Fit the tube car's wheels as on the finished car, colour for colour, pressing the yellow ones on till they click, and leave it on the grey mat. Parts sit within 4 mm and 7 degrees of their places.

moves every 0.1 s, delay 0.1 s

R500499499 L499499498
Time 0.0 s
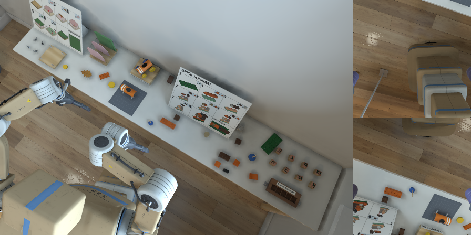C574 R456744290500600500402500520126t500426646i500574647e492678248 L380772344500600500598500480126t500575646i500426647e345700302

B501498499
B504491495
B507482491
L504499499 B510473487
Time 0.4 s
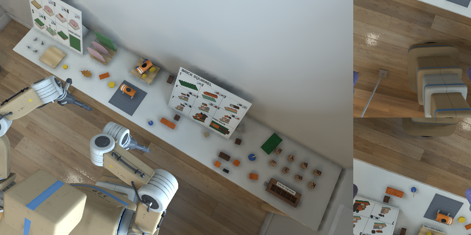C574 R459744291501600500402501521126t500426646i500574647e494678248 L383772345501600500598499479126t500575646i500426647e348700303

R504500498 B514465483
B517458479
B519451475
B521444472
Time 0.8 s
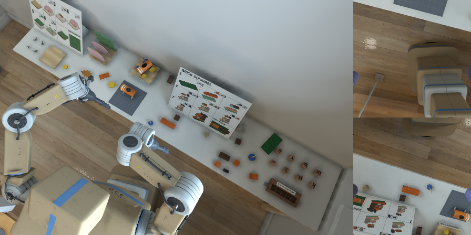C574 R481744290500600500403500526126t500426646i500574647e511678246 L408772349500600500596500473126t500575646i500426647e368700308

B522441471
B524437469
B524436468
B524437469
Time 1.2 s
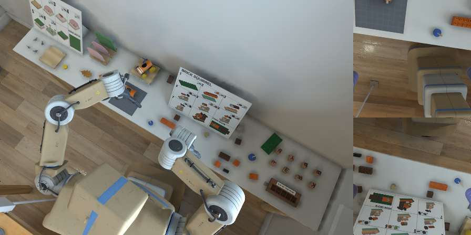C574 R515744287500600500406500535126t500426646i500574647e540678240 L448772352500600500594500465126t500575646i500426647e403700315

B524438469
B523440470
B521444472
B519448474
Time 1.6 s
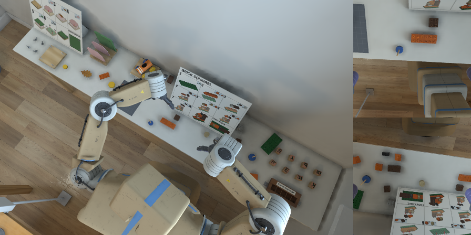C574 R552744280500600500410500544126t500426646i500574647e576678229 L492772351500600500589500455126t500575646i500426647e448700319

B517456478
B514463482
B511471486
B508480490
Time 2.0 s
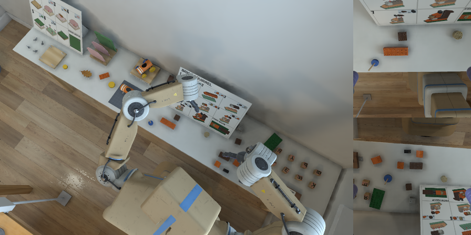C574 R572744274500600500413500549126t500426646i500574647e591678223 L516772349500600500587500450126t500575646i500426647e467700319

B505489494
hold
hold
hold
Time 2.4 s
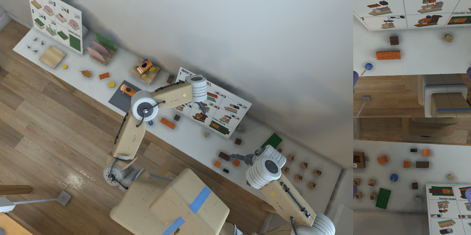C574 R577744273500600500414500550126t500426646i500574647e597678221 L522772348500600500586500449126t500575646i500426647e475700319

hold
hold
hold
hold
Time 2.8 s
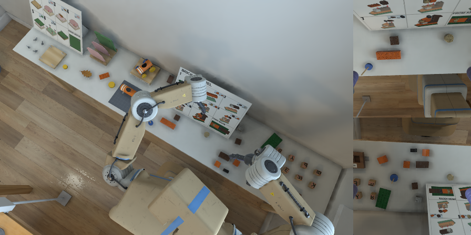C574 R577744273500600500414500550126t500426646i500574647e597678221 L522772348500600500586500449126t500575646i500426647e476700319

R502505501t500504500i500496500e502502501
R506513503t500512500i500488500e505503501
R511521505t500512500e508504502
R514527506t500510499i500490499e512508505
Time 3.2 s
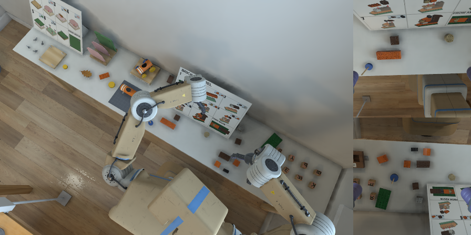C574 R579748274500600500413500550115t500434647i500565647e598678221 L522772348500600500586500449126t500575646i500426647e476700319

R516532508t500507500i500489500e516514510
R517535510t500505500i500489500e517518514
R518536511t500505500i500488500e516519515
R518536510t500506500i500489500
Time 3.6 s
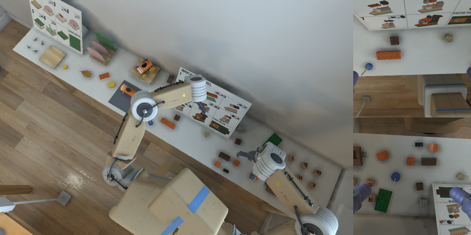C574 R587765279500600499414500550090t500444646i500551647e606686226 L522772348500600500586500449126t500575646i500426647e475700319

R518536509t500507500i500488500
R518536509t500508500i500495500
R519537509t500508500i500495500
R519538510t500508500
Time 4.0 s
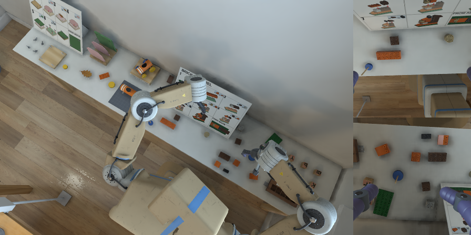C574 R596782284500600499413500550071t500454646i500541647e612695232 L522772348500600500586500449126t500575646i500426647e475700319

R518537510t500498500i500495500
R518536509t500508499i500480496
R519537509t500503500i500495500
R519537510t500517498i500485497e509532515
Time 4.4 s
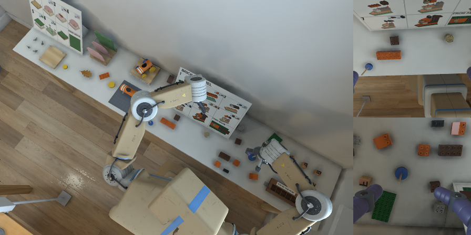C574 R603797288500600499413500550054t500459646i500530645e615703237 L522772348500600500586500449126t500575646i500426647e475700319

R519536510t500501500i500511501e508534514
R518536510t500497500e505534514
R516533509e504534512
R514529508e501530511
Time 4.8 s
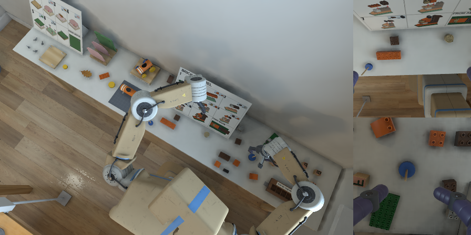C574 R611814293500600499413500550058t500462646i500536646e618717243 L522772348500600500586500449126t500575646i500426647e475700319

R511523506
R507515504
R503506502
R500501500
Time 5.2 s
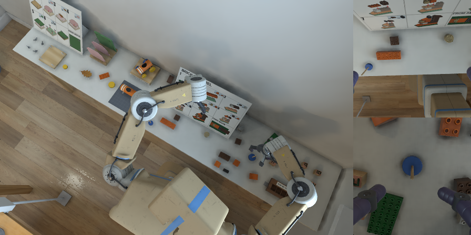C574 R616823295500600500414500550062t500460646i500539646e618726246 L522772348500600500586500449126t500575646i500426647e475700319

hold
hold
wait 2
R499497499
R498496498
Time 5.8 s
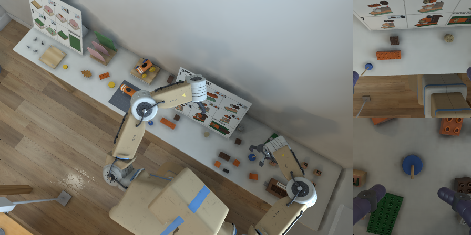C574 R616823296500600500414500550062t500460646i500539646e618726246 L522772348500600500586500449126t500575646i500426647e475700319

hold
hold
hold
R499504498t500503500i500496500
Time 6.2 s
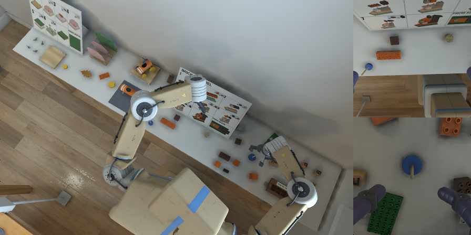C574 R616823296500600500414500550062t500460646i500539646e619726246 L522772348500600500586500449126t500575646i500426647e475700319

R498510498t500513498i500481497
R498516497t500505500i500493500
R498521496t500516497i500478495
R498526496t500496501i500507502e500525503
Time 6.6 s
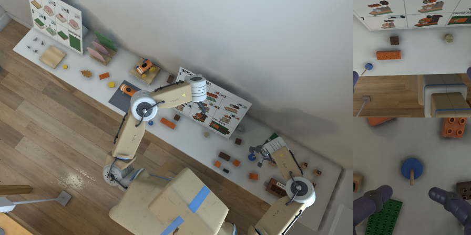C574 R615828295500600500414500550043t500468645i500528645e619729246 L522772348500600500586500449126t500575646i500426647e475700319

R498528497
R499526497
R499523498
R499518499
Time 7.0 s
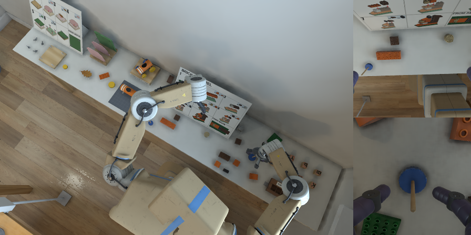C574 R615841294500600500413500550051t500465646i500533647e619738247 L522772348500600500586500449126t500575646i500426647e475700319

R499512499
R499505499i500501500
hold
hold
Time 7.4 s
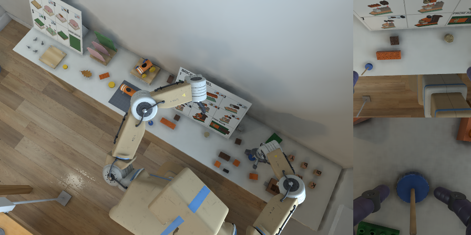C574 R615846294500600500414500550053t500465646i500534647e618743248 L522772348500600500586500449126t500575646i500426647e475700319

hold
R498499499
R498500499
R498501499
R498501499
R499501499
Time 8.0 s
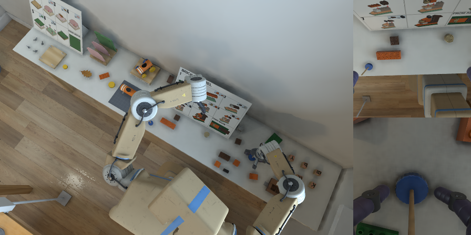C574 R615846294500600500414500550053t500465646i500535647e617744248 L522772348500600500586500449126t500575646i500426647e475700319

hold
R499500499
R499500499
hold
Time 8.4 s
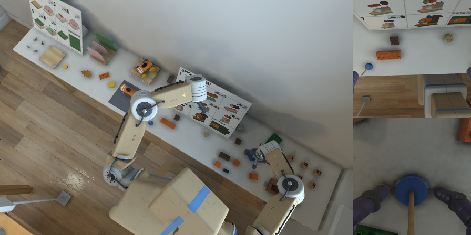C574 R615847294500600500414500550053t500465646i500535647e617744249 L522772348500600500586500449126t500575646i500426647e475700319

R499499499
R499500499
hold
R499498499
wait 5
R500499498t500505500i500495500
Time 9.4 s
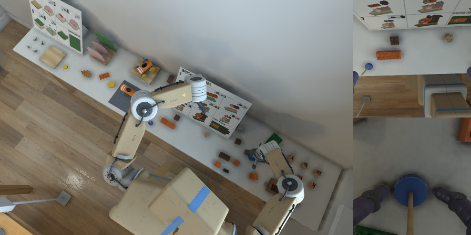C574 R615848294500600500414500550053t500465646i500535647e617744249 L522772348500600500586500449126t500575646i500426647e475700319

hold
Rt500505500i500495500
Rt500505500i500495500
Rt500505500i500495500
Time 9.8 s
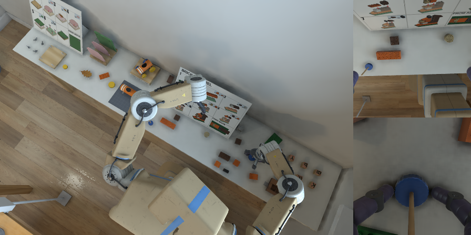C574 R615848294500600500413500550045t500470646i500531647e617744249 L522772348500600500586500449126t500575646i500426647e475700319

Rt500505500i500495500
Rt500501500i500499500
Rt500503499i500492498
Rt500508497i500486496
Rt500511497i500482495
R499498499t500509498i500486497
Rt500505499i500492498
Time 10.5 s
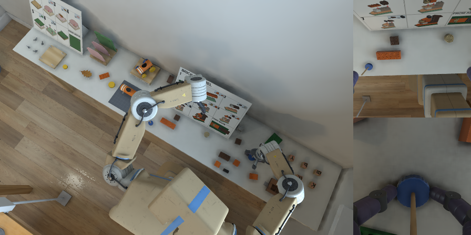C574 R615848294500600500414500550037t500474646i500527646e617744249 L522772348500600500586500449126t500575646i500426647e475700319

Rt500504499i500494499
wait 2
R499492499
R499485499
R498478498500501499500
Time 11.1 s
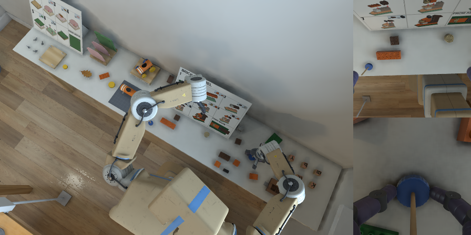C574 R615845294500600500413500550038t500474646i500528647e618742248 L522772348500600500586500449126t500575646i500426647e475700319

R496473497
R489471496i500492498
R481473494t500506499i500491498
R475476492t500507498i500489497
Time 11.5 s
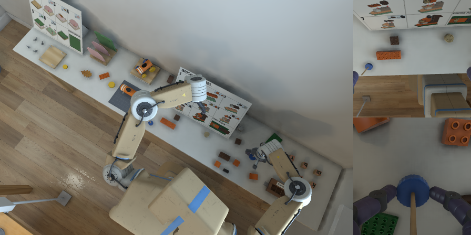C574 R610833293501600501414501551038t500474646i500528646e620735246 L522772348500600500586500449126t500575646i500426647e475700319

R470479491t500509498i500487497
R469480491t500510497i500486496
R469480492t500511497i500484496
R472482492e494488504
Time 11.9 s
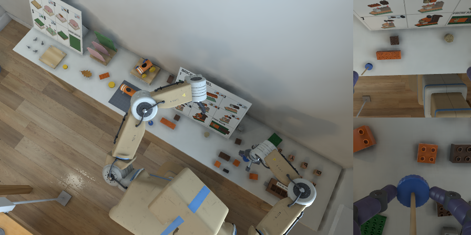C574 R599826290502600501414501551037t500474646i500528646e620731246 L522772348500600500586500449126t500575646i500426647e475700319

R476484493t500510497
R480487494t500508498i500487497
R485490496t500505498i500492498
R492495497t500504499i500494499
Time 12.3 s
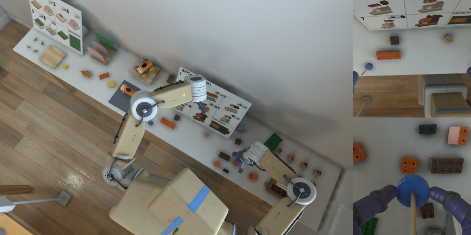C574 R590820287501600501414501551037t500474646i500528646e618726247 L522772348500600500586500449126t500575646i500426647e475700319

hold
hold
hold
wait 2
B500504500
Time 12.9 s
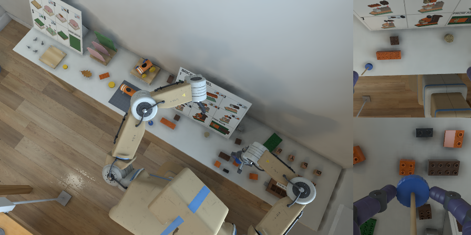C574 R589819287501600500414501551038t500473646i500528647e617726247 L522772348500600500586500449126t500575646i500426647e475700319

B500511500
R498498500 B500519500
B501526500
B501534500
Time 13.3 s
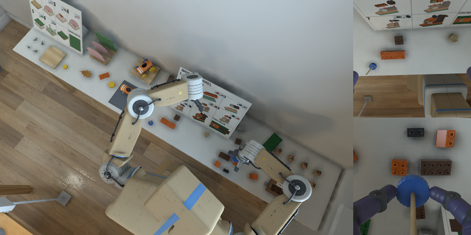C574 R582819291501600500414501551038t500473646i500528647e610726251 L516772352500600500586500449126t500575646i500426647e468700323

B501542500
B501548500
B501553500
B501557500
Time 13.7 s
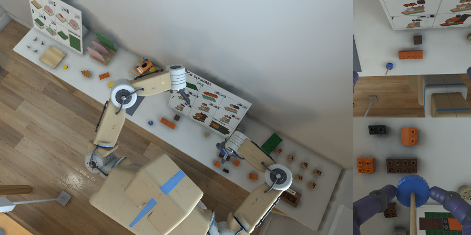C574 R565819301501600500414501551038t500473646i500528647e593726262 L498772363500600500586500449126t500575646i500426647e451700334

B501563500
B501566500
B501570500
B501570500
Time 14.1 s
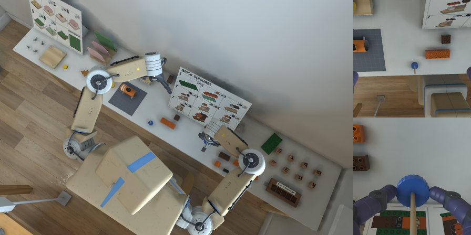C574 R540819316501600500414501551038t500473646i500528647e569726276 L474772378500600500586500449126t500575646i500426647e427700349

B501572500
B501572500
B501571500
B501569500
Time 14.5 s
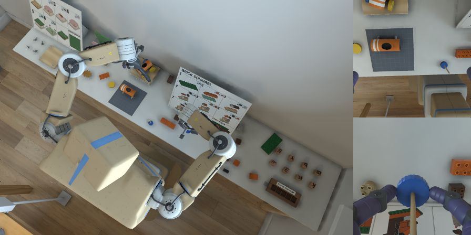C574 R517819330501600500414501551038t500473646i500528647e549726288 L450772392500600500586500449126t500575646i500426647e407700360

B501565500
B501561500
B501557500
B501552500
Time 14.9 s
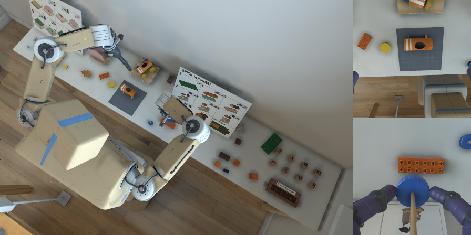C574 R493819344501600500414501551038t500473646i500528647e524726303 L426772406500600500586500449126t500575646i500426647e383700375

B501546499
B501539499
B500532500
B500525500
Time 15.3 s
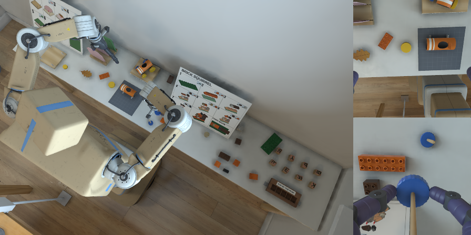C574 R475819355501600500414501551038t500473646i500528647e504726315 L409772417500600500586500449126t500575646i500426647e362700388

B500517500
B500509500
hold
hold
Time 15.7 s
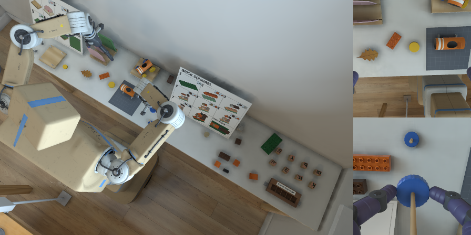C574 R471819357501600500414501551038t500473646i500528647e500726318 L404772419500600500586500449126t500575646i500426647e358700390

hold
hold
hold
R493500500
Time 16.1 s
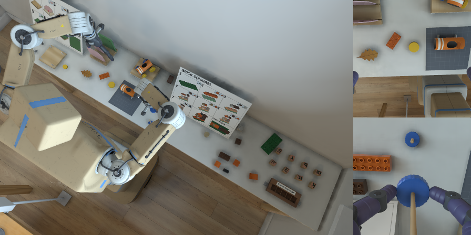C574 R471819357501600500414501551038t500473646i500528647e500726318 L405772419500600500586500449126t500575646i500426647e358700390

R487501501
R480502503
R473503505
R468504506
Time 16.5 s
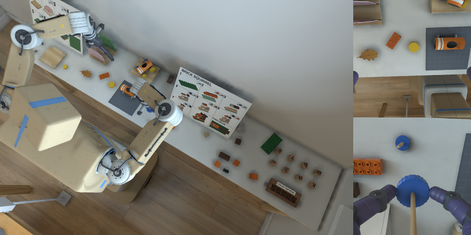C574 R465820358501600500414501551038t500473646i500528647e497727320 L405772419500600500586500449126t500575646i500426647e358700390

R466505506
R464506505
R464506506
R464507506501500501500
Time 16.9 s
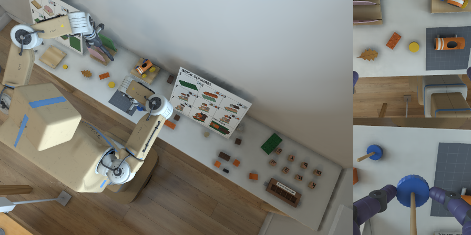C574 R448824362501600500414501551038t500473646i500528647e484731330 L405772419500600500586500449126t500575646i500426647e358700390

R467508506
R469512506e472508512
R471516507e471511511
R473520508i500493498
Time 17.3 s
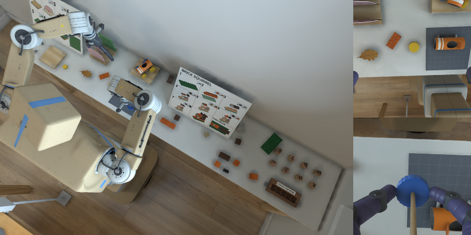C574 R434829365501600500414501551038t500473646i500528647e472735335 L405772419500600500586500449126t500575646i500426647e358700390

R477524507t500507498i500491498
R483526505t500508498i500489498
R490525502t500509497i500488497
R495520500t500510497i500486496
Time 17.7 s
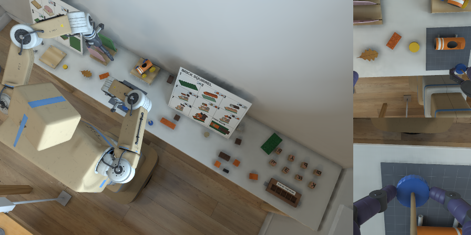C574 R427840367501600500414501551037t500474646i500528647e464742337 L405772419500600500586500449126t500575646i500426647e358700390

R498514499t500511497i500484496e498517499
R500507499t500508498i500487497e500513499
Rt500505499i500492498
Rt500504499i500494498
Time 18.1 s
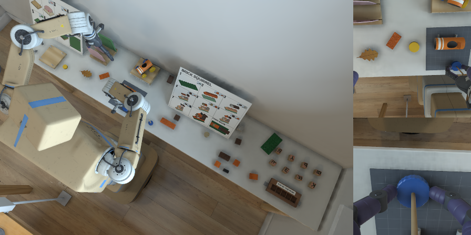C574 R426845368501600500414500551037t500474646i500528647e461748337 L405772419500600500586500449126t500575646i500426647e358700390

Ri500494499
R501499499
R501500499
R500501498
R500501498
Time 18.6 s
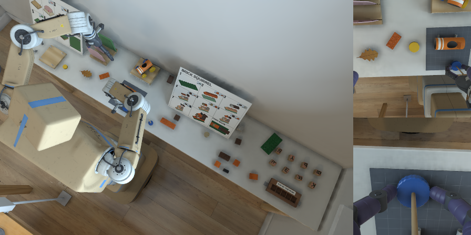C574 R426845368501600501414500551038t500474646i500528647e461749337 L405772419500600500586500449126t500575646i500426647e358700390

R500501499
hold
R500500499e499505500
R500500499e499507500
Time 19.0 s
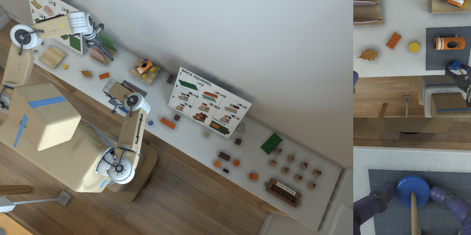C574 R426846368501600501414500551038t500474646i500528647e461749337 L405772419500600500586500449126t500575646i500426647e358700390

Re501506499
hold
R500500498
hold
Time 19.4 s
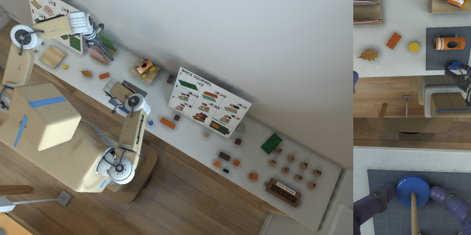C574 R426847368500600501414500551038t500474646i500528647e462751336 L405772419500600500586500449126t500575646i500426647e358700390

R500500499
hold
Ri500492498
Rt500505499i500491498
hold
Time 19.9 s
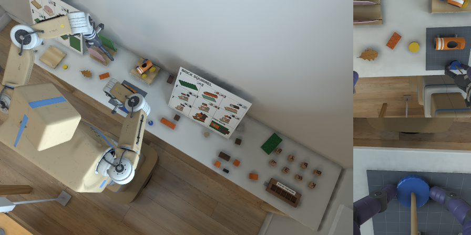C574 R426847368500600501414500551038t500474646i500528646e461752336 L405772419500600500586500449126t500575646i500426647e358700390

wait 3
Ri500493499
Rt500502499i500497499
Rt500499500i500501500
Rt500497500i500503500
Rt500496500i500505500
Rt500496500
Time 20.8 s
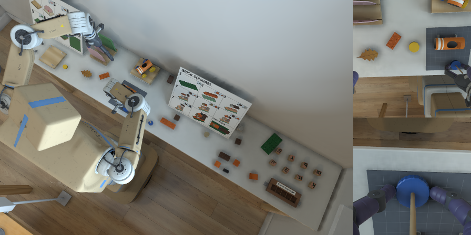C574 R426847368500600501414500551043t500471646i500530646e461752336 L405772419500600500586500449126t500575646i500426647e358700390

Ri500504500
R500498498i500503500
Ri500503500
Rt500499500i500501500
R500499499i500499500
Rt500499500
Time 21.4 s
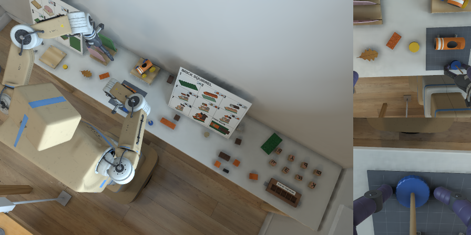C574 R426847368500600501414500551050t500468646i500534646e462751336 L405772419500600500586500449126t500575646i500426647e358700390

Rt500499500
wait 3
R501499498
hold
hold
R501492499t500502500i500498500
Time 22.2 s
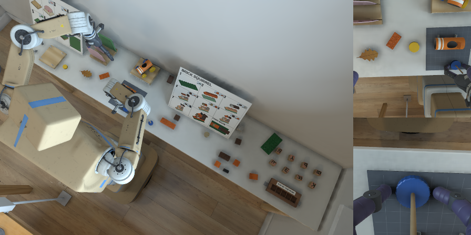C574 R426847368500600501414500551050t500467646i500533646e462752336 L405772419500600500586500449126t500575646i500426647e358700390

R501483499i500496500
R500475499499500500500t500506499i500491499
R499468498t500500501i500500501e502477502
R501463498t500504499i500494499e503470502
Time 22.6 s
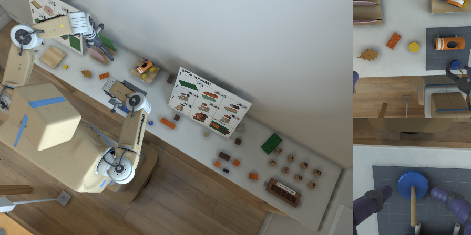C574 R426841368500600500414500551043t500469646i500529646e463748337 L405772419500600500586500449126t500575646i500426647e358700390

R502461498t500499501i500502501e504467501
R507461495t500499500i500502500e508462497
R513467490e512465494
R523480484e523477491
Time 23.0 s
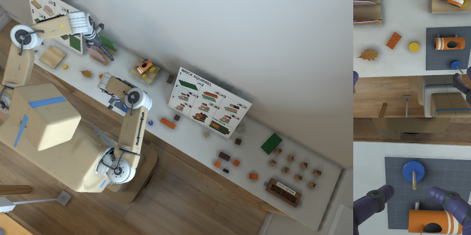C574 R427825367501600500414500551041t500470646i500528647e465733336 L405772419500600500586500449126t500575646i500426647e358700390

R531493479e533490488
R535498478
R535498478
R534498478
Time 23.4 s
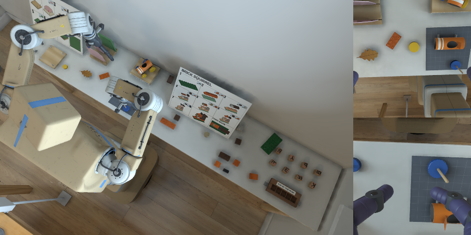C574 R440820360500600500414500551044t500469646i500530646e479726331 L405772419500600500586500449126t500575646i500426647e358700390

R534499478
R535500478
R534502478
R529509480
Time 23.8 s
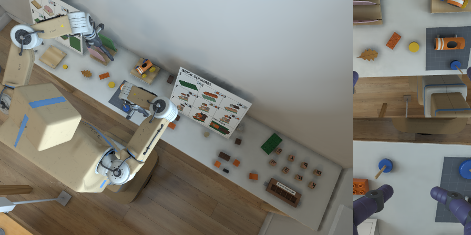C574 R455820351500600500414500551044t500469646i500530646e494726323 L405772419500600500586500449126t500575646i500426647e358700390

R523519484e517510487
R513529491e508522496
R504535497
R500535499
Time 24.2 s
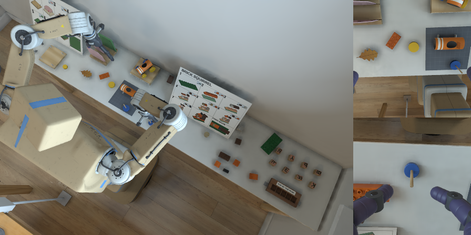C574 R465828345500600500414500551044t500469646i500530646e502731317 L405772419500600500586500449126t500575646i500426647e358700390

R500531499
R499524499
R499516499
R499507499
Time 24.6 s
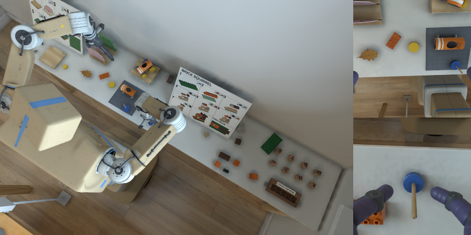C574 R465843345500600499414501551044t500469646i500530646e501742318 L405772419500600500586500449126t500575646i500426647e358700390

hold
R500499499
hold
hold
R499500499
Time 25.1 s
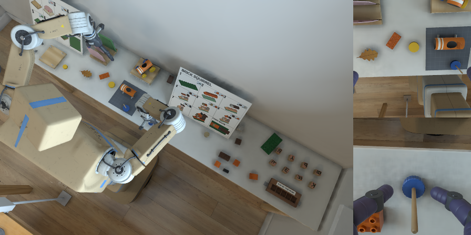C574 R465845345500600500414500551044t500469646i500530646e501744318 L405772419500600500586500449126t500575646i500426647e358700390

R498502499
R498503499
R499503499
R500502499
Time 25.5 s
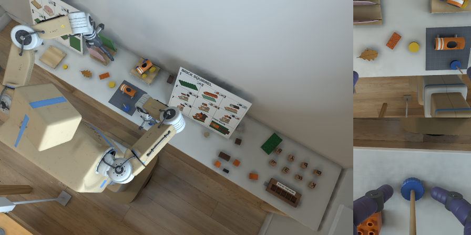C574 R465846345500600500414500551044t500469646i500530646e501745319 L405772419500600500586500449126t500575646i500426647e358700390

R500501499
hold
R499500499
hold
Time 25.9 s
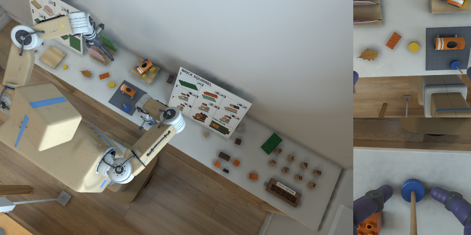C574 R465847345500600500414500551044t500469646i500530646e500745319 L405772419500600500586500449126t500575646i500426647e358700390

hold
R500499499
R500500499
hold
R499499499
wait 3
Ri500500501
hold
Rt500505500i500496500
R500499499i500495500
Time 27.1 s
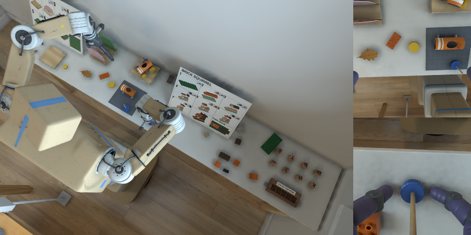C574 R465848345500600500414500551044t500469646i500529647e500746319 L405772419500600500586500449126t500575646i500426647e358700390

Rt500505500i500495500
Rt500505500i500495500
Rt500505500i500495500
Rt500505500i500495500
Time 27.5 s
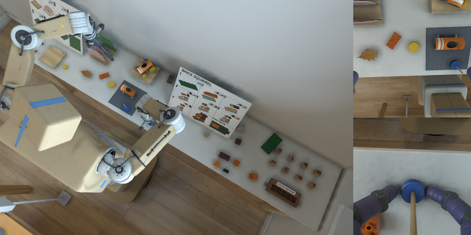C574 R465848345500600500414500551030t500477646i500524647e501746319 L405772419500600500586500449126t500575646i500426647e358700390

Rt500505500i500495500
Rt500501499i500497499
Rt500505498i500491497
Rt500509497i500485495
Rt500511497i500484495
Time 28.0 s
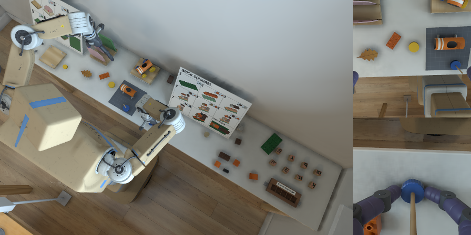C574 R465848345500600500414500551025t500479646i500521646e501746319 L405772419500600500586500449126t500575646i500426647e358700390

hold
Rt500511496i500484495
hold
hold
hold
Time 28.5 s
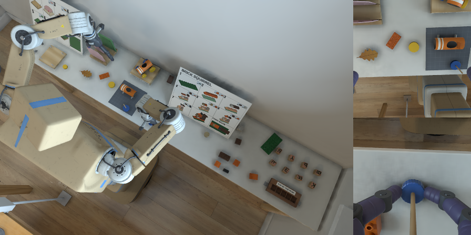C574 R465848345500600500414500551025t500480646i500521646e500746319 L405772419500600500586500449126t500575646i500426647e358700390

hold
R498499500
hold
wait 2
R500492499
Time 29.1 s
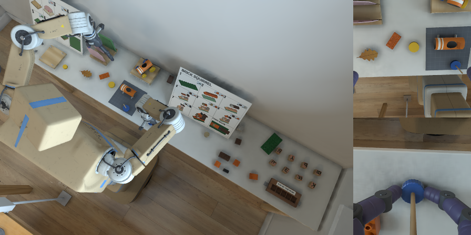C574 R465848345500600500414500551025t500480646i500521646e500746319 L405772419500600500586500449126t500575646i500426647e358700390

R500484500
R498477502
R494475506
R486482515
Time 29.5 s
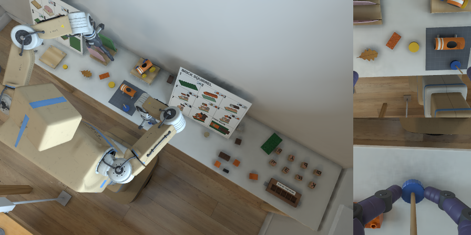C574 R465842345500600500414500551025t500480646i500521646e501742319 L405772419500600500586500449126t500575646i500426647e358700390

R479490525
R476496530
R476498531
R476499530
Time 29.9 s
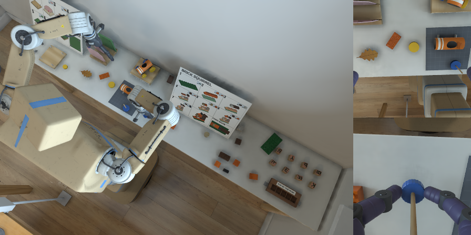C574 R457837355500600499414501551025t500480646i500521646e492740325 L405772419500600500586500449126t500575646i500426647e359700390

R477499528
R476499529e465502515
R476501529e461502515
R481509523
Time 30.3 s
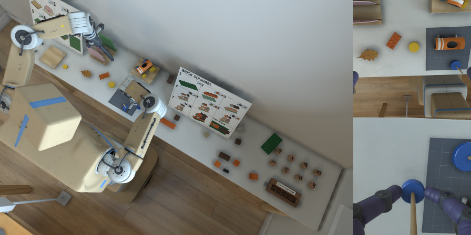C574 R447837368500600499414501551025t500480646i500521646e478741333 L405772419500600500586500449126t500575646i500426647e358700390

R487516515
R493518507
R497515502
R500508499
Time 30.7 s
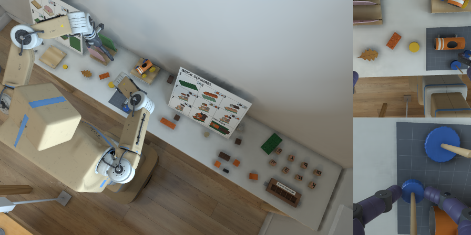C574 R440843376500600499414501551025t500480646i500521646e466746336 L405772419500600500586500449126t500575646i500426647e358700390

hold
R501499498501500500500
hold
hold
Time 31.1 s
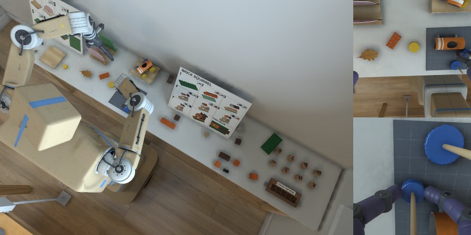C574 R440846376500600500414500551025t500480646i500521646e465748336 L405772419500600500586500449126t500575646i500426647e358700390

hold
hold
R500498498
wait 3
R501499498
R501501498
hold
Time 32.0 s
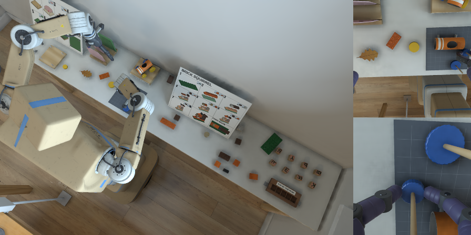C574 R440846376500600500414500551025t500480646i500521646e466748336 L405772419500600500586500449126t500575646i500426647e358700390

R500501499
R500501499
hold
hold
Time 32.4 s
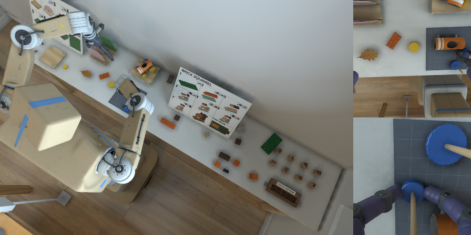C574 R440847376500600500414500551025t500480646i500521646e465748336 L405772419500600500586500449126t500575646i500426647e358700390

R500500498
hold
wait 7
R501498499
hold
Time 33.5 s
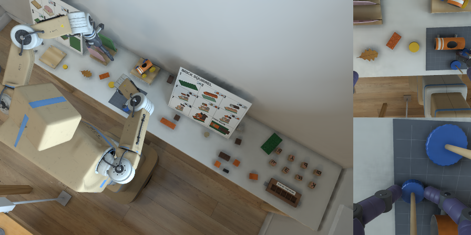C574 R440847376500600500414500551025t500480646i500521646e465748336 L405772419500600500586500449126t500575646i500426647e358700390

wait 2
Rt500505499i500492498
Rt500499500i500499500
Rt500498500i500502500
Rt500496500i500504500
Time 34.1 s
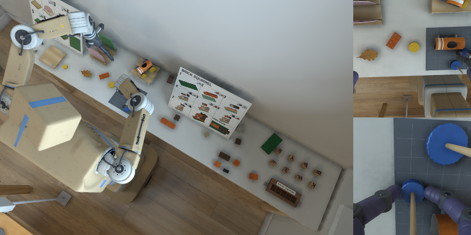C574 R440847376500600500414500551026t500479646i500522647e465748336 L405772419500600500586500449126t500575646i500426647e358700390

Rt500494500i500506500
Rt500494500i500505500
Ri500503500
hold
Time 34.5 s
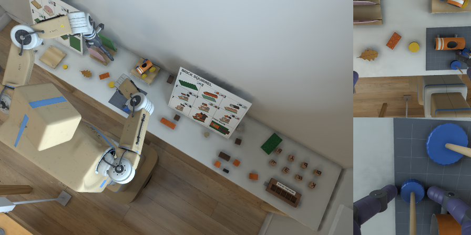C574 R440847376500600500414500551039t500472646i500527647e465748336 L405772419500600500586500449126t500575646i500426647e358700390

hold
hold
R500493499t500492500i500508500
R500485498
R501477498
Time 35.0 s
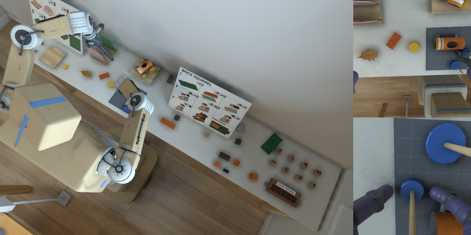C574 R440844376500600500414500551051t500466646i500533647e466747336 L405772419500600500586500449126t500575646i500426647e358700390

R501471498
R500468498
R500466498
R500466499
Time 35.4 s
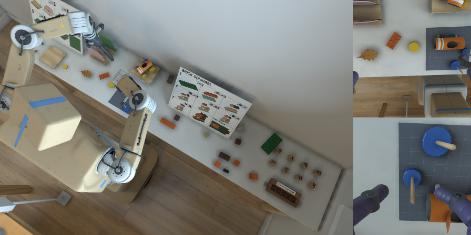C574 R440833376500600501414500551055t500464646i500535647e469740336 L405772419500600500586500449126t500575646i500426647e358700390

R500469499
R500476499
R500484498e497485499
R500490498
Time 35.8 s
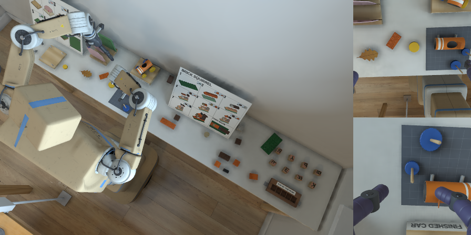C574 R440821376500600500414500551056t500464646i500536647e470732335 L405772419500600500586500449126t500575646i500426647e358700390

hold
hold
hold
B500504500
B500517499
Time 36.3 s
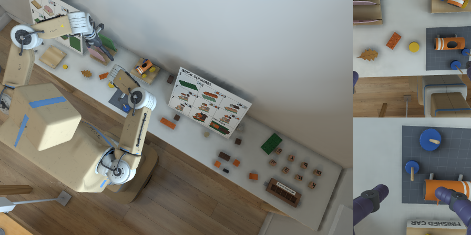C574 R440820376500600500414500551056t500464646i500536647e469729335 L405772419500600500586500449126t500575646i500426647e358700390

B500532499
R495499501500500499500 B500543498
B500544498
B500539498
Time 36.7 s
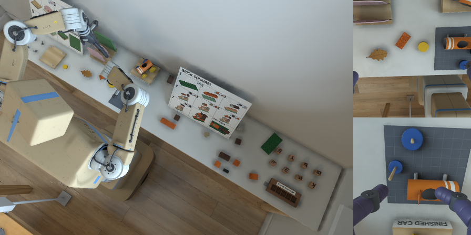C574 R430820382500600500414500551056t500464646i500536647e458729341 L395772425500600500586500449126t500575646i500426647e348700396

B500526499
hold
hold
hold
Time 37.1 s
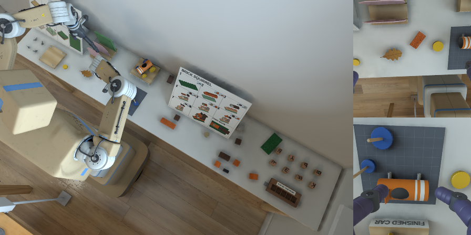C574 R421820388501600500414501552056t500464646i500536647e450729346 L385772431500600500586500448126t500575646i500426647e340700401

hold
hold
hold
hold
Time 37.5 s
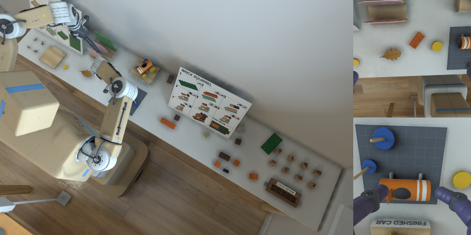C574 R420820388501600500414501552056t500464646i500536647e449729346 L385772431500600500586500448126t500575646i500426647e339700402

hold
R501499498500497499500 L496502499500497500500t500491500i500510500
R500499499501494498500 L490506500500494500500t500488500i500512500
R500500499501492497500 L485511500500491500500t500489500i500511500e484502509
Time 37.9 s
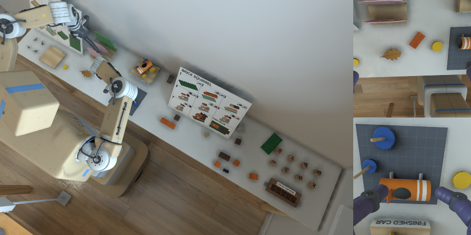C574 R421820388501600500413501550056t500464646i500536647e449729346 L385773431500600500587500450126t500572646i500429647e338700403

R500500499501489496500 L481515501500487500500t500492500i500511500e480501509
R501501500501486495500 L478517502500485500500t500494500i500511500e478502509
R502501500501485495500 L477518502500484500500t500495500i500511500e478504509
R502501499501485495500 L477518501500483500500t500494500i500511500e478507510
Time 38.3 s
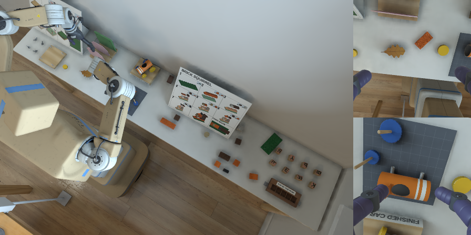C574 R421821388507600502407506535056t500464646i500536647e446728347 L377779432500600500594500466098t500559647i500444647e329701407

R502501498502485495500 L476518501500483500500t500493500i500511500
R501501499502485495500 L476519502500483500500t500492500i500511500
R501501500501485494500 L477519501500483500500t500492500i500511500
R502501499501484494500 L477519501500483500500t500492500i500512500
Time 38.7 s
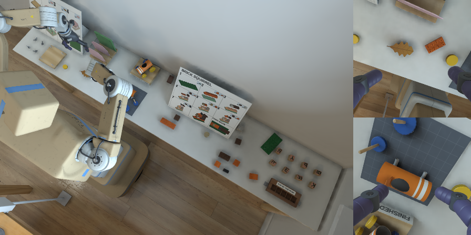C574 R422822389514599507401513511056t500464646i500536647e443727347 L365789434500600500600500495074t500549646i500459647e315706412

R502500499502484495500 L476518501501484500500t500492500i500505500
R502501499501485495500e499504501 L477518501501484501500t500492500i500505500
R502501499501485495500 L478518502500484501500t500489500i500504500
R502501499502485495500e499504501 L477519502500483500500t500498499i500505499
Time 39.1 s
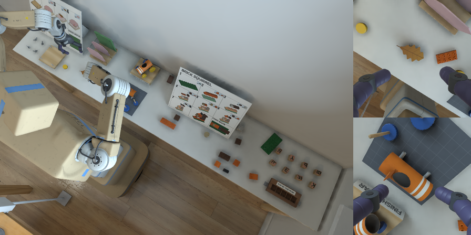C574 R423823389519597512403520490056t500464646i500536647e442727347 L356797435500600500599500517057t500540646i500466647e308710415

R502501499502485494500 L475519502500483500500t500488498i500520495
R502501499501485494500e500506501 L475519502500483500500t500496499i500505499
R502501500501485495500 L477519502500483500500t500485497i500516495
R502501499501484495500 L477520502500483500500t500501501i500490502
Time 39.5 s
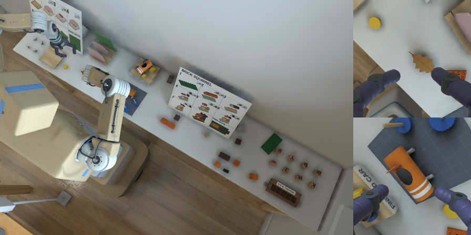C574 R423824390524595519409529469056t500464646i500536647e442728347 L345806436500600500591500541033t500530645i500480644e299717416

R502501499502485495500 L477519502501484500500
R502501499502485495500 L476519502501484500500i500488503
R502501499501485495500 L476519502500483500500
R503501499501485494500e504505500 L477518503500483500500
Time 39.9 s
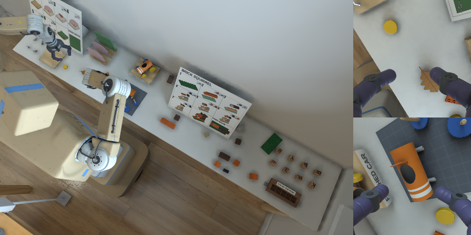C574 R424825390525593527422536449056t500464646i500536647e443727347 L335815437500600500578499563041t500530646i500472646e291723416

R502501499502485495500 L477518503500483501500
R502501499502485495500 L478522502501484501500
R503502499501484495500e504504500 L479527501501485500500
R502505499501486495500e508511500 L487531500501491500500e495524500
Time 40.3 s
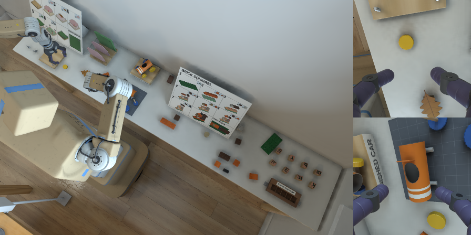C574 R425826390526590535438543434056t500464646i500536647e444728347 L325825439500600500559500581043t500530646i500470647e284729415

R502509499501488496500e506514501 L495533499500497500500
R502514499501493497500e505518500 L499528499500499500500
R501515499501497499500e504520501 L500520499
R500509498e504516500 L499510498
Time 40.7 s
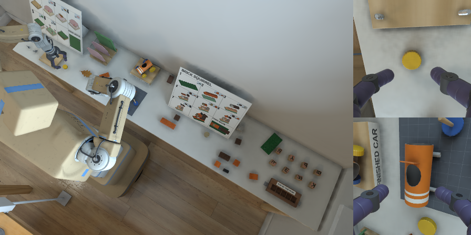C574 R426830391525588540453547425056t500464646i500536647e447733347 L321839439500600500552501586043t500530646i500470647e284738416

Re502506500
hold
hold
hold
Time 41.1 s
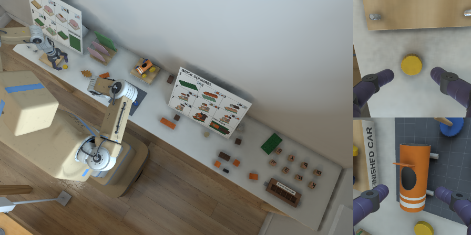C574 R426832391524588540454547425056t500464646i500536647e448737347 L321842439500600500552500586043t500530646i500470647e284739416

hold
L501497498
L501496498
hold
L500498498
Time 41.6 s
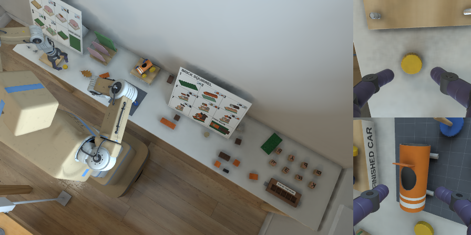C574 R426833391524588540454547425056t500464646i500536647e448737347 L321841439500600500552500586043t500530646i500470647e284739416

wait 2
R500501499 L500499499
R501504500 L500500499
R502507502 L499502499
R503509503 L499503499
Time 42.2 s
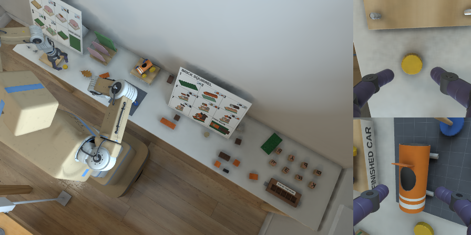C574 R426834391524588540454547425056t500464646i500536647e448738347 L321842439500600500552500586043t500530646i500470647e284739416

R503510503e503514499 L499503500
R504511503e504517498 L499503500e499508500
R504512503e502514499 L499503499
R503510503e501511499 L498503499
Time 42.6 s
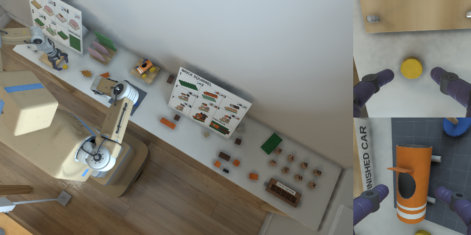C574 R427839393525588540454547425056t500464646i500536647e449743347 L320844439500600500552500586043t500530646i500470647e284741416

R502507502e501509499 L499501499
R502505501e501508499 L500501499
Re501506499 L500500499
hold
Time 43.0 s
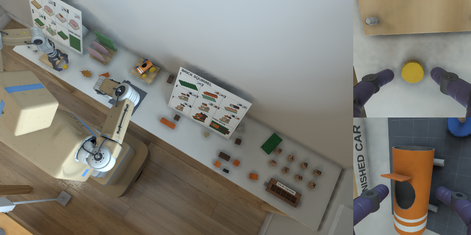C574 R428843395524588540454547425056t500464646i500536647e449747347 L320845439500600500552500586043t500530646i500470647e284742416

R500499499 L500498499501500500500
hold
hold
hold
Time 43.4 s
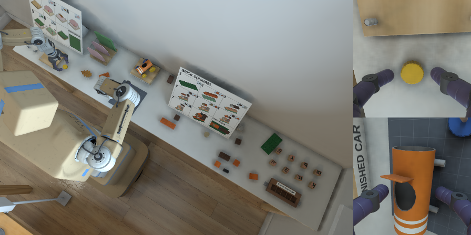C574 R428843395524588540454547425056t500464646i500536647e449748346 L320846440500600501552499586043t500530646i500470647e284742416

L500499498
L501501498
L501501498
L500501498
L500500498
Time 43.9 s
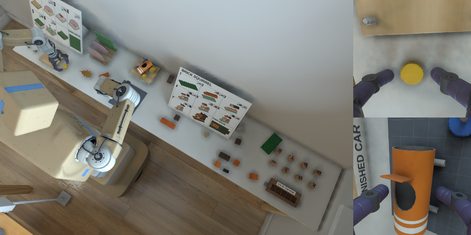C574 R428843395524588540454547425056t500464646i500536647e449748346 L320846439500600501552499586043t500530646i500470647e284743416

L500499499
L500499499
hold
L500499499
L501499498
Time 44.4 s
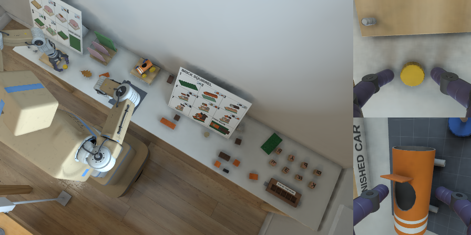C574 R428843395524588540454547425056t500464646i500536647e449748346 L320847440500600501552499586043t500530646i500470647e284743416

L501499498
hold
L500500499
hold
L500498499
hold
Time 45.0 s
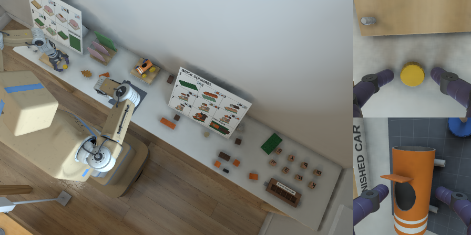C574 R428843395524588540454547425056t500464646i500536647e449748346 L320847439500600501552500586043t500530646i500470646e284743416

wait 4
Lt500495500i500505500
hold
Lt500495500i500505500
Lt500495500i500505500
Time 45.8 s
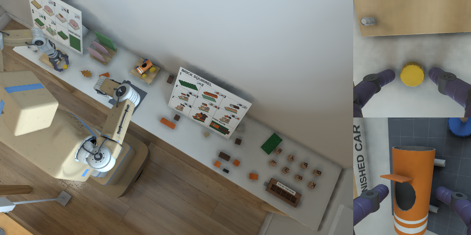C574 R428843395524588540454547425056t500464646i500536647e449748346 L320847439500600501552500586037t500527646i500473647e284743416

Lt500495500i500505500
Lt500495500i500505500
Lt500495500i500505500
Lt500493498i500511497
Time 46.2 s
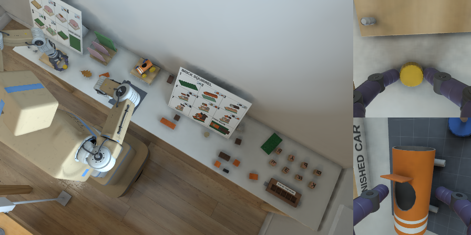C574 R428843395524588540454547425056t500464646i500536647e449748346 L320847439500600501552500586027t500522646i500477647e284743416

Lt500483493i500526489
Lt500476488i500536481
Lt500481492i500529487
L500498498t500489495i500519493
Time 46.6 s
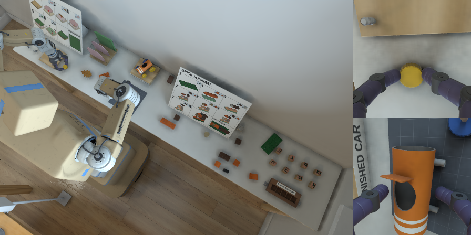C574 R428843395524588540454547425056t500464646i500536647e449748346 L320847440500600501552500586023t500519646i500479646e284743416

Lt500490496i500518494
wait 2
Rt500505500i500495500
hold
Rt500505500i500495500
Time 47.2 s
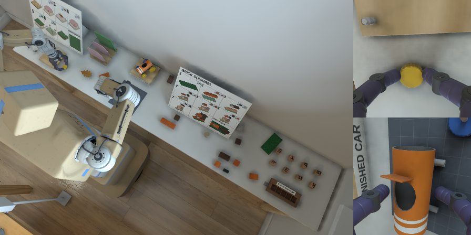C574 R428843395524588540454547425049t500467646i500533647e449748346 L320847439500600501552499586024t500520646i500479646e284743416

Rt500505500i500495500
Rt500505500i500495500
Rt500505500i500495500
Rt500502500i500499500
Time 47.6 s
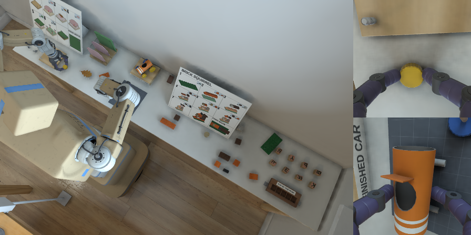C574 R428843395524588540454547425040t500472646i500528647e449748346 L320847439500600501552499586024t500520646i500479646e284743416

Rt500504499i500493498
Rt500509497i500486496
Rt500514496i500479494
Rt500513496i500481494
Rt500513496i500480494
hold
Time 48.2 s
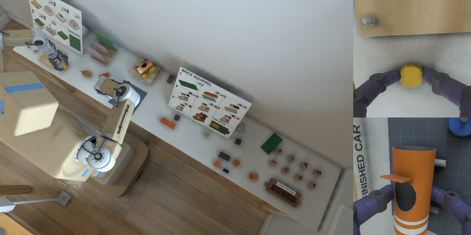C574 R428843395524588540454547425036t500474646i500526646e449748346 L320847439500600501552499586024t500520646i500479646e284743416

hold
R500491499 L500495499
R499481499 L500492499
R498471499 L500488499
R497466500 L500486498
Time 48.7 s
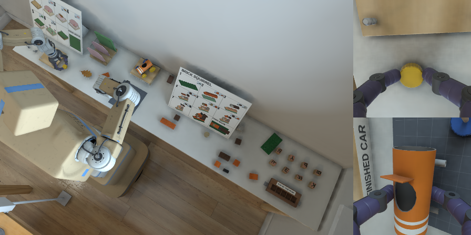C574 R428839395524588541454547425036t500474646i500526646e450745347 L320846440500600501552499586024t500520646i500479646e284743416

R496465500500503503500 L501484499
R494468499499506507500 L500482499
R493480499499509511500 L500481499
R493491499499510512500 L500482498
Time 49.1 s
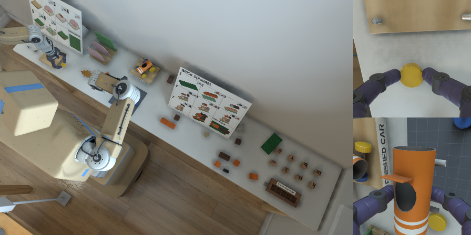C574 R426825395521589539449545427036t500474646i500526646e452737346 L320840440500600501552499586024t500520646i500479646e282740415

R493496498499511513500 L501482498
R491496497499511513500 L501482498
R491496498500511514500 L502481498500501500500
R492497498500510514500 L504483496
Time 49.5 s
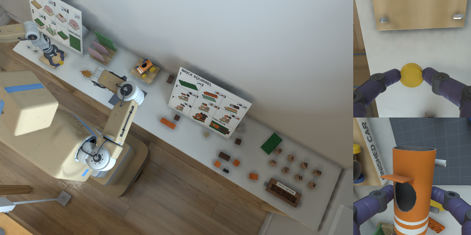C574 R422823395510593535430532436036t500474646i500526646e457737345 L320832439500600501552499586024t500520646i500479646e280737414

R492497497500510513500 L507486494499502500500
R491496497499511513500 L511488493500503500500
R491496498499511514500 L514491492500503501500
R492497498499510514500 L515493491500503500500
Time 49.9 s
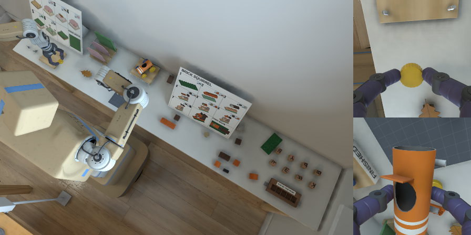C574 R418822395497594534416516448036t500474646i500526646e462740342 L323827438500600501554499584024t500520646i500479646e280734414

R492497498500510513500 L515493491499503500500
R491496497500511513500 L514493491499504500500
R491496497499511513500 L514494491500504500500
R492497497499510513500 L515494491500503500500
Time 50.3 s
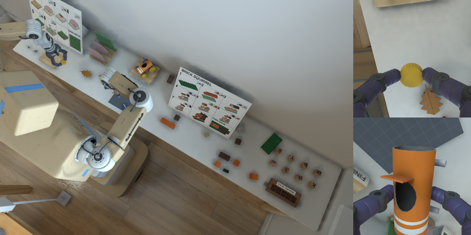C574 R413821394484592534407498463036t500474646i500526646e467744339 L329824435500600500558500581024t500520646i500479646e285733416

R492497497500510514500e511509492 L515494491500503500500e514494504
R492497498500510514500e511510491 L515494491500504500500
R492497498500510513500 L514494491500504500500
R491497497499510513500 L514495491500503500500
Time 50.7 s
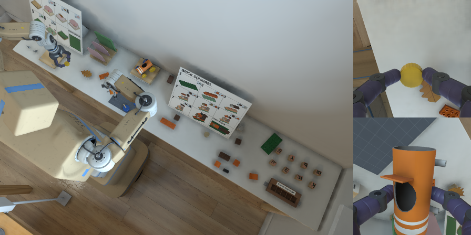C574 R409819394470588537405476480036t500474646i500526646e473750335 L336822431500600500563500577024t500520646i500479646e291730417

R491496497499511514500 L514495491500503500500
R492497497500511513500 L514494491500504500500e515493502
R492497498500511513500 L515494491500504500500e514490502
R491497497500510514500 L515494491500503500500e514492502
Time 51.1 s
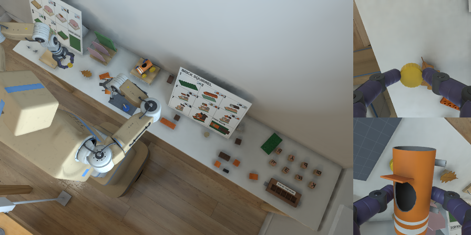C574 R404818394460581542410457496036t500474646i500526646e477756330 L343820428500600500567500574024t500520646i500479646e296728418

R491497497500510514500 L514494491500503500500
R491498497499511513500 L514494491500504500500
R492497498500511513500 L514494492500504499500
R491497497500510514500 L515494492500504499500
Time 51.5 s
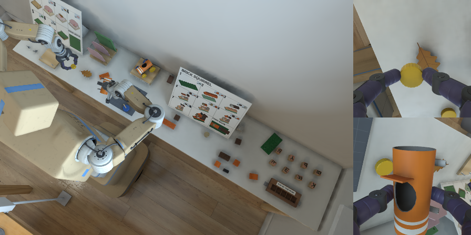C574 R400817393451573548421440511036t500474646i500526646e479764325 L349818425500600500571500570024t500520646i500479646e302726419

R491497497500510513500 L515494491500503500500
R491497497500511513500 L515494491500503500500
R491497498500511513500 L514495491500503500500
R490498497500511513500 L514495491500504500500
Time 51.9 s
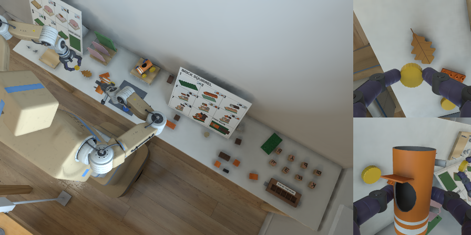C574 R396816393446563556437426523036t500474646i500526646e480772319 L355817422500600500575500566024t500520646i500479646e308725419

R490498497500510513500 L514494491500504500500
R490497497500510513500 L514494492500503500500
R492497497500510512500 L513495492500503500500
R493497497500509511500 L512495492500503500500
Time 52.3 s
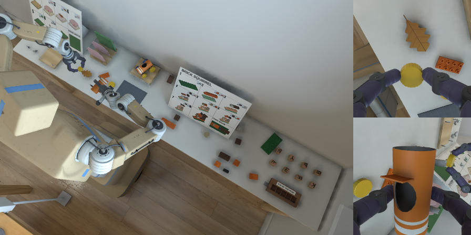C574 R393816392444555563454417531036t500474646i500526646e478779315 L361815419500600500578500563024t500520646i500479646e312724419

R494498498500507509500 L509495494500502500500
R496498498500505506500 L506496496500501500500
hold
R499499499501501501500
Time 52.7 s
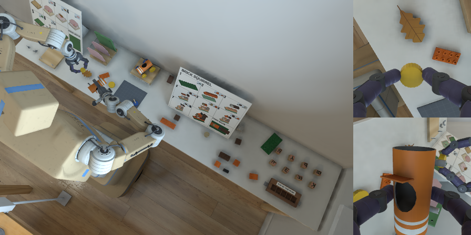C574 R390815392445548568469412537036t500474646i500526646e476785311 L365814417500600500580500560024t500520646i500479646e317723419

hold
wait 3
R499498499
hold
L499499499
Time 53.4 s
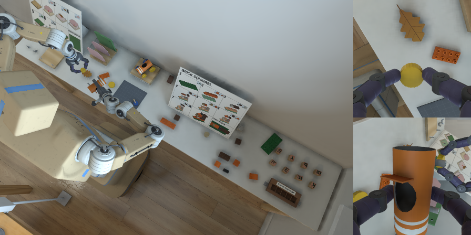C574 R390815392445547569470412536036t500474646i500526646e476786310 L365814417500600500580500560024t500520646i500479646e317723419

hold
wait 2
B500496497
B501485490
B502470481
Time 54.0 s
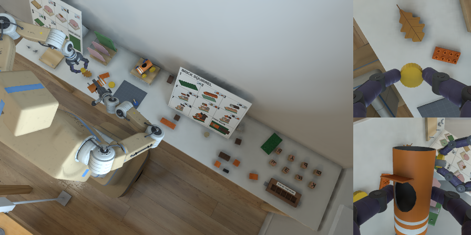C574 R390815392445547569470412536036t500474646i500526646e476786309 L366814417500600500580500560024t500520646i500479646e318723418

R504499497500500501500 B502457472
B502449466
B503446465
B503447466
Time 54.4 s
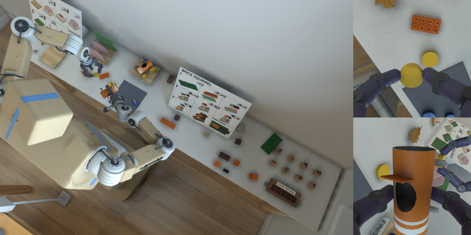C574 R413815381450547573474412539036t500474646i500526646e492786292 L390813408500600500584500554024t500520646i500479646e342723414

B502456471
B502467478
L497499500 B501482488
hold
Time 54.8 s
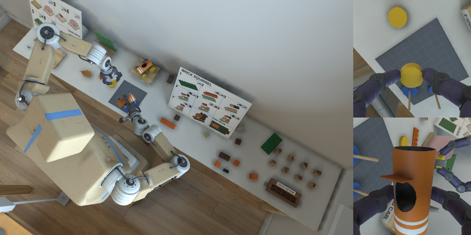C574 R436815368457547577477412541036t500474646i500526646e506786273 L416813396499600501589500546024t500520646i500479646e367723407

hold
hold
hold
hold
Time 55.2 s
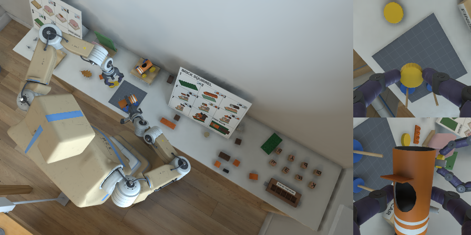C574 R436815367458547577477412541036t500474646i500526646e507786271 L416814396500600500589500545024t500520646i500479646e369723406

hold
hold
R499501499
R500503499
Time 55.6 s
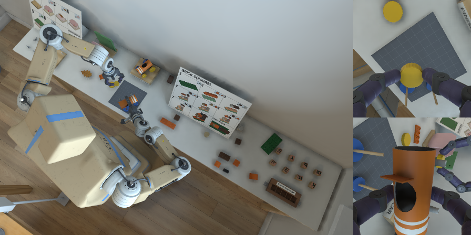C574 R437815367457547577477412541036t500474646i500526646e507786271 L417814395500600500589500545024t500520646i500479646e369723406

R500505499
R500507499
R500508499
R500509499500499500500
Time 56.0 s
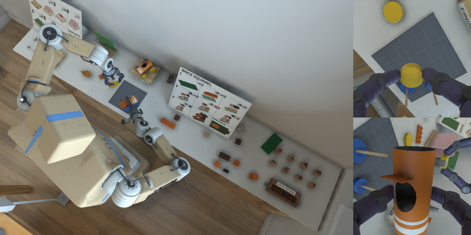C574 R437817367457547577477412541036t500474646i500526646e506787271 L417814395500600500589500545024t500520646i500479646e369723406

R500509499
R500508499
R500505499
R499503500
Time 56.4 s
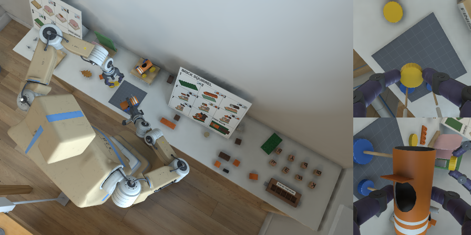C574 R437822367457547577477412541036t500474646i500526646e505789270 L417814396500600500589500545024t500520646i500479646e369723406

R499501500
R500500499
hold
hold
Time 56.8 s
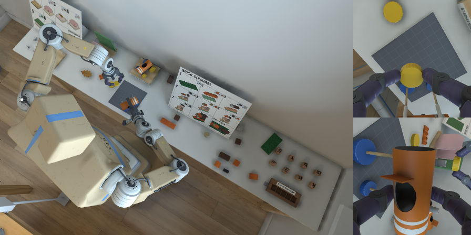C574 R437823367457547577477412541036t500474646i500526646e505789269 L417814395500600500589500545024t500520646i500479646e369723406

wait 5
R500499498
hold
R500499498
hold
R500500499
hold
R500500499
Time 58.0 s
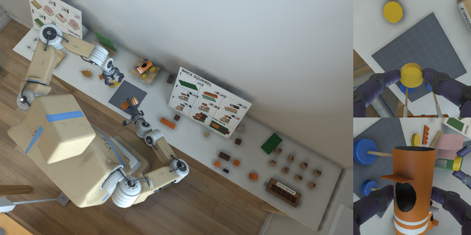C574 R437824367457547577477412541036t500474646i500526646e505790269 L417814395500600500589500545024t500520646i500479646e369723406

hold
R500500499
hold
R499500499
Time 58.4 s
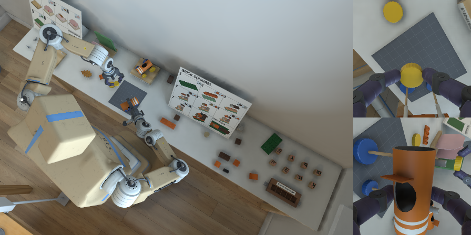C574 R437824367457547577477412541036t500474646i500526646e505790269 L417814395500600500589500545024t500520646i500479646e369723406

R499500499
R500501499
R500501499
R500501498
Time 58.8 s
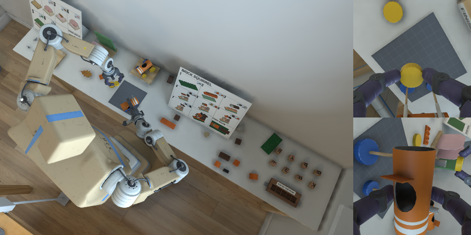C574 R437825367457547577477412541036t500474646i500526646e505790269 L417814395500600500589500545024t500520646i500479646e369723406

R500501498
hold
hold
hold
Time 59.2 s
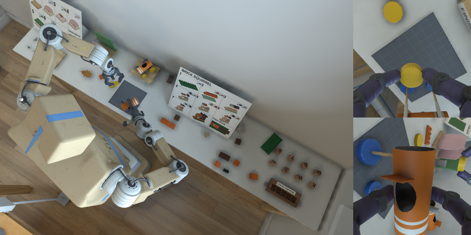C574 R437825367457547577477412541036t500474646i500526646e505790268 L417814395500600500589500545024t500520646i500479646e369723406

R499499499
R499500500
R499501500
R499502499
R499502499
R500503499
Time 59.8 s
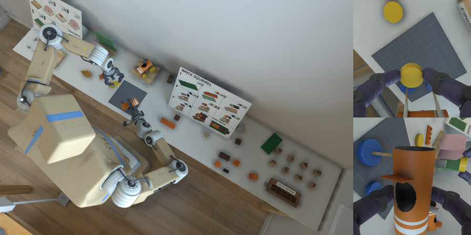C574 R437826367457547577477412541036t500474646i500526646e504791268 L417814396500600500589500545024t500520646i500479646e369723406

R500503499499500500500
R500503499
R499503499
R499504498
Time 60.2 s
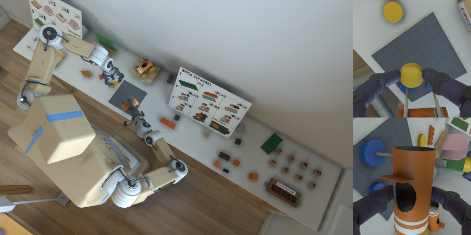C574 R437828367457548576477412542036t500474646i500526646e503791268 L417814396500600500589500545024t500520646i500479646e369723406

R499504498
R500504499
R500504499
R499504499
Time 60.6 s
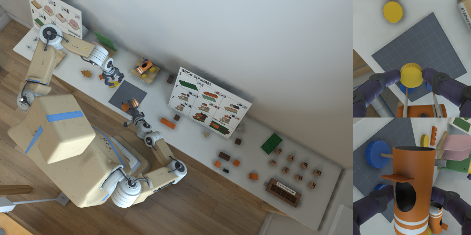C574 R437831367457548576477412542036t500474646i500526646e503792268 L417814395500600500589500545024t500520646i500479646e369723406

R499504499
R500504499
R500504499
R500504499
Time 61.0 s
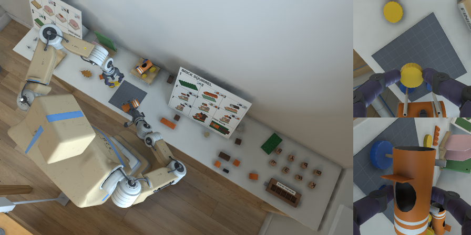C574 R437833367457548576477412542036t500474646i500526646e502793267 L417814395500600500589500545024t500520646i500479646e369723406

R500504499
R500505499
R500505499
R499504499
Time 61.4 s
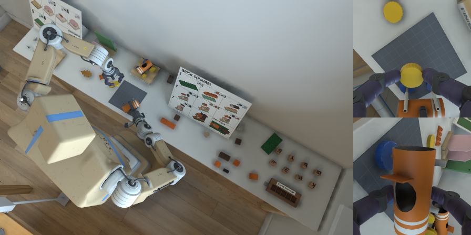C574 R437835367457548576477412542036t500474646i500526646e501794267 L417814395500600500589500545024t500520646i500479646e369723406

R499504499
R500504499
R500503499
R500503499
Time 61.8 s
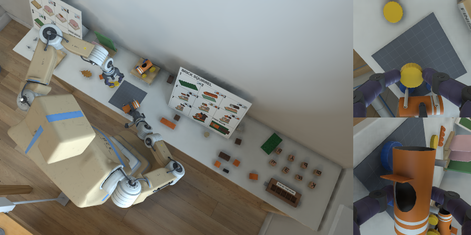C574 R437838367457548576477412542036t500474646i500526646e500795267 L417814395500600500589500545024t500520646i500479646e369723406

R500502499
R500502499
R500502499
hold
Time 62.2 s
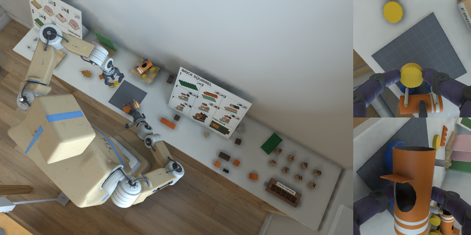C574 R437839367457548576477412542036t500474646i500526646e500795267 L417814395500600500589500545024t500520646i500479646e369723406

R500500499
hold
R499500499
hold
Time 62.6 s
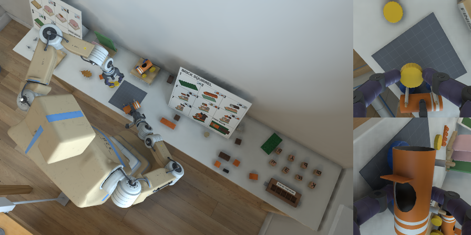C574 R437840367457548576477412542036t500474646i500526646e499795267 L417814395500600500589500545024t500520646i500479646e369723406

hold
R500500498
hold
R500500499
hold
R500499499
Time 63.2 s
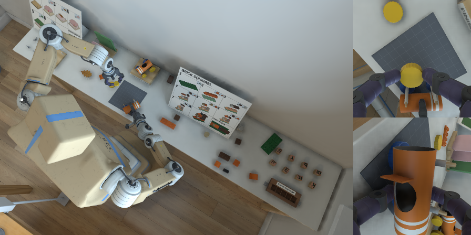C574 R437841367457548576477412542036t500474645i500526646e499796267 L417814395500600500589500545024t500520646i500479646e369723406

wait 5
L502499497500503500500
L506500494500506500500e508496497
L509501491500508500500e513492494
R500499498 L512501489500511500500
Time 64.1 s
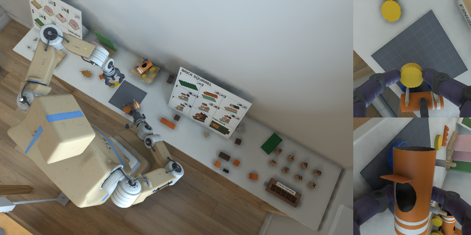C574 R437841367457548576477412542036t500474645i500526646e499795267 L418814395500600500591500542024t500520646i500479646e371722405

L514501488500513500500
R500499499 L515502487500514500500
L515502486500515499500
L516502486500515499500
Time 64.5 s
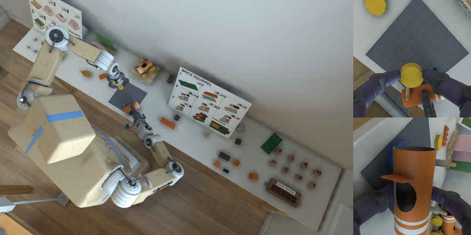C574 R437841367457548576477412542036t500474645i500526646e499795267 L424815390499600500597501524024t500520646i500479646e378721402

L516502486501515499500
L515502486501515500500
L516502486500515500500
L516503486500515500500
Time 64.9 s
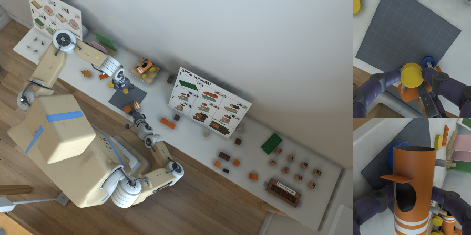C574 R437841367457548576477412542036t500474645i500526646e499795267 L431817385500600501600500501024t500520646i500479646e386722399

L516503486500515499500
L515505487500514499500
L511511490500511499500
L506517493500507500500
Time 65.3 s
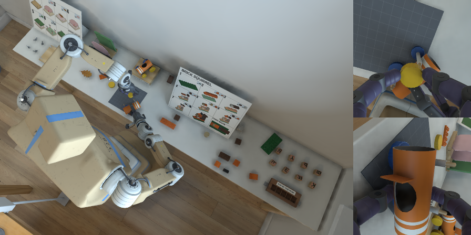C574 R437841367457548576477412542036t500474645i500526646e499795267 L439819379500600500598500479024t500520646i500479646e394723394

L502516497500503500500
L500512499
L499506499
hold
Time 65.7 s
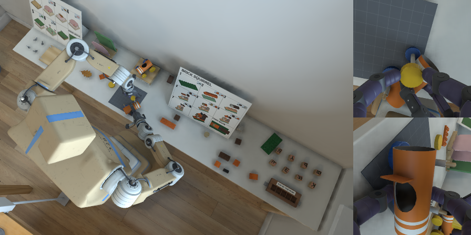C574 R437841367457548576477412542036t500474645i500526646e499795267 L441826378500600500596500472024t500520646i500479646e397728392

hold
hold
L500499499i500518493
L500500498
hold
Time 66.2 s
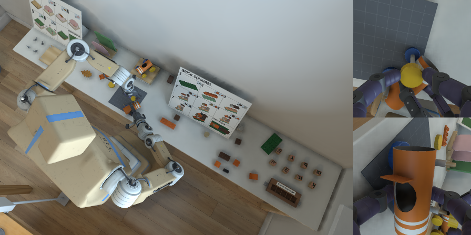C574 R437841367457548576477412542036t500474645i500526646e499795267 L441827377500600500596500473024t500520646i500479646e397728392

hold
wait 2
L499500499
hold
hold
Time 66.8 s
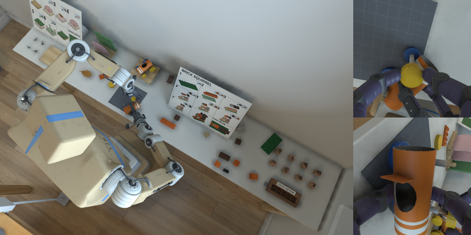C574 R437841367457548576477412542036t500474645i500526646e499795267 L441827377500600500596500473024t500520646i500479646e397729392

L500500500
hold
L499500499
hold
L499500499
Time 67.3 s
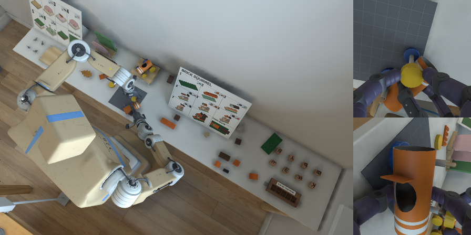C574 R437841367457548576477412542036t500474645i500526646e499795267 L441828377500600500596500473024t500520646i500479646e398729392

hold
L499500500
L499500500
L499500499
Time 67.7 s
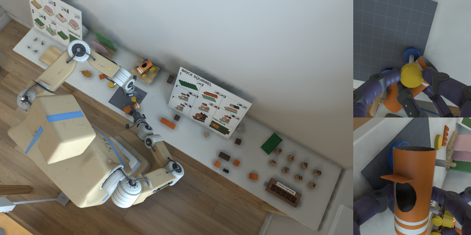C574 R437841367457548576477412542036t500474645i500526646e499795267 L441828377500600500596500473024t500520646i500479646e398729392

L499500499
L499500499
hold
L499500499
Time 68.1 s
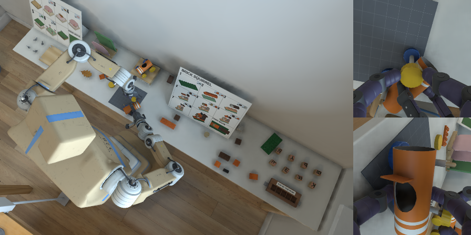C574 R437841367457548576477412542036t500474645i500526646e499795267 L441829377500600500596500473024t500520646i500479646e398730392

hold
L499500500
L499500500
L499500499
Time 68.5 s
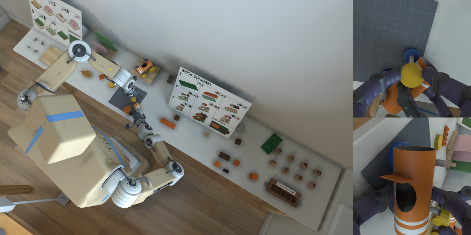C574 R437841367457548576477412542036t500474645i500526646e499795267 L441829377500600500596500473024t500520646i500479646e398730392

L499500499
L499500499
Lt500488496i500520492
Lt500485494i500524489
Lt500482493i500528487
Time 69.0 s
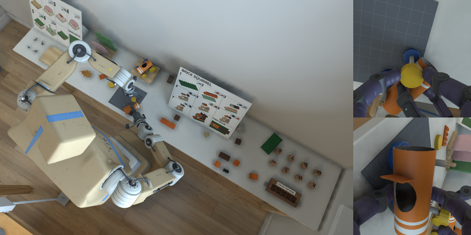C574 R437841367457548576477412542036t500474645i500526646e499795267 L441829377500600500596500473023t500520646i500480646e398730392

Lt500483494i500526489
Lt500489496i500517493
hold
L499500499i500517494
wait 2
L499500500t500486495i500522492
Lt500483493i500525489
L499501499t500481492i500529487
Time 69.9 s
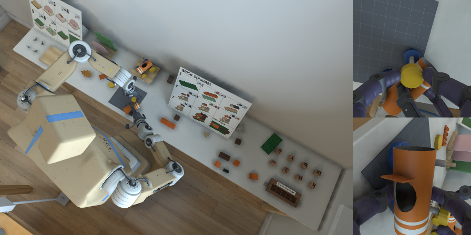C574 R437841367457548576477412542036t500474645i500526646e499795266 L441830377500600500596500473023t500520646i500480646e398730392

Lt500478490i500532484
L499499499t500476489i500536481
Lt500475488i500537480
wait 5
L499499500
L499498500
Lt500478490i500534483
L499497499t500484494i500526489
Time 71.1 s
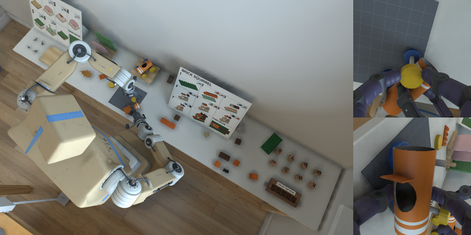C574 R437841367457548576477412542036t500474645i500526646e499795266 L441830377500600500596500473022t500519645i500480645e398730392

Lt500490497i500517494
hold
hold
hold
hold
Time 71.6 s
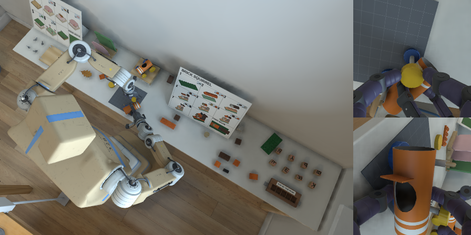C574 R437840367457548576477412542036t500474645i500526646e499795266 L441829377500600500596500473024t500520646i500480646e398730392

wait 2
Lt500494498i500509497
Lt500501500i500501500
Lt500502500i500498500
Lt500504500i500496500
Lt500506500i500494500
Lt500506500i500494500
Li500497501
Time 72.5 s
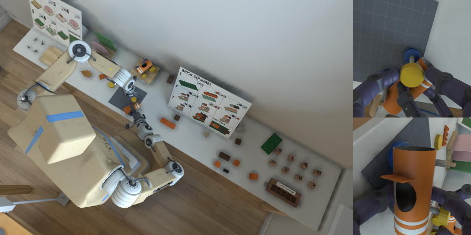C574 R437841367457548576477412542036t500474645i500526646e499795266 L441829377500600500596500473035t500527646i500475646e398730392

Lt500501500
hold
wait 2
L498491501t500507500i500492500
L497483502
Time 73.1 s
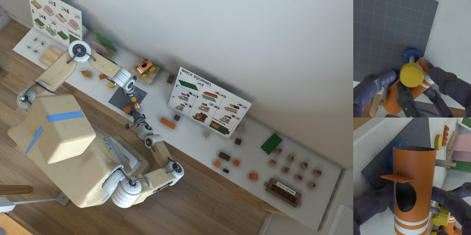C574 R437841367457548576477412542036t500474645i500526646e499795266 L441829377500600500596500473040t500529646i500472647e398730392

L494480505500497500500t500506500
L491482507500492500500
L488488510500488500500
L487494510500485500500
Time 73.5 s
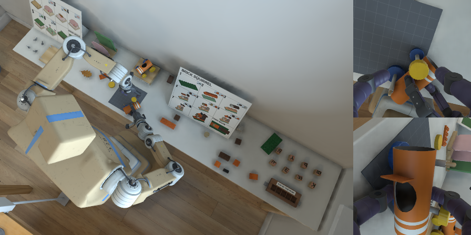C574 R437841367457548576477412542036t500474645i500526646e499795267 L438821380500600501598500480054t500536646i500465647e394725394

L487498510500484500500
L487499510500484500500
L486499510500484500500
L486499509500484500500
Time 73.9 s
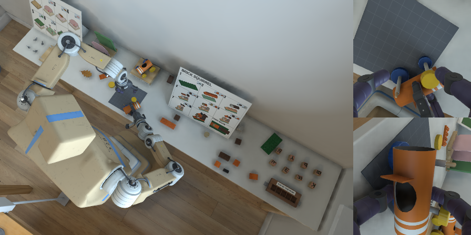C574 R437841367457548576477412542036t500474645i500526646e499795266 L433821385501600500600499504054t500536646i500465647e388725398

L487499509500484500500
L487499510500484500500
L487499510500484500500
L486499509500484500500
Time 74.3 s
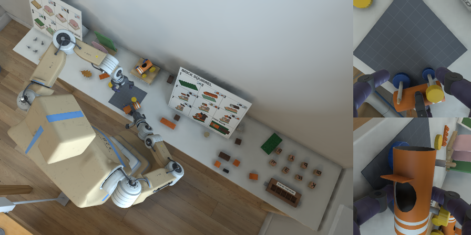C574 R437841367457548576477412542036t500474645i500526646e499795266 L427821389501600501596499528054t500536646i500465647e382726402

L486501509500484500500
L485504510500484500500
L485507510500484501500
L485508510500485501500
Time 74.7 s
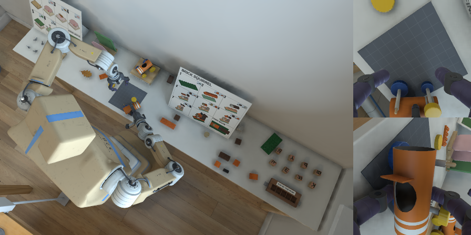C574 R437841367457548576477412542036t500474645i500526646e499795266 L421823393501600500586499551054t500536646i500465647e375728405

L484508511500484500500
L484507511500484500500
L485507510500484500500e487505504
L485508510501484500500e489503503
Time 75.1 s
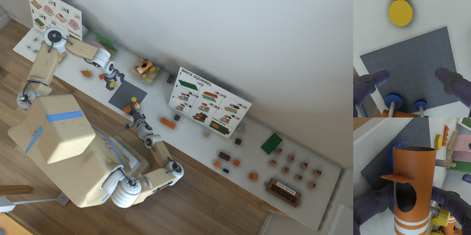C574 R437841367457548576477412542036t500474645i500526646e499796266 L413827399500600500569500572054t500536646i500465647e367732408

L485507510501484500500e488505503
L485507510500485500500
L485508510500484500500
L485508510500484500500
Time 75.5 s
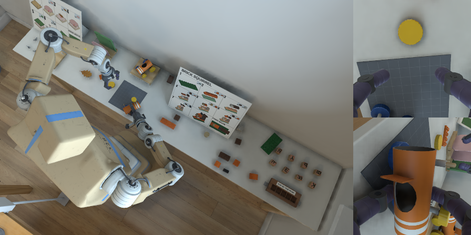C574 R437841367457548576477412542036t500474645i500526646e499795267 L407831404500600500550500587054t500536646i500465647e361734409

L484507510500484500500
L485509509500485500500
L490518506500489500500
L495526504501493500500
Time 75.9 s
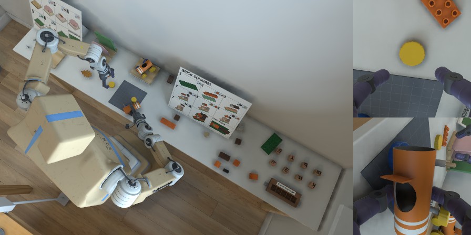C574 R437841367457548576477412542036t500474645i500526646e499795266 L401835407500600500532500595054t500536646i500465647e356737410

L497524501
L499517499
L500509499
hold
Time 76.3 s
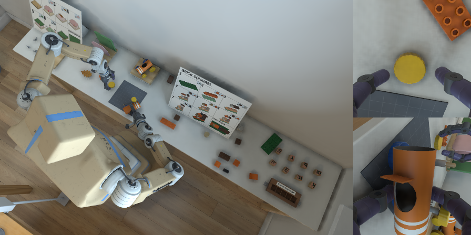C574 R437841367457548576477412542036t500474645i500526646e499795266 L400845408500600501528500596054t500536646i500465647e356743410

hold
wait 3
L501498499
hold
hold
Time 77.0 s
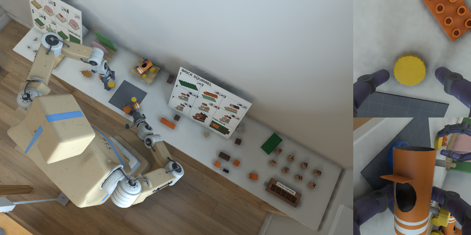C574 R437841367457548576477412542036t500474645i500526646e499795267 L400846408500600501528499596054t500536646i500465647e357744410

hold
L499498498
L498499498
L497500498
L497501498
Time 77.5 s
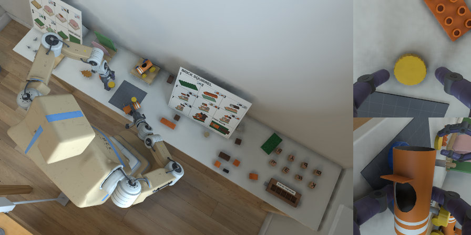C574 R437841367457548576477412542036t500474645i500526646e499795267 L400846408500600501528499596054t500536646i500465647e356744410

L498501499
L499501499
hold
L500500498
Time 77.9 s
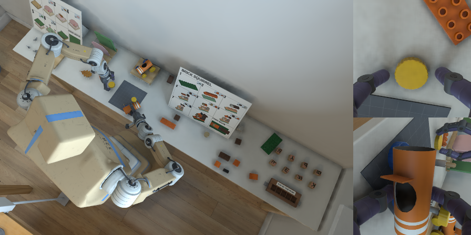C574 R437841367457548576477412542036t500474645i500526646e499795266 L399847408500600501528499596054t500536646i500465647e356745410

hold
L500500499
hold
hold
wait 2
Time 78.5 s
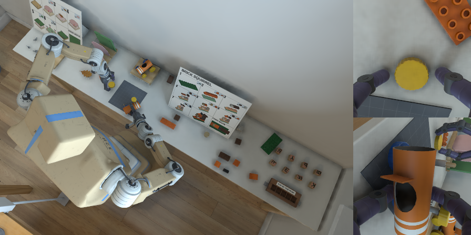C574 R437841367457548576477412542036t500474645i500526646e499795267 L399847408500600501528499596054t500536646i500465647e356745410

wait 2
Li500499500
hold
Lt500495500i500505500
hold
Lt500495500
Lt500495500i500505500
Lt500495500i500505500
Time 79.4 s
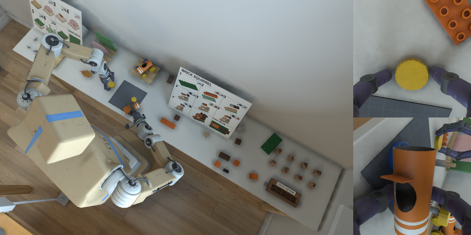C574 R437841367457548576477412542036t500474645i500526646e499795267 L399847408500600501528499596046t500531646i500468647e356745410

Lt500495500i500505500
Lt500495500i500505500
Lt500495498i500508498
Lt500485494i500524492
Lt500475490i500538484
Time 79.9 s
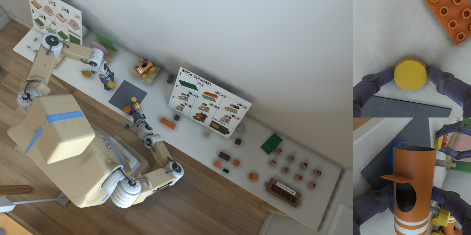C574 R437841367457548576477412542036t500474645i500526646e499795267 L399847408500600501528499596038t500526646i500471647e356745410

Lt500473488i500540481
Lt500473488i500540481
hold
Lt500473489
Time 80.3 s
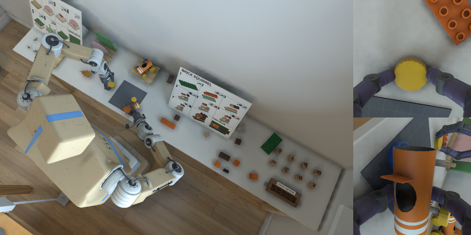C574 R437841367457548576477412542036t500474645i500526646e499795266 L399847408500600501528499596035t500524645i500473646e356745410

hold
L500495499
L500489499
L500482498
L502476496
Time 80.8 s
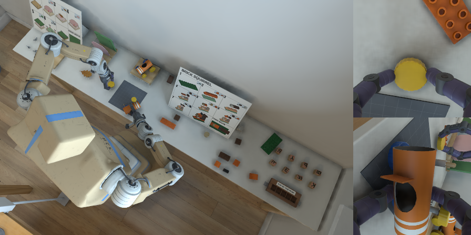C574 R437841367457548576477412542036t500474645i500526646e499795266 L399844408500600501528499596035t500524645i500473646e355744410

L505474491
L510475483
L515478476
L516481474
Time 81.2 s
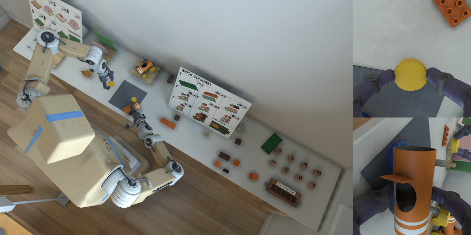C574 R437841367457548576477412542036t500474645i500526646e499795266 L402834403500600501528499596035t500524645i500473646e356739410

L517481473499500500500
L516482472
L516482472e525485493
L517482472e529479490
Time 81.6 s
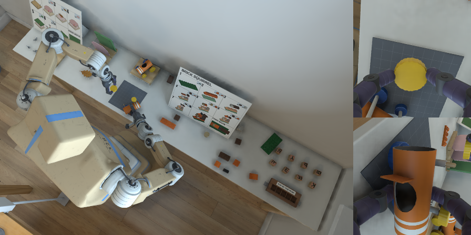C574 R437841367457548576477412542036t500474645i500526646e499795267 L410827392501600500528499596035t500524645i500473646e364735409

L517483472e527483490
L517486472e525487490
L517491471e528489487
L517496470e530493485
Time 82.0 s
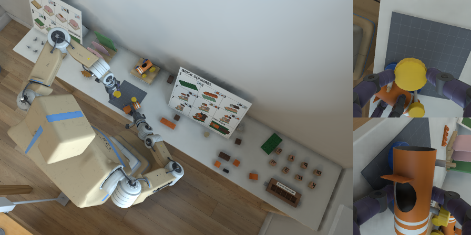C574 R437841367457548576477412542036t500474645i500526646e499795267 L417821380500600501528499596035t500524645i500473646e376727405

L517501472e528499486
L514507476
L510511483
L504513492
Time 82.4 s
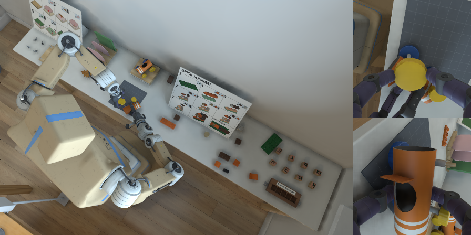C574 R437841367457548576477412542036t500474645i500526646e499795267 L425823369500600500528500596035t500524645i500473646e388726399

L501510497
L500504499500500500500
hold
hold
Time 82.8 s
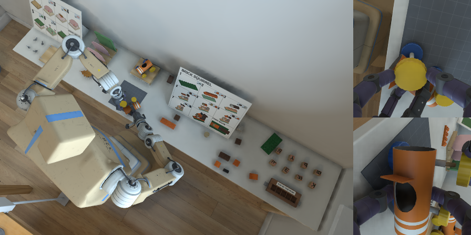C574 R437841367457548576477412542036t500474645i500526646e499795266 L426826368500600500528500596035t500524645i500473646e391730398

hold
hold
L498499500
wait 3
L500500500
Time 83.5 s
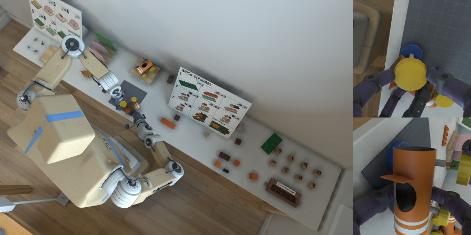C574 R437841367457548576477412542036t500474645i500526646e499795266 L425826368500600500528500596035t500524645i500473646e390730398

L500501500
hold
hold
L500499499
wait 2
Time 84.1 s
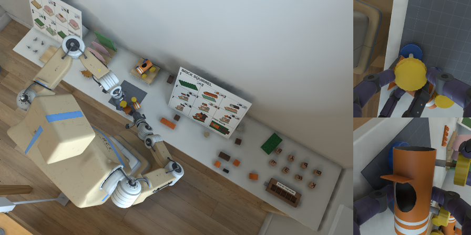C574 R437841367457548576477412542036t500474645i500526646e499795266 L425827368500600500528500596035t500524645i500473646e391730398

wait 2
L499499499
hold
L499500499
hold
L499500499
L499500499
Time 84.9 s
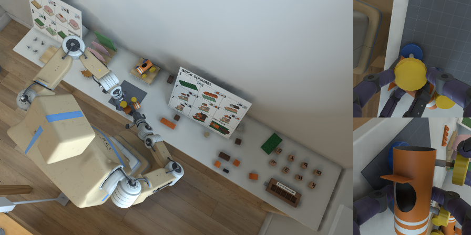C574 R437841367457548576477412542036t500474645i500526646e499795266 L425828368500600500528500596035t500524645i500473646e391731398

L499500500
L500500500
L500500499
L499500499
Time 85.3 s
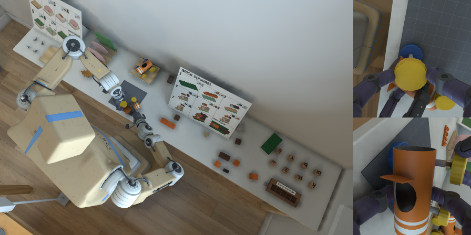C574 R437841367457548576477412542036t500474645i500526646e499795266 L426828368500600500528500596035t500524645i500473646e391731398

L499500499
L499500499
L499500499
hold
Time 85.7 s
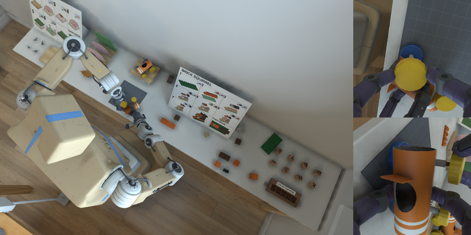C574 R437841367457548576477412542036t500474645i500526646e499795266 L425829368500600500528500596035t500524645i500473646e391732398

L500500499
hold
L499500499
L499500499
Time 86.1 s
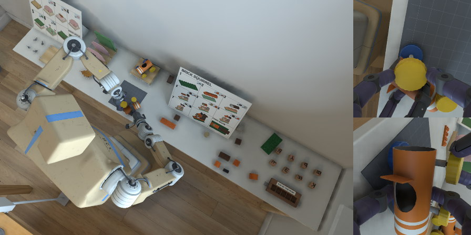C574 R437841367457548576477412542036t500474645i500526646e499795266 L426829368500600500528500596035t500524645i500473646e391732398

hold
L499500499
hold
L499500499
L499501499
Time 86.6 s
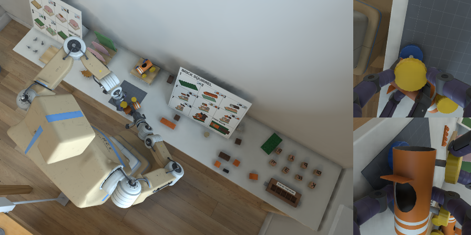C574 R437841367457548576477412542036t500474645i500526646e499795266 L425829368500600500528500596035t500524645i500473646e391732398

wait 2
L500499499
hold
L499498499
hold
L499498500
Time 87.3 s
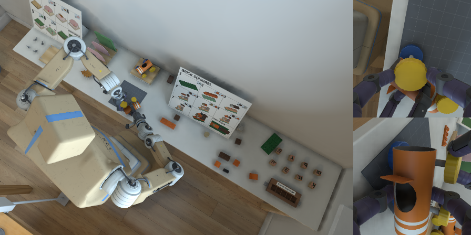C574 R437841367457548576477412542036t500474645i500526646e499795267 L425829368500600500528500596035t500524645i500473646e391732398

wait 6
L499498499t500486496i500522493
Lt500500499i500501500
Lt500502500i500498500
Lt500503500i500496500
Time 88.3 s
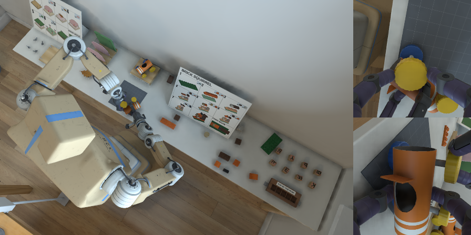C574 R437841367457548576477412542036t500474645i500526646e499795266 L425829368500600500528500596038t500526645i500472646e391732398

Lt500507500i500494500
Lt500508500i500494500
Lt500505500i500497500
hold
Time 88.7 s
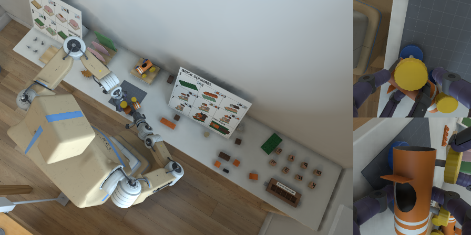C574 R437841367457548576477412542036t500474645i500526646e499795266 L425829368500600500528500596051t500534645i500466646e391732398

Li500501500
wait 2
L500494499
L500490500
L498484500
L497478500
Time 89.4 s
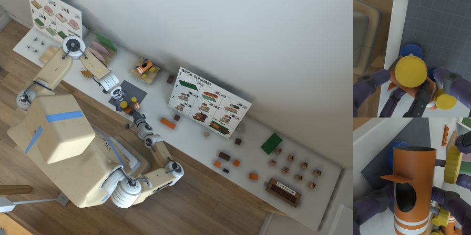C574 R437841367457548576477412542036t500474645i500526646e499795266 L425827368500600500528500596051t500534645i500466646e390729398

R499497499 L495474502
R500495499 L492473504
R500490500 L489473506
R499486499 L488475506e483481504
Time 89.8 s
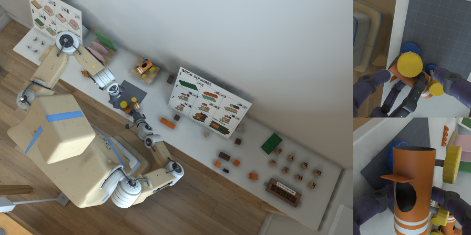C574 R437840367457548576477412542036t500474645i500526646e500795267 L423816370500600500528500596051t500534645i500466646e385722400

R499483499 L488478506e484481502
R500481500 L490482505e487483500
R500483500 L493487503e491486499
R499488499 L496493501e496490498
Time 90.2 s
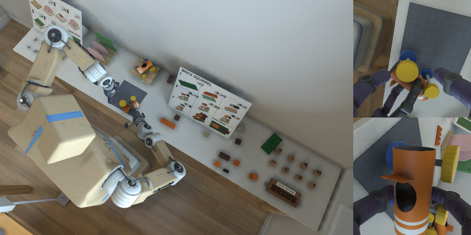C574 R437833367457548576477412542036t500474645i500526646e502793267 L418807372500600500528500596051t500534645i500466646e379714400

R499492499
L499498499
hold
hold
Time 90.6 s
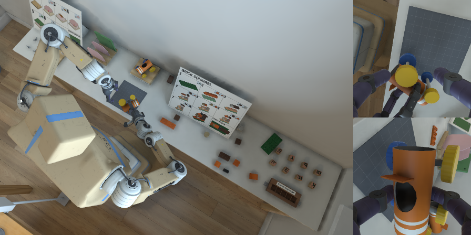C574 R437830367457548576477412542036t500474645i500526646e503792267 L418806373500600500528500596051t500534645i500466646e378713399

hold
hold
R499499500
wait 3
R500499499
R501499498 B500501501
R503499497 B500503502
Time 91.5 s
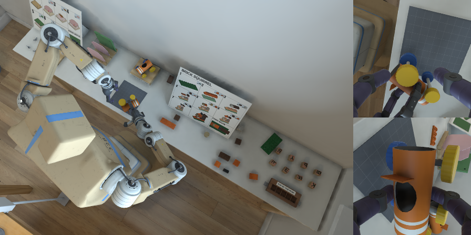C574 R437830367457548576477412542036t500474645i500526646e503792268 L418806373500600500528500596051t500534645i500466646e378713399

R504499496500501500500 B500504502
R506499495 B499506503
R508499494 B499507504
R508498493500501500500 B499508505
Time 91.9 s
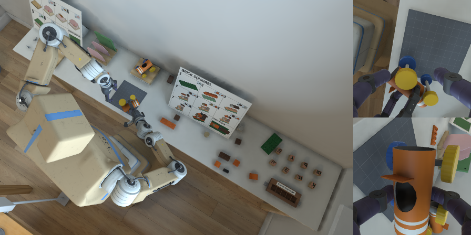C574 R438831367457548576477412542036t500474645i500526646e502792267 L416806374500600500527500596051t500534645i500466646e376713400

R510498492 B499510506
R511499491500501500500 B499511507
R512499491500502500500 B499511507
R514499489 B499513508
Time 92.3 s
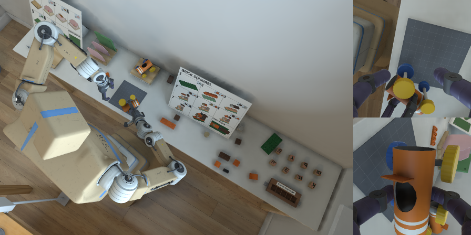C574 R437830367456548576477412542036t500474645i500526646e502791267 L410806377500600500525500597051t500534645i500466646e369713403

R515499488501502500500t500512497i500479493 B499514508
R515499489 B499514509
R516499488500502500500 B499515509
R516498487 B499516509
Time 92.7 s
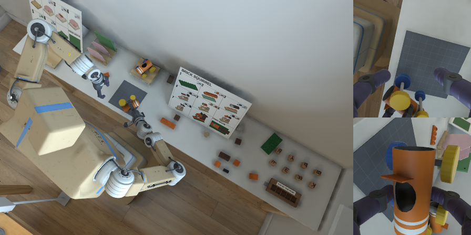C574 R438831367457547577477412541036t500473646i500526646e501790267 L404806380500600500523500597051t500534645i500466646e363713405

R517499487500502500500 B498516510
R518499487500502500500e510490485 B498517510
R517499486500502500500 B499517510
R517499487500502500500 B499516510
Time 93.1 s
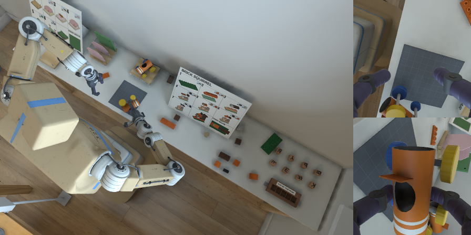C574 R438830367457548576477412542036t500473646i500526646e500787266 L395806384500600500520500598051t500534645i500466646e354713408

R518499488500502500500 B498516510
R517498487501502500500 B498516510
R516498487 B499516510
R516499488500502500500 B499516509
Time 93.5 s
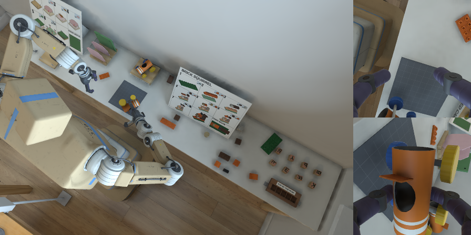C574 R437830367457548577477412542036t500473646i500526646e498783266 L387806388500600500517500598051t500534645i500466646e344713410

R516500488 B499515509
R514499489500501500500 B499514508
R515499489500502500500 B499514508
R513498490 B499513508
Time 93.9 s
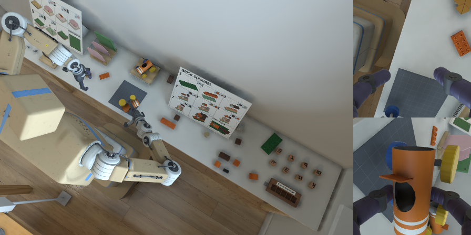C574 R437831367456548576477412542036t500473646i500526646e495778266 L378806392500600500514500599051t500534645i500466646e333713413

R511498491500501500500 B499511507
R511499492500501500500 B499510506
R510499492 B499509505
R507499494501501500500 B499508505
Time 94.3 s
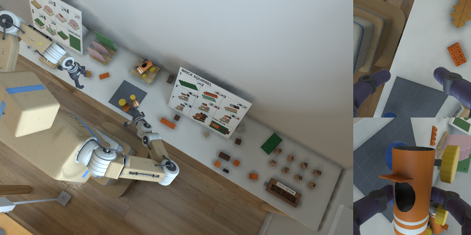C574 R437830367456548576477412542036t500473646i500526646e493776267 L372806394500600500513500599051t500534645i500466646e329713414

R506499495 B499507504
R505499496500501499500 B499505503
R503499497 B500504502
R502499497
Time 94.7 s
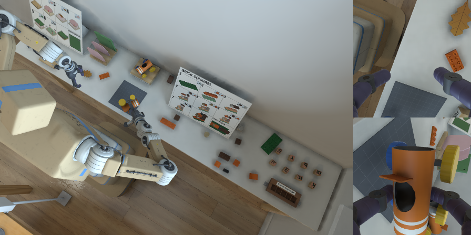C574 R437830367456548576477412541036t500473646i500526646e492774267 L368806395500600500511500599051t500534645i500466646e324713415

hold
hold
hold
hold
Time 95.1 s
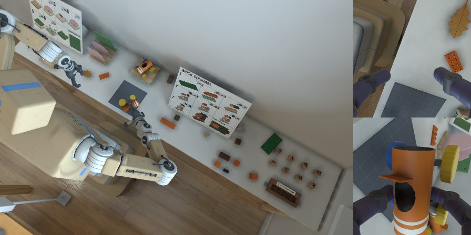C574 R437831367457548576476412542036t500473646i500526646e491774267 L368806396500600500511500599051t500534645i500466646e324713415

R499498501500498498500
R499497502500496495500
R498497503500494493500t500513496i500481494
R497497503500492491500
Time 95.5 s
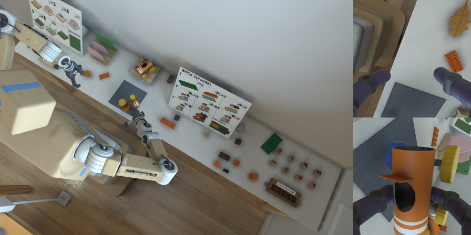C574 R437830367456550575471413540036t500473646i500526646e492773268 L368806396500600500511500599051t500534645i500466646e324713415

R498496504500490489500
R498496505499489488500
R497496505499489487500
R497496505500489487500
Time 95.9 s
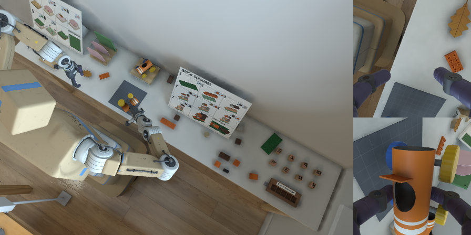C574 R437830369454556569454419536036t500473646i500526646e493772273 L368806396500600500511500599051t500534645i500466646e324713415

R497495505500488487500
R497495505499489488500
R497496505499489488500
R497496505499489487500
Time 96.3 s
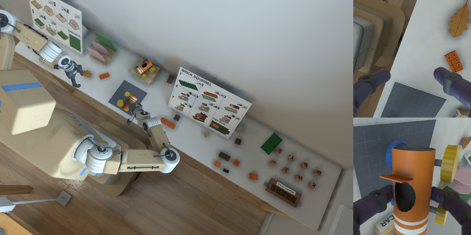C574 R435829371455566560432431525036t500473646i500526646e495769283 L368806396500600500511500599051t500534645i500466646e324713415

R497496505499489487500
R497495505499489487500
R497495504500489488500
R497496504500489488500
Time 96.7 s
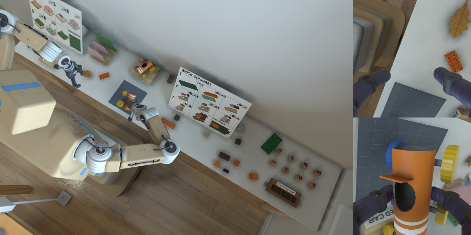C574 R435828373458574553418444514036t500473646i500526646e495767290 L368806396500600500511500599051t500534645i500466646e324713415

R496496505499488487500
R496496505499489487500
R497496505500489487500
R497497504499489488500
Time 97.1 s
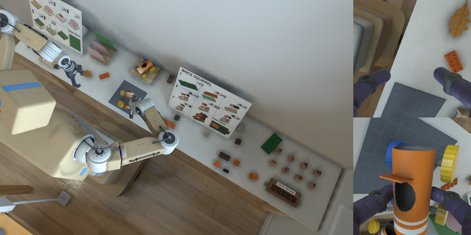C574 R434827375464581547408460499036t500473646i500526646e493763300 L368806396500600500511500599051t500534645i500466646e324713415

R496498504499489487500
R496499505500489487500
R497500505500489488500
R497500504499489488500
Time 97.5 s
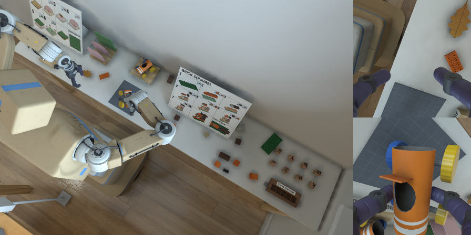C574 R433827377473587541404480481036t500473646i500526646e489759312 L368806396500600500511500599051t500534645i500466646e324712415

R497500504499489487500
R497500504500489487500e487489524
R496500504500489487500e487488523
R496500504500489487500
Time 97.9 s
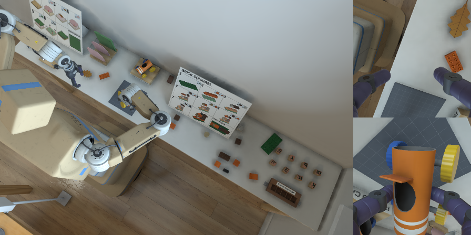C574 R432828379484592537407498464036t500473646i500526646e484755322 L368806396500600500511500599051t500534645i500466646e324713415

R497500504500489488500
R497501504500490488500e484489520
R496501504500489487500e482483522
R497500504499489487500e482481521
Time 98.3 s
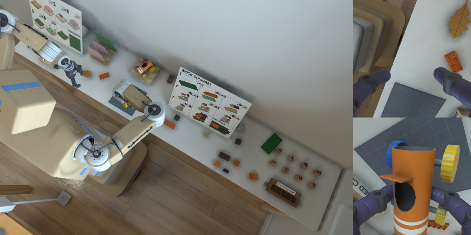C574 R431829381494593535414513451036t500473646i500526646e479751328 L368806396500600500511500599051t500534645i500466646e324713415

R497500503499489488500e481483519
R497501503500489488500
R497501503500489487500e479488517
R497500504500489487500e476486517
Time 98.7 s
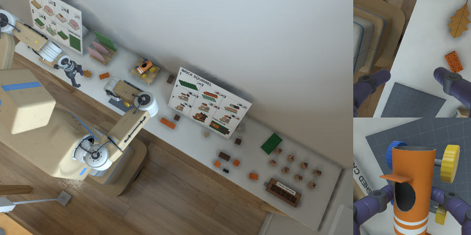C574 R430830383507593535429529436036t500473646i500526646e468743338 L367806396500600500511500599051t500534645i500466646e324713415

R497500504500490487500e476488516
R497500503500489488500e475489513
R497501503500489488500e476489513
R498501503500489488500
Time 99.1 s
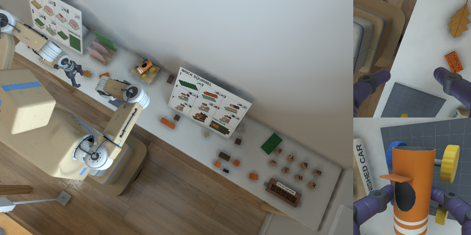C574 R430831385517591537445540427036t500473646i500526646e460739343 L367806396500600500511500599051t500534645i500466646e324713415

R498505503500490488500
R498508503500492490500
R498513501500495494500
R499514499
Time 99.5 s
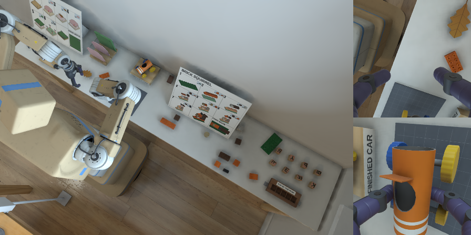C574 R429834387527588540465548419036t500473646i500526646e450740347 L367806396500600500511500599051t500534645i500466646e324713415

R500509498500499499500
hold
hold
R500499498
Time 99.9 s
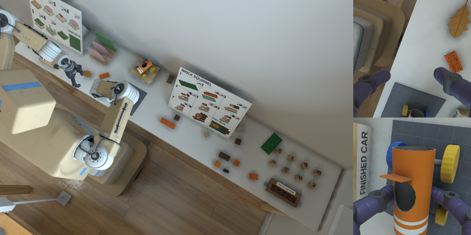C574 R429838387528587540467548419036t500473646i500526646e449742348 L367806396500600500511500599051t500534645i500466646e324713415

hold
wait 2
R500500499
R500501499
R500502499
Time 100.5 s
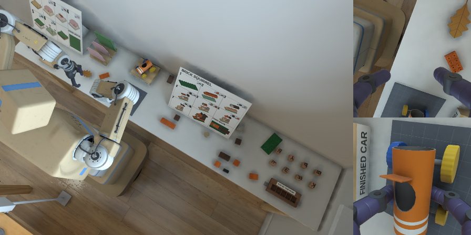C574 R429838387528587540467548419036t500473646i500526646e449743348 L367806396500600500511500599051t500534645i500466646e324713415

R500502498
R500501498
R500501499
R500500499
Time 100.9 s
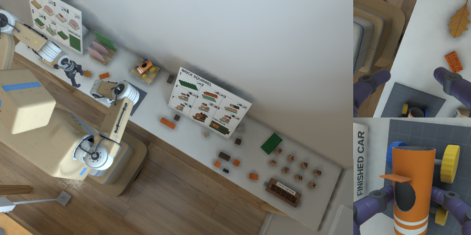C574 R429840387528587540467548419036t500473646i500526646e449744348 L367806396500600500511500599051t500534645i500466646e324713415

hold
R500499498
R500500498
R500500499
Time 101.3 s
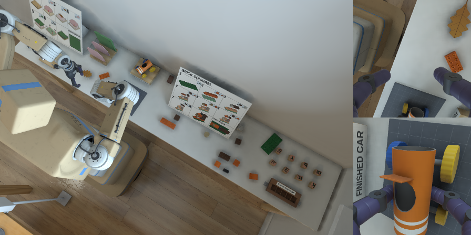C574 R429840387528587540467548419036t500473646i500526646e449744348 L367806396500600500511500599051t500534645i500466646e324713415

R500500499
hold
R500498499
hold
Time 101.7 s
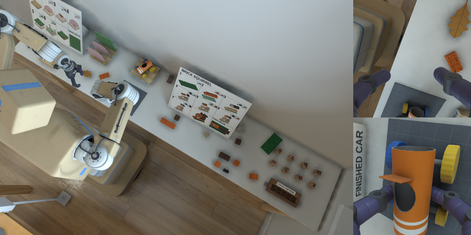C574 R429840387528587540467548419036t500473646i500526646e449744348 L367806396500600500511500599051t500534645i500466646e324713415

hold
hold
hold
hold
R500499498t500511497i500485496
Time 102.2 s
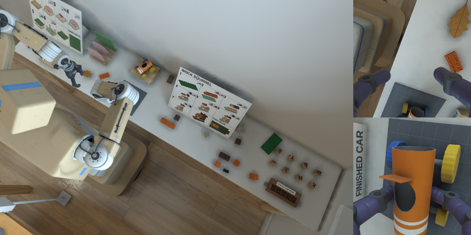C574 R429840387528587540467548419036t500473646i500526646e449744348 L367806396500600500511500599051t500534645i500466646e324713415

Rt500504499i500494499
Rt500499500i500501500
Rt500497500i500503500
Rt500496500i500505500
Rt500489500i500511500
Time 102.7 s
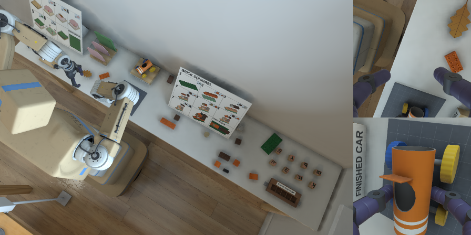C574 R429840387528587540467548419040t500471646i500528646e449744348 L367806396500600500511500599051t500534645i500466646e324713415

Rt500491500i500509500
hold
Rt500499500
hold
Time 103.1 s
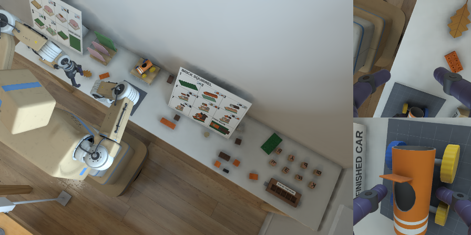C574 R429840387528587540467548419059t500461646i500537646e449744348 L367806396500600500511500599051t500534645i500466646e324713415

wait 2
R498493497t500489500i500511500
R496487494t500485500i500515500
R494480490i500513500
R492474488e495478502
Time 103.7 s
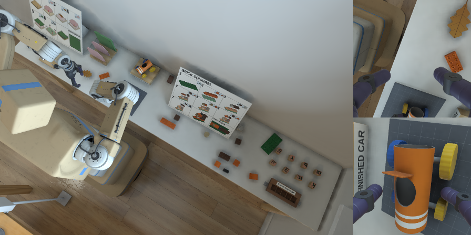C574 R428838386528587541467548419077t500453646i500546647e448743348 L367806396500600500511500599051t500534645i500466646e324713415

R493468486e491466501
R496466485e490460499
R504466487e498459494
R514468489e508460489
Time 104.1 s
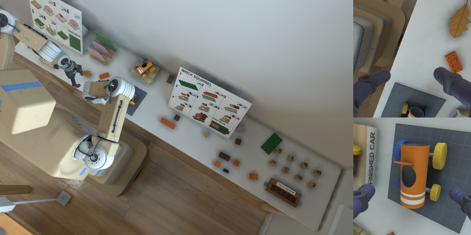C574 R425825381528587541467549419089t500447646i500552646e445729348 L367806396500600500511500599051t500534645i500466646e324713415

R523472488e519467485
R529478487e527477483
R531484485
R533487484
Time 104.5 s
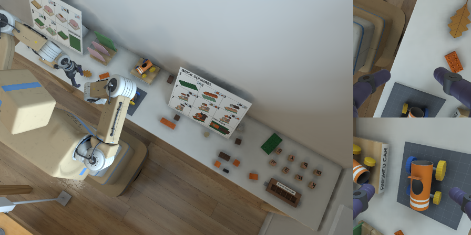C574 R434814376528587541467548419089t500447646i500552646e452715342 L367806396500600500511500599051t500534645i500466646e324713415

R534490484
R532491484
R530490485
R527491487
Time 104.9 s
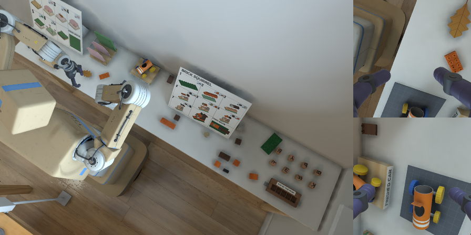C574 R449809370527587541467548419089t500447646i500552646e467711333 L368806396500600500511500599051t500534645i500466646e324713415

R520493490
R513494492
R507496495
hold
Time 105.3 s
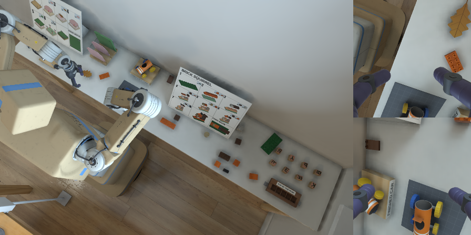C574 R458807366528587541467548419089t500447646i500552646e476710324 L368806396500600500511500599051t500534645i500466646e324713415

hold
hold
hold
hold
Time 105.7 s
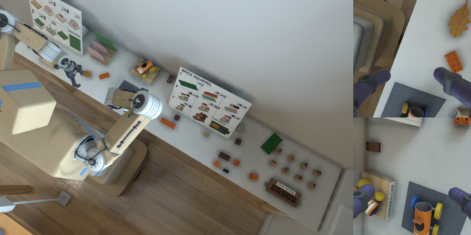C574 R459806365528587540467548419089t500447646i500552646e477710323 L368806396500600500511500599051t500534645i500466646e324713415

hold
hold
hold
hold
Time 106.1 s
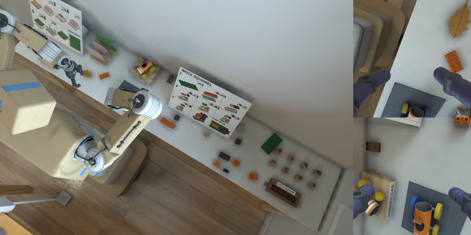C574 R459806365528587540467548419089t500447646i500552646e477710323 L368806396500600500511500599051t500534645i500466646e324713415

hold
hold
hold
hold
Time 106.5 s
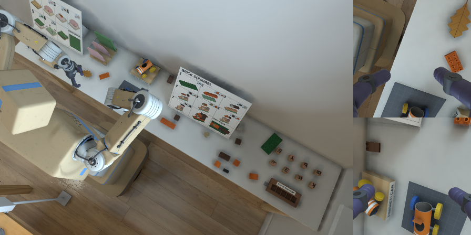C574 R459806365528587540467548419089t500447646i500552646e477710323 L368806396500600500511500599051t500534645i500466646e324713415

done
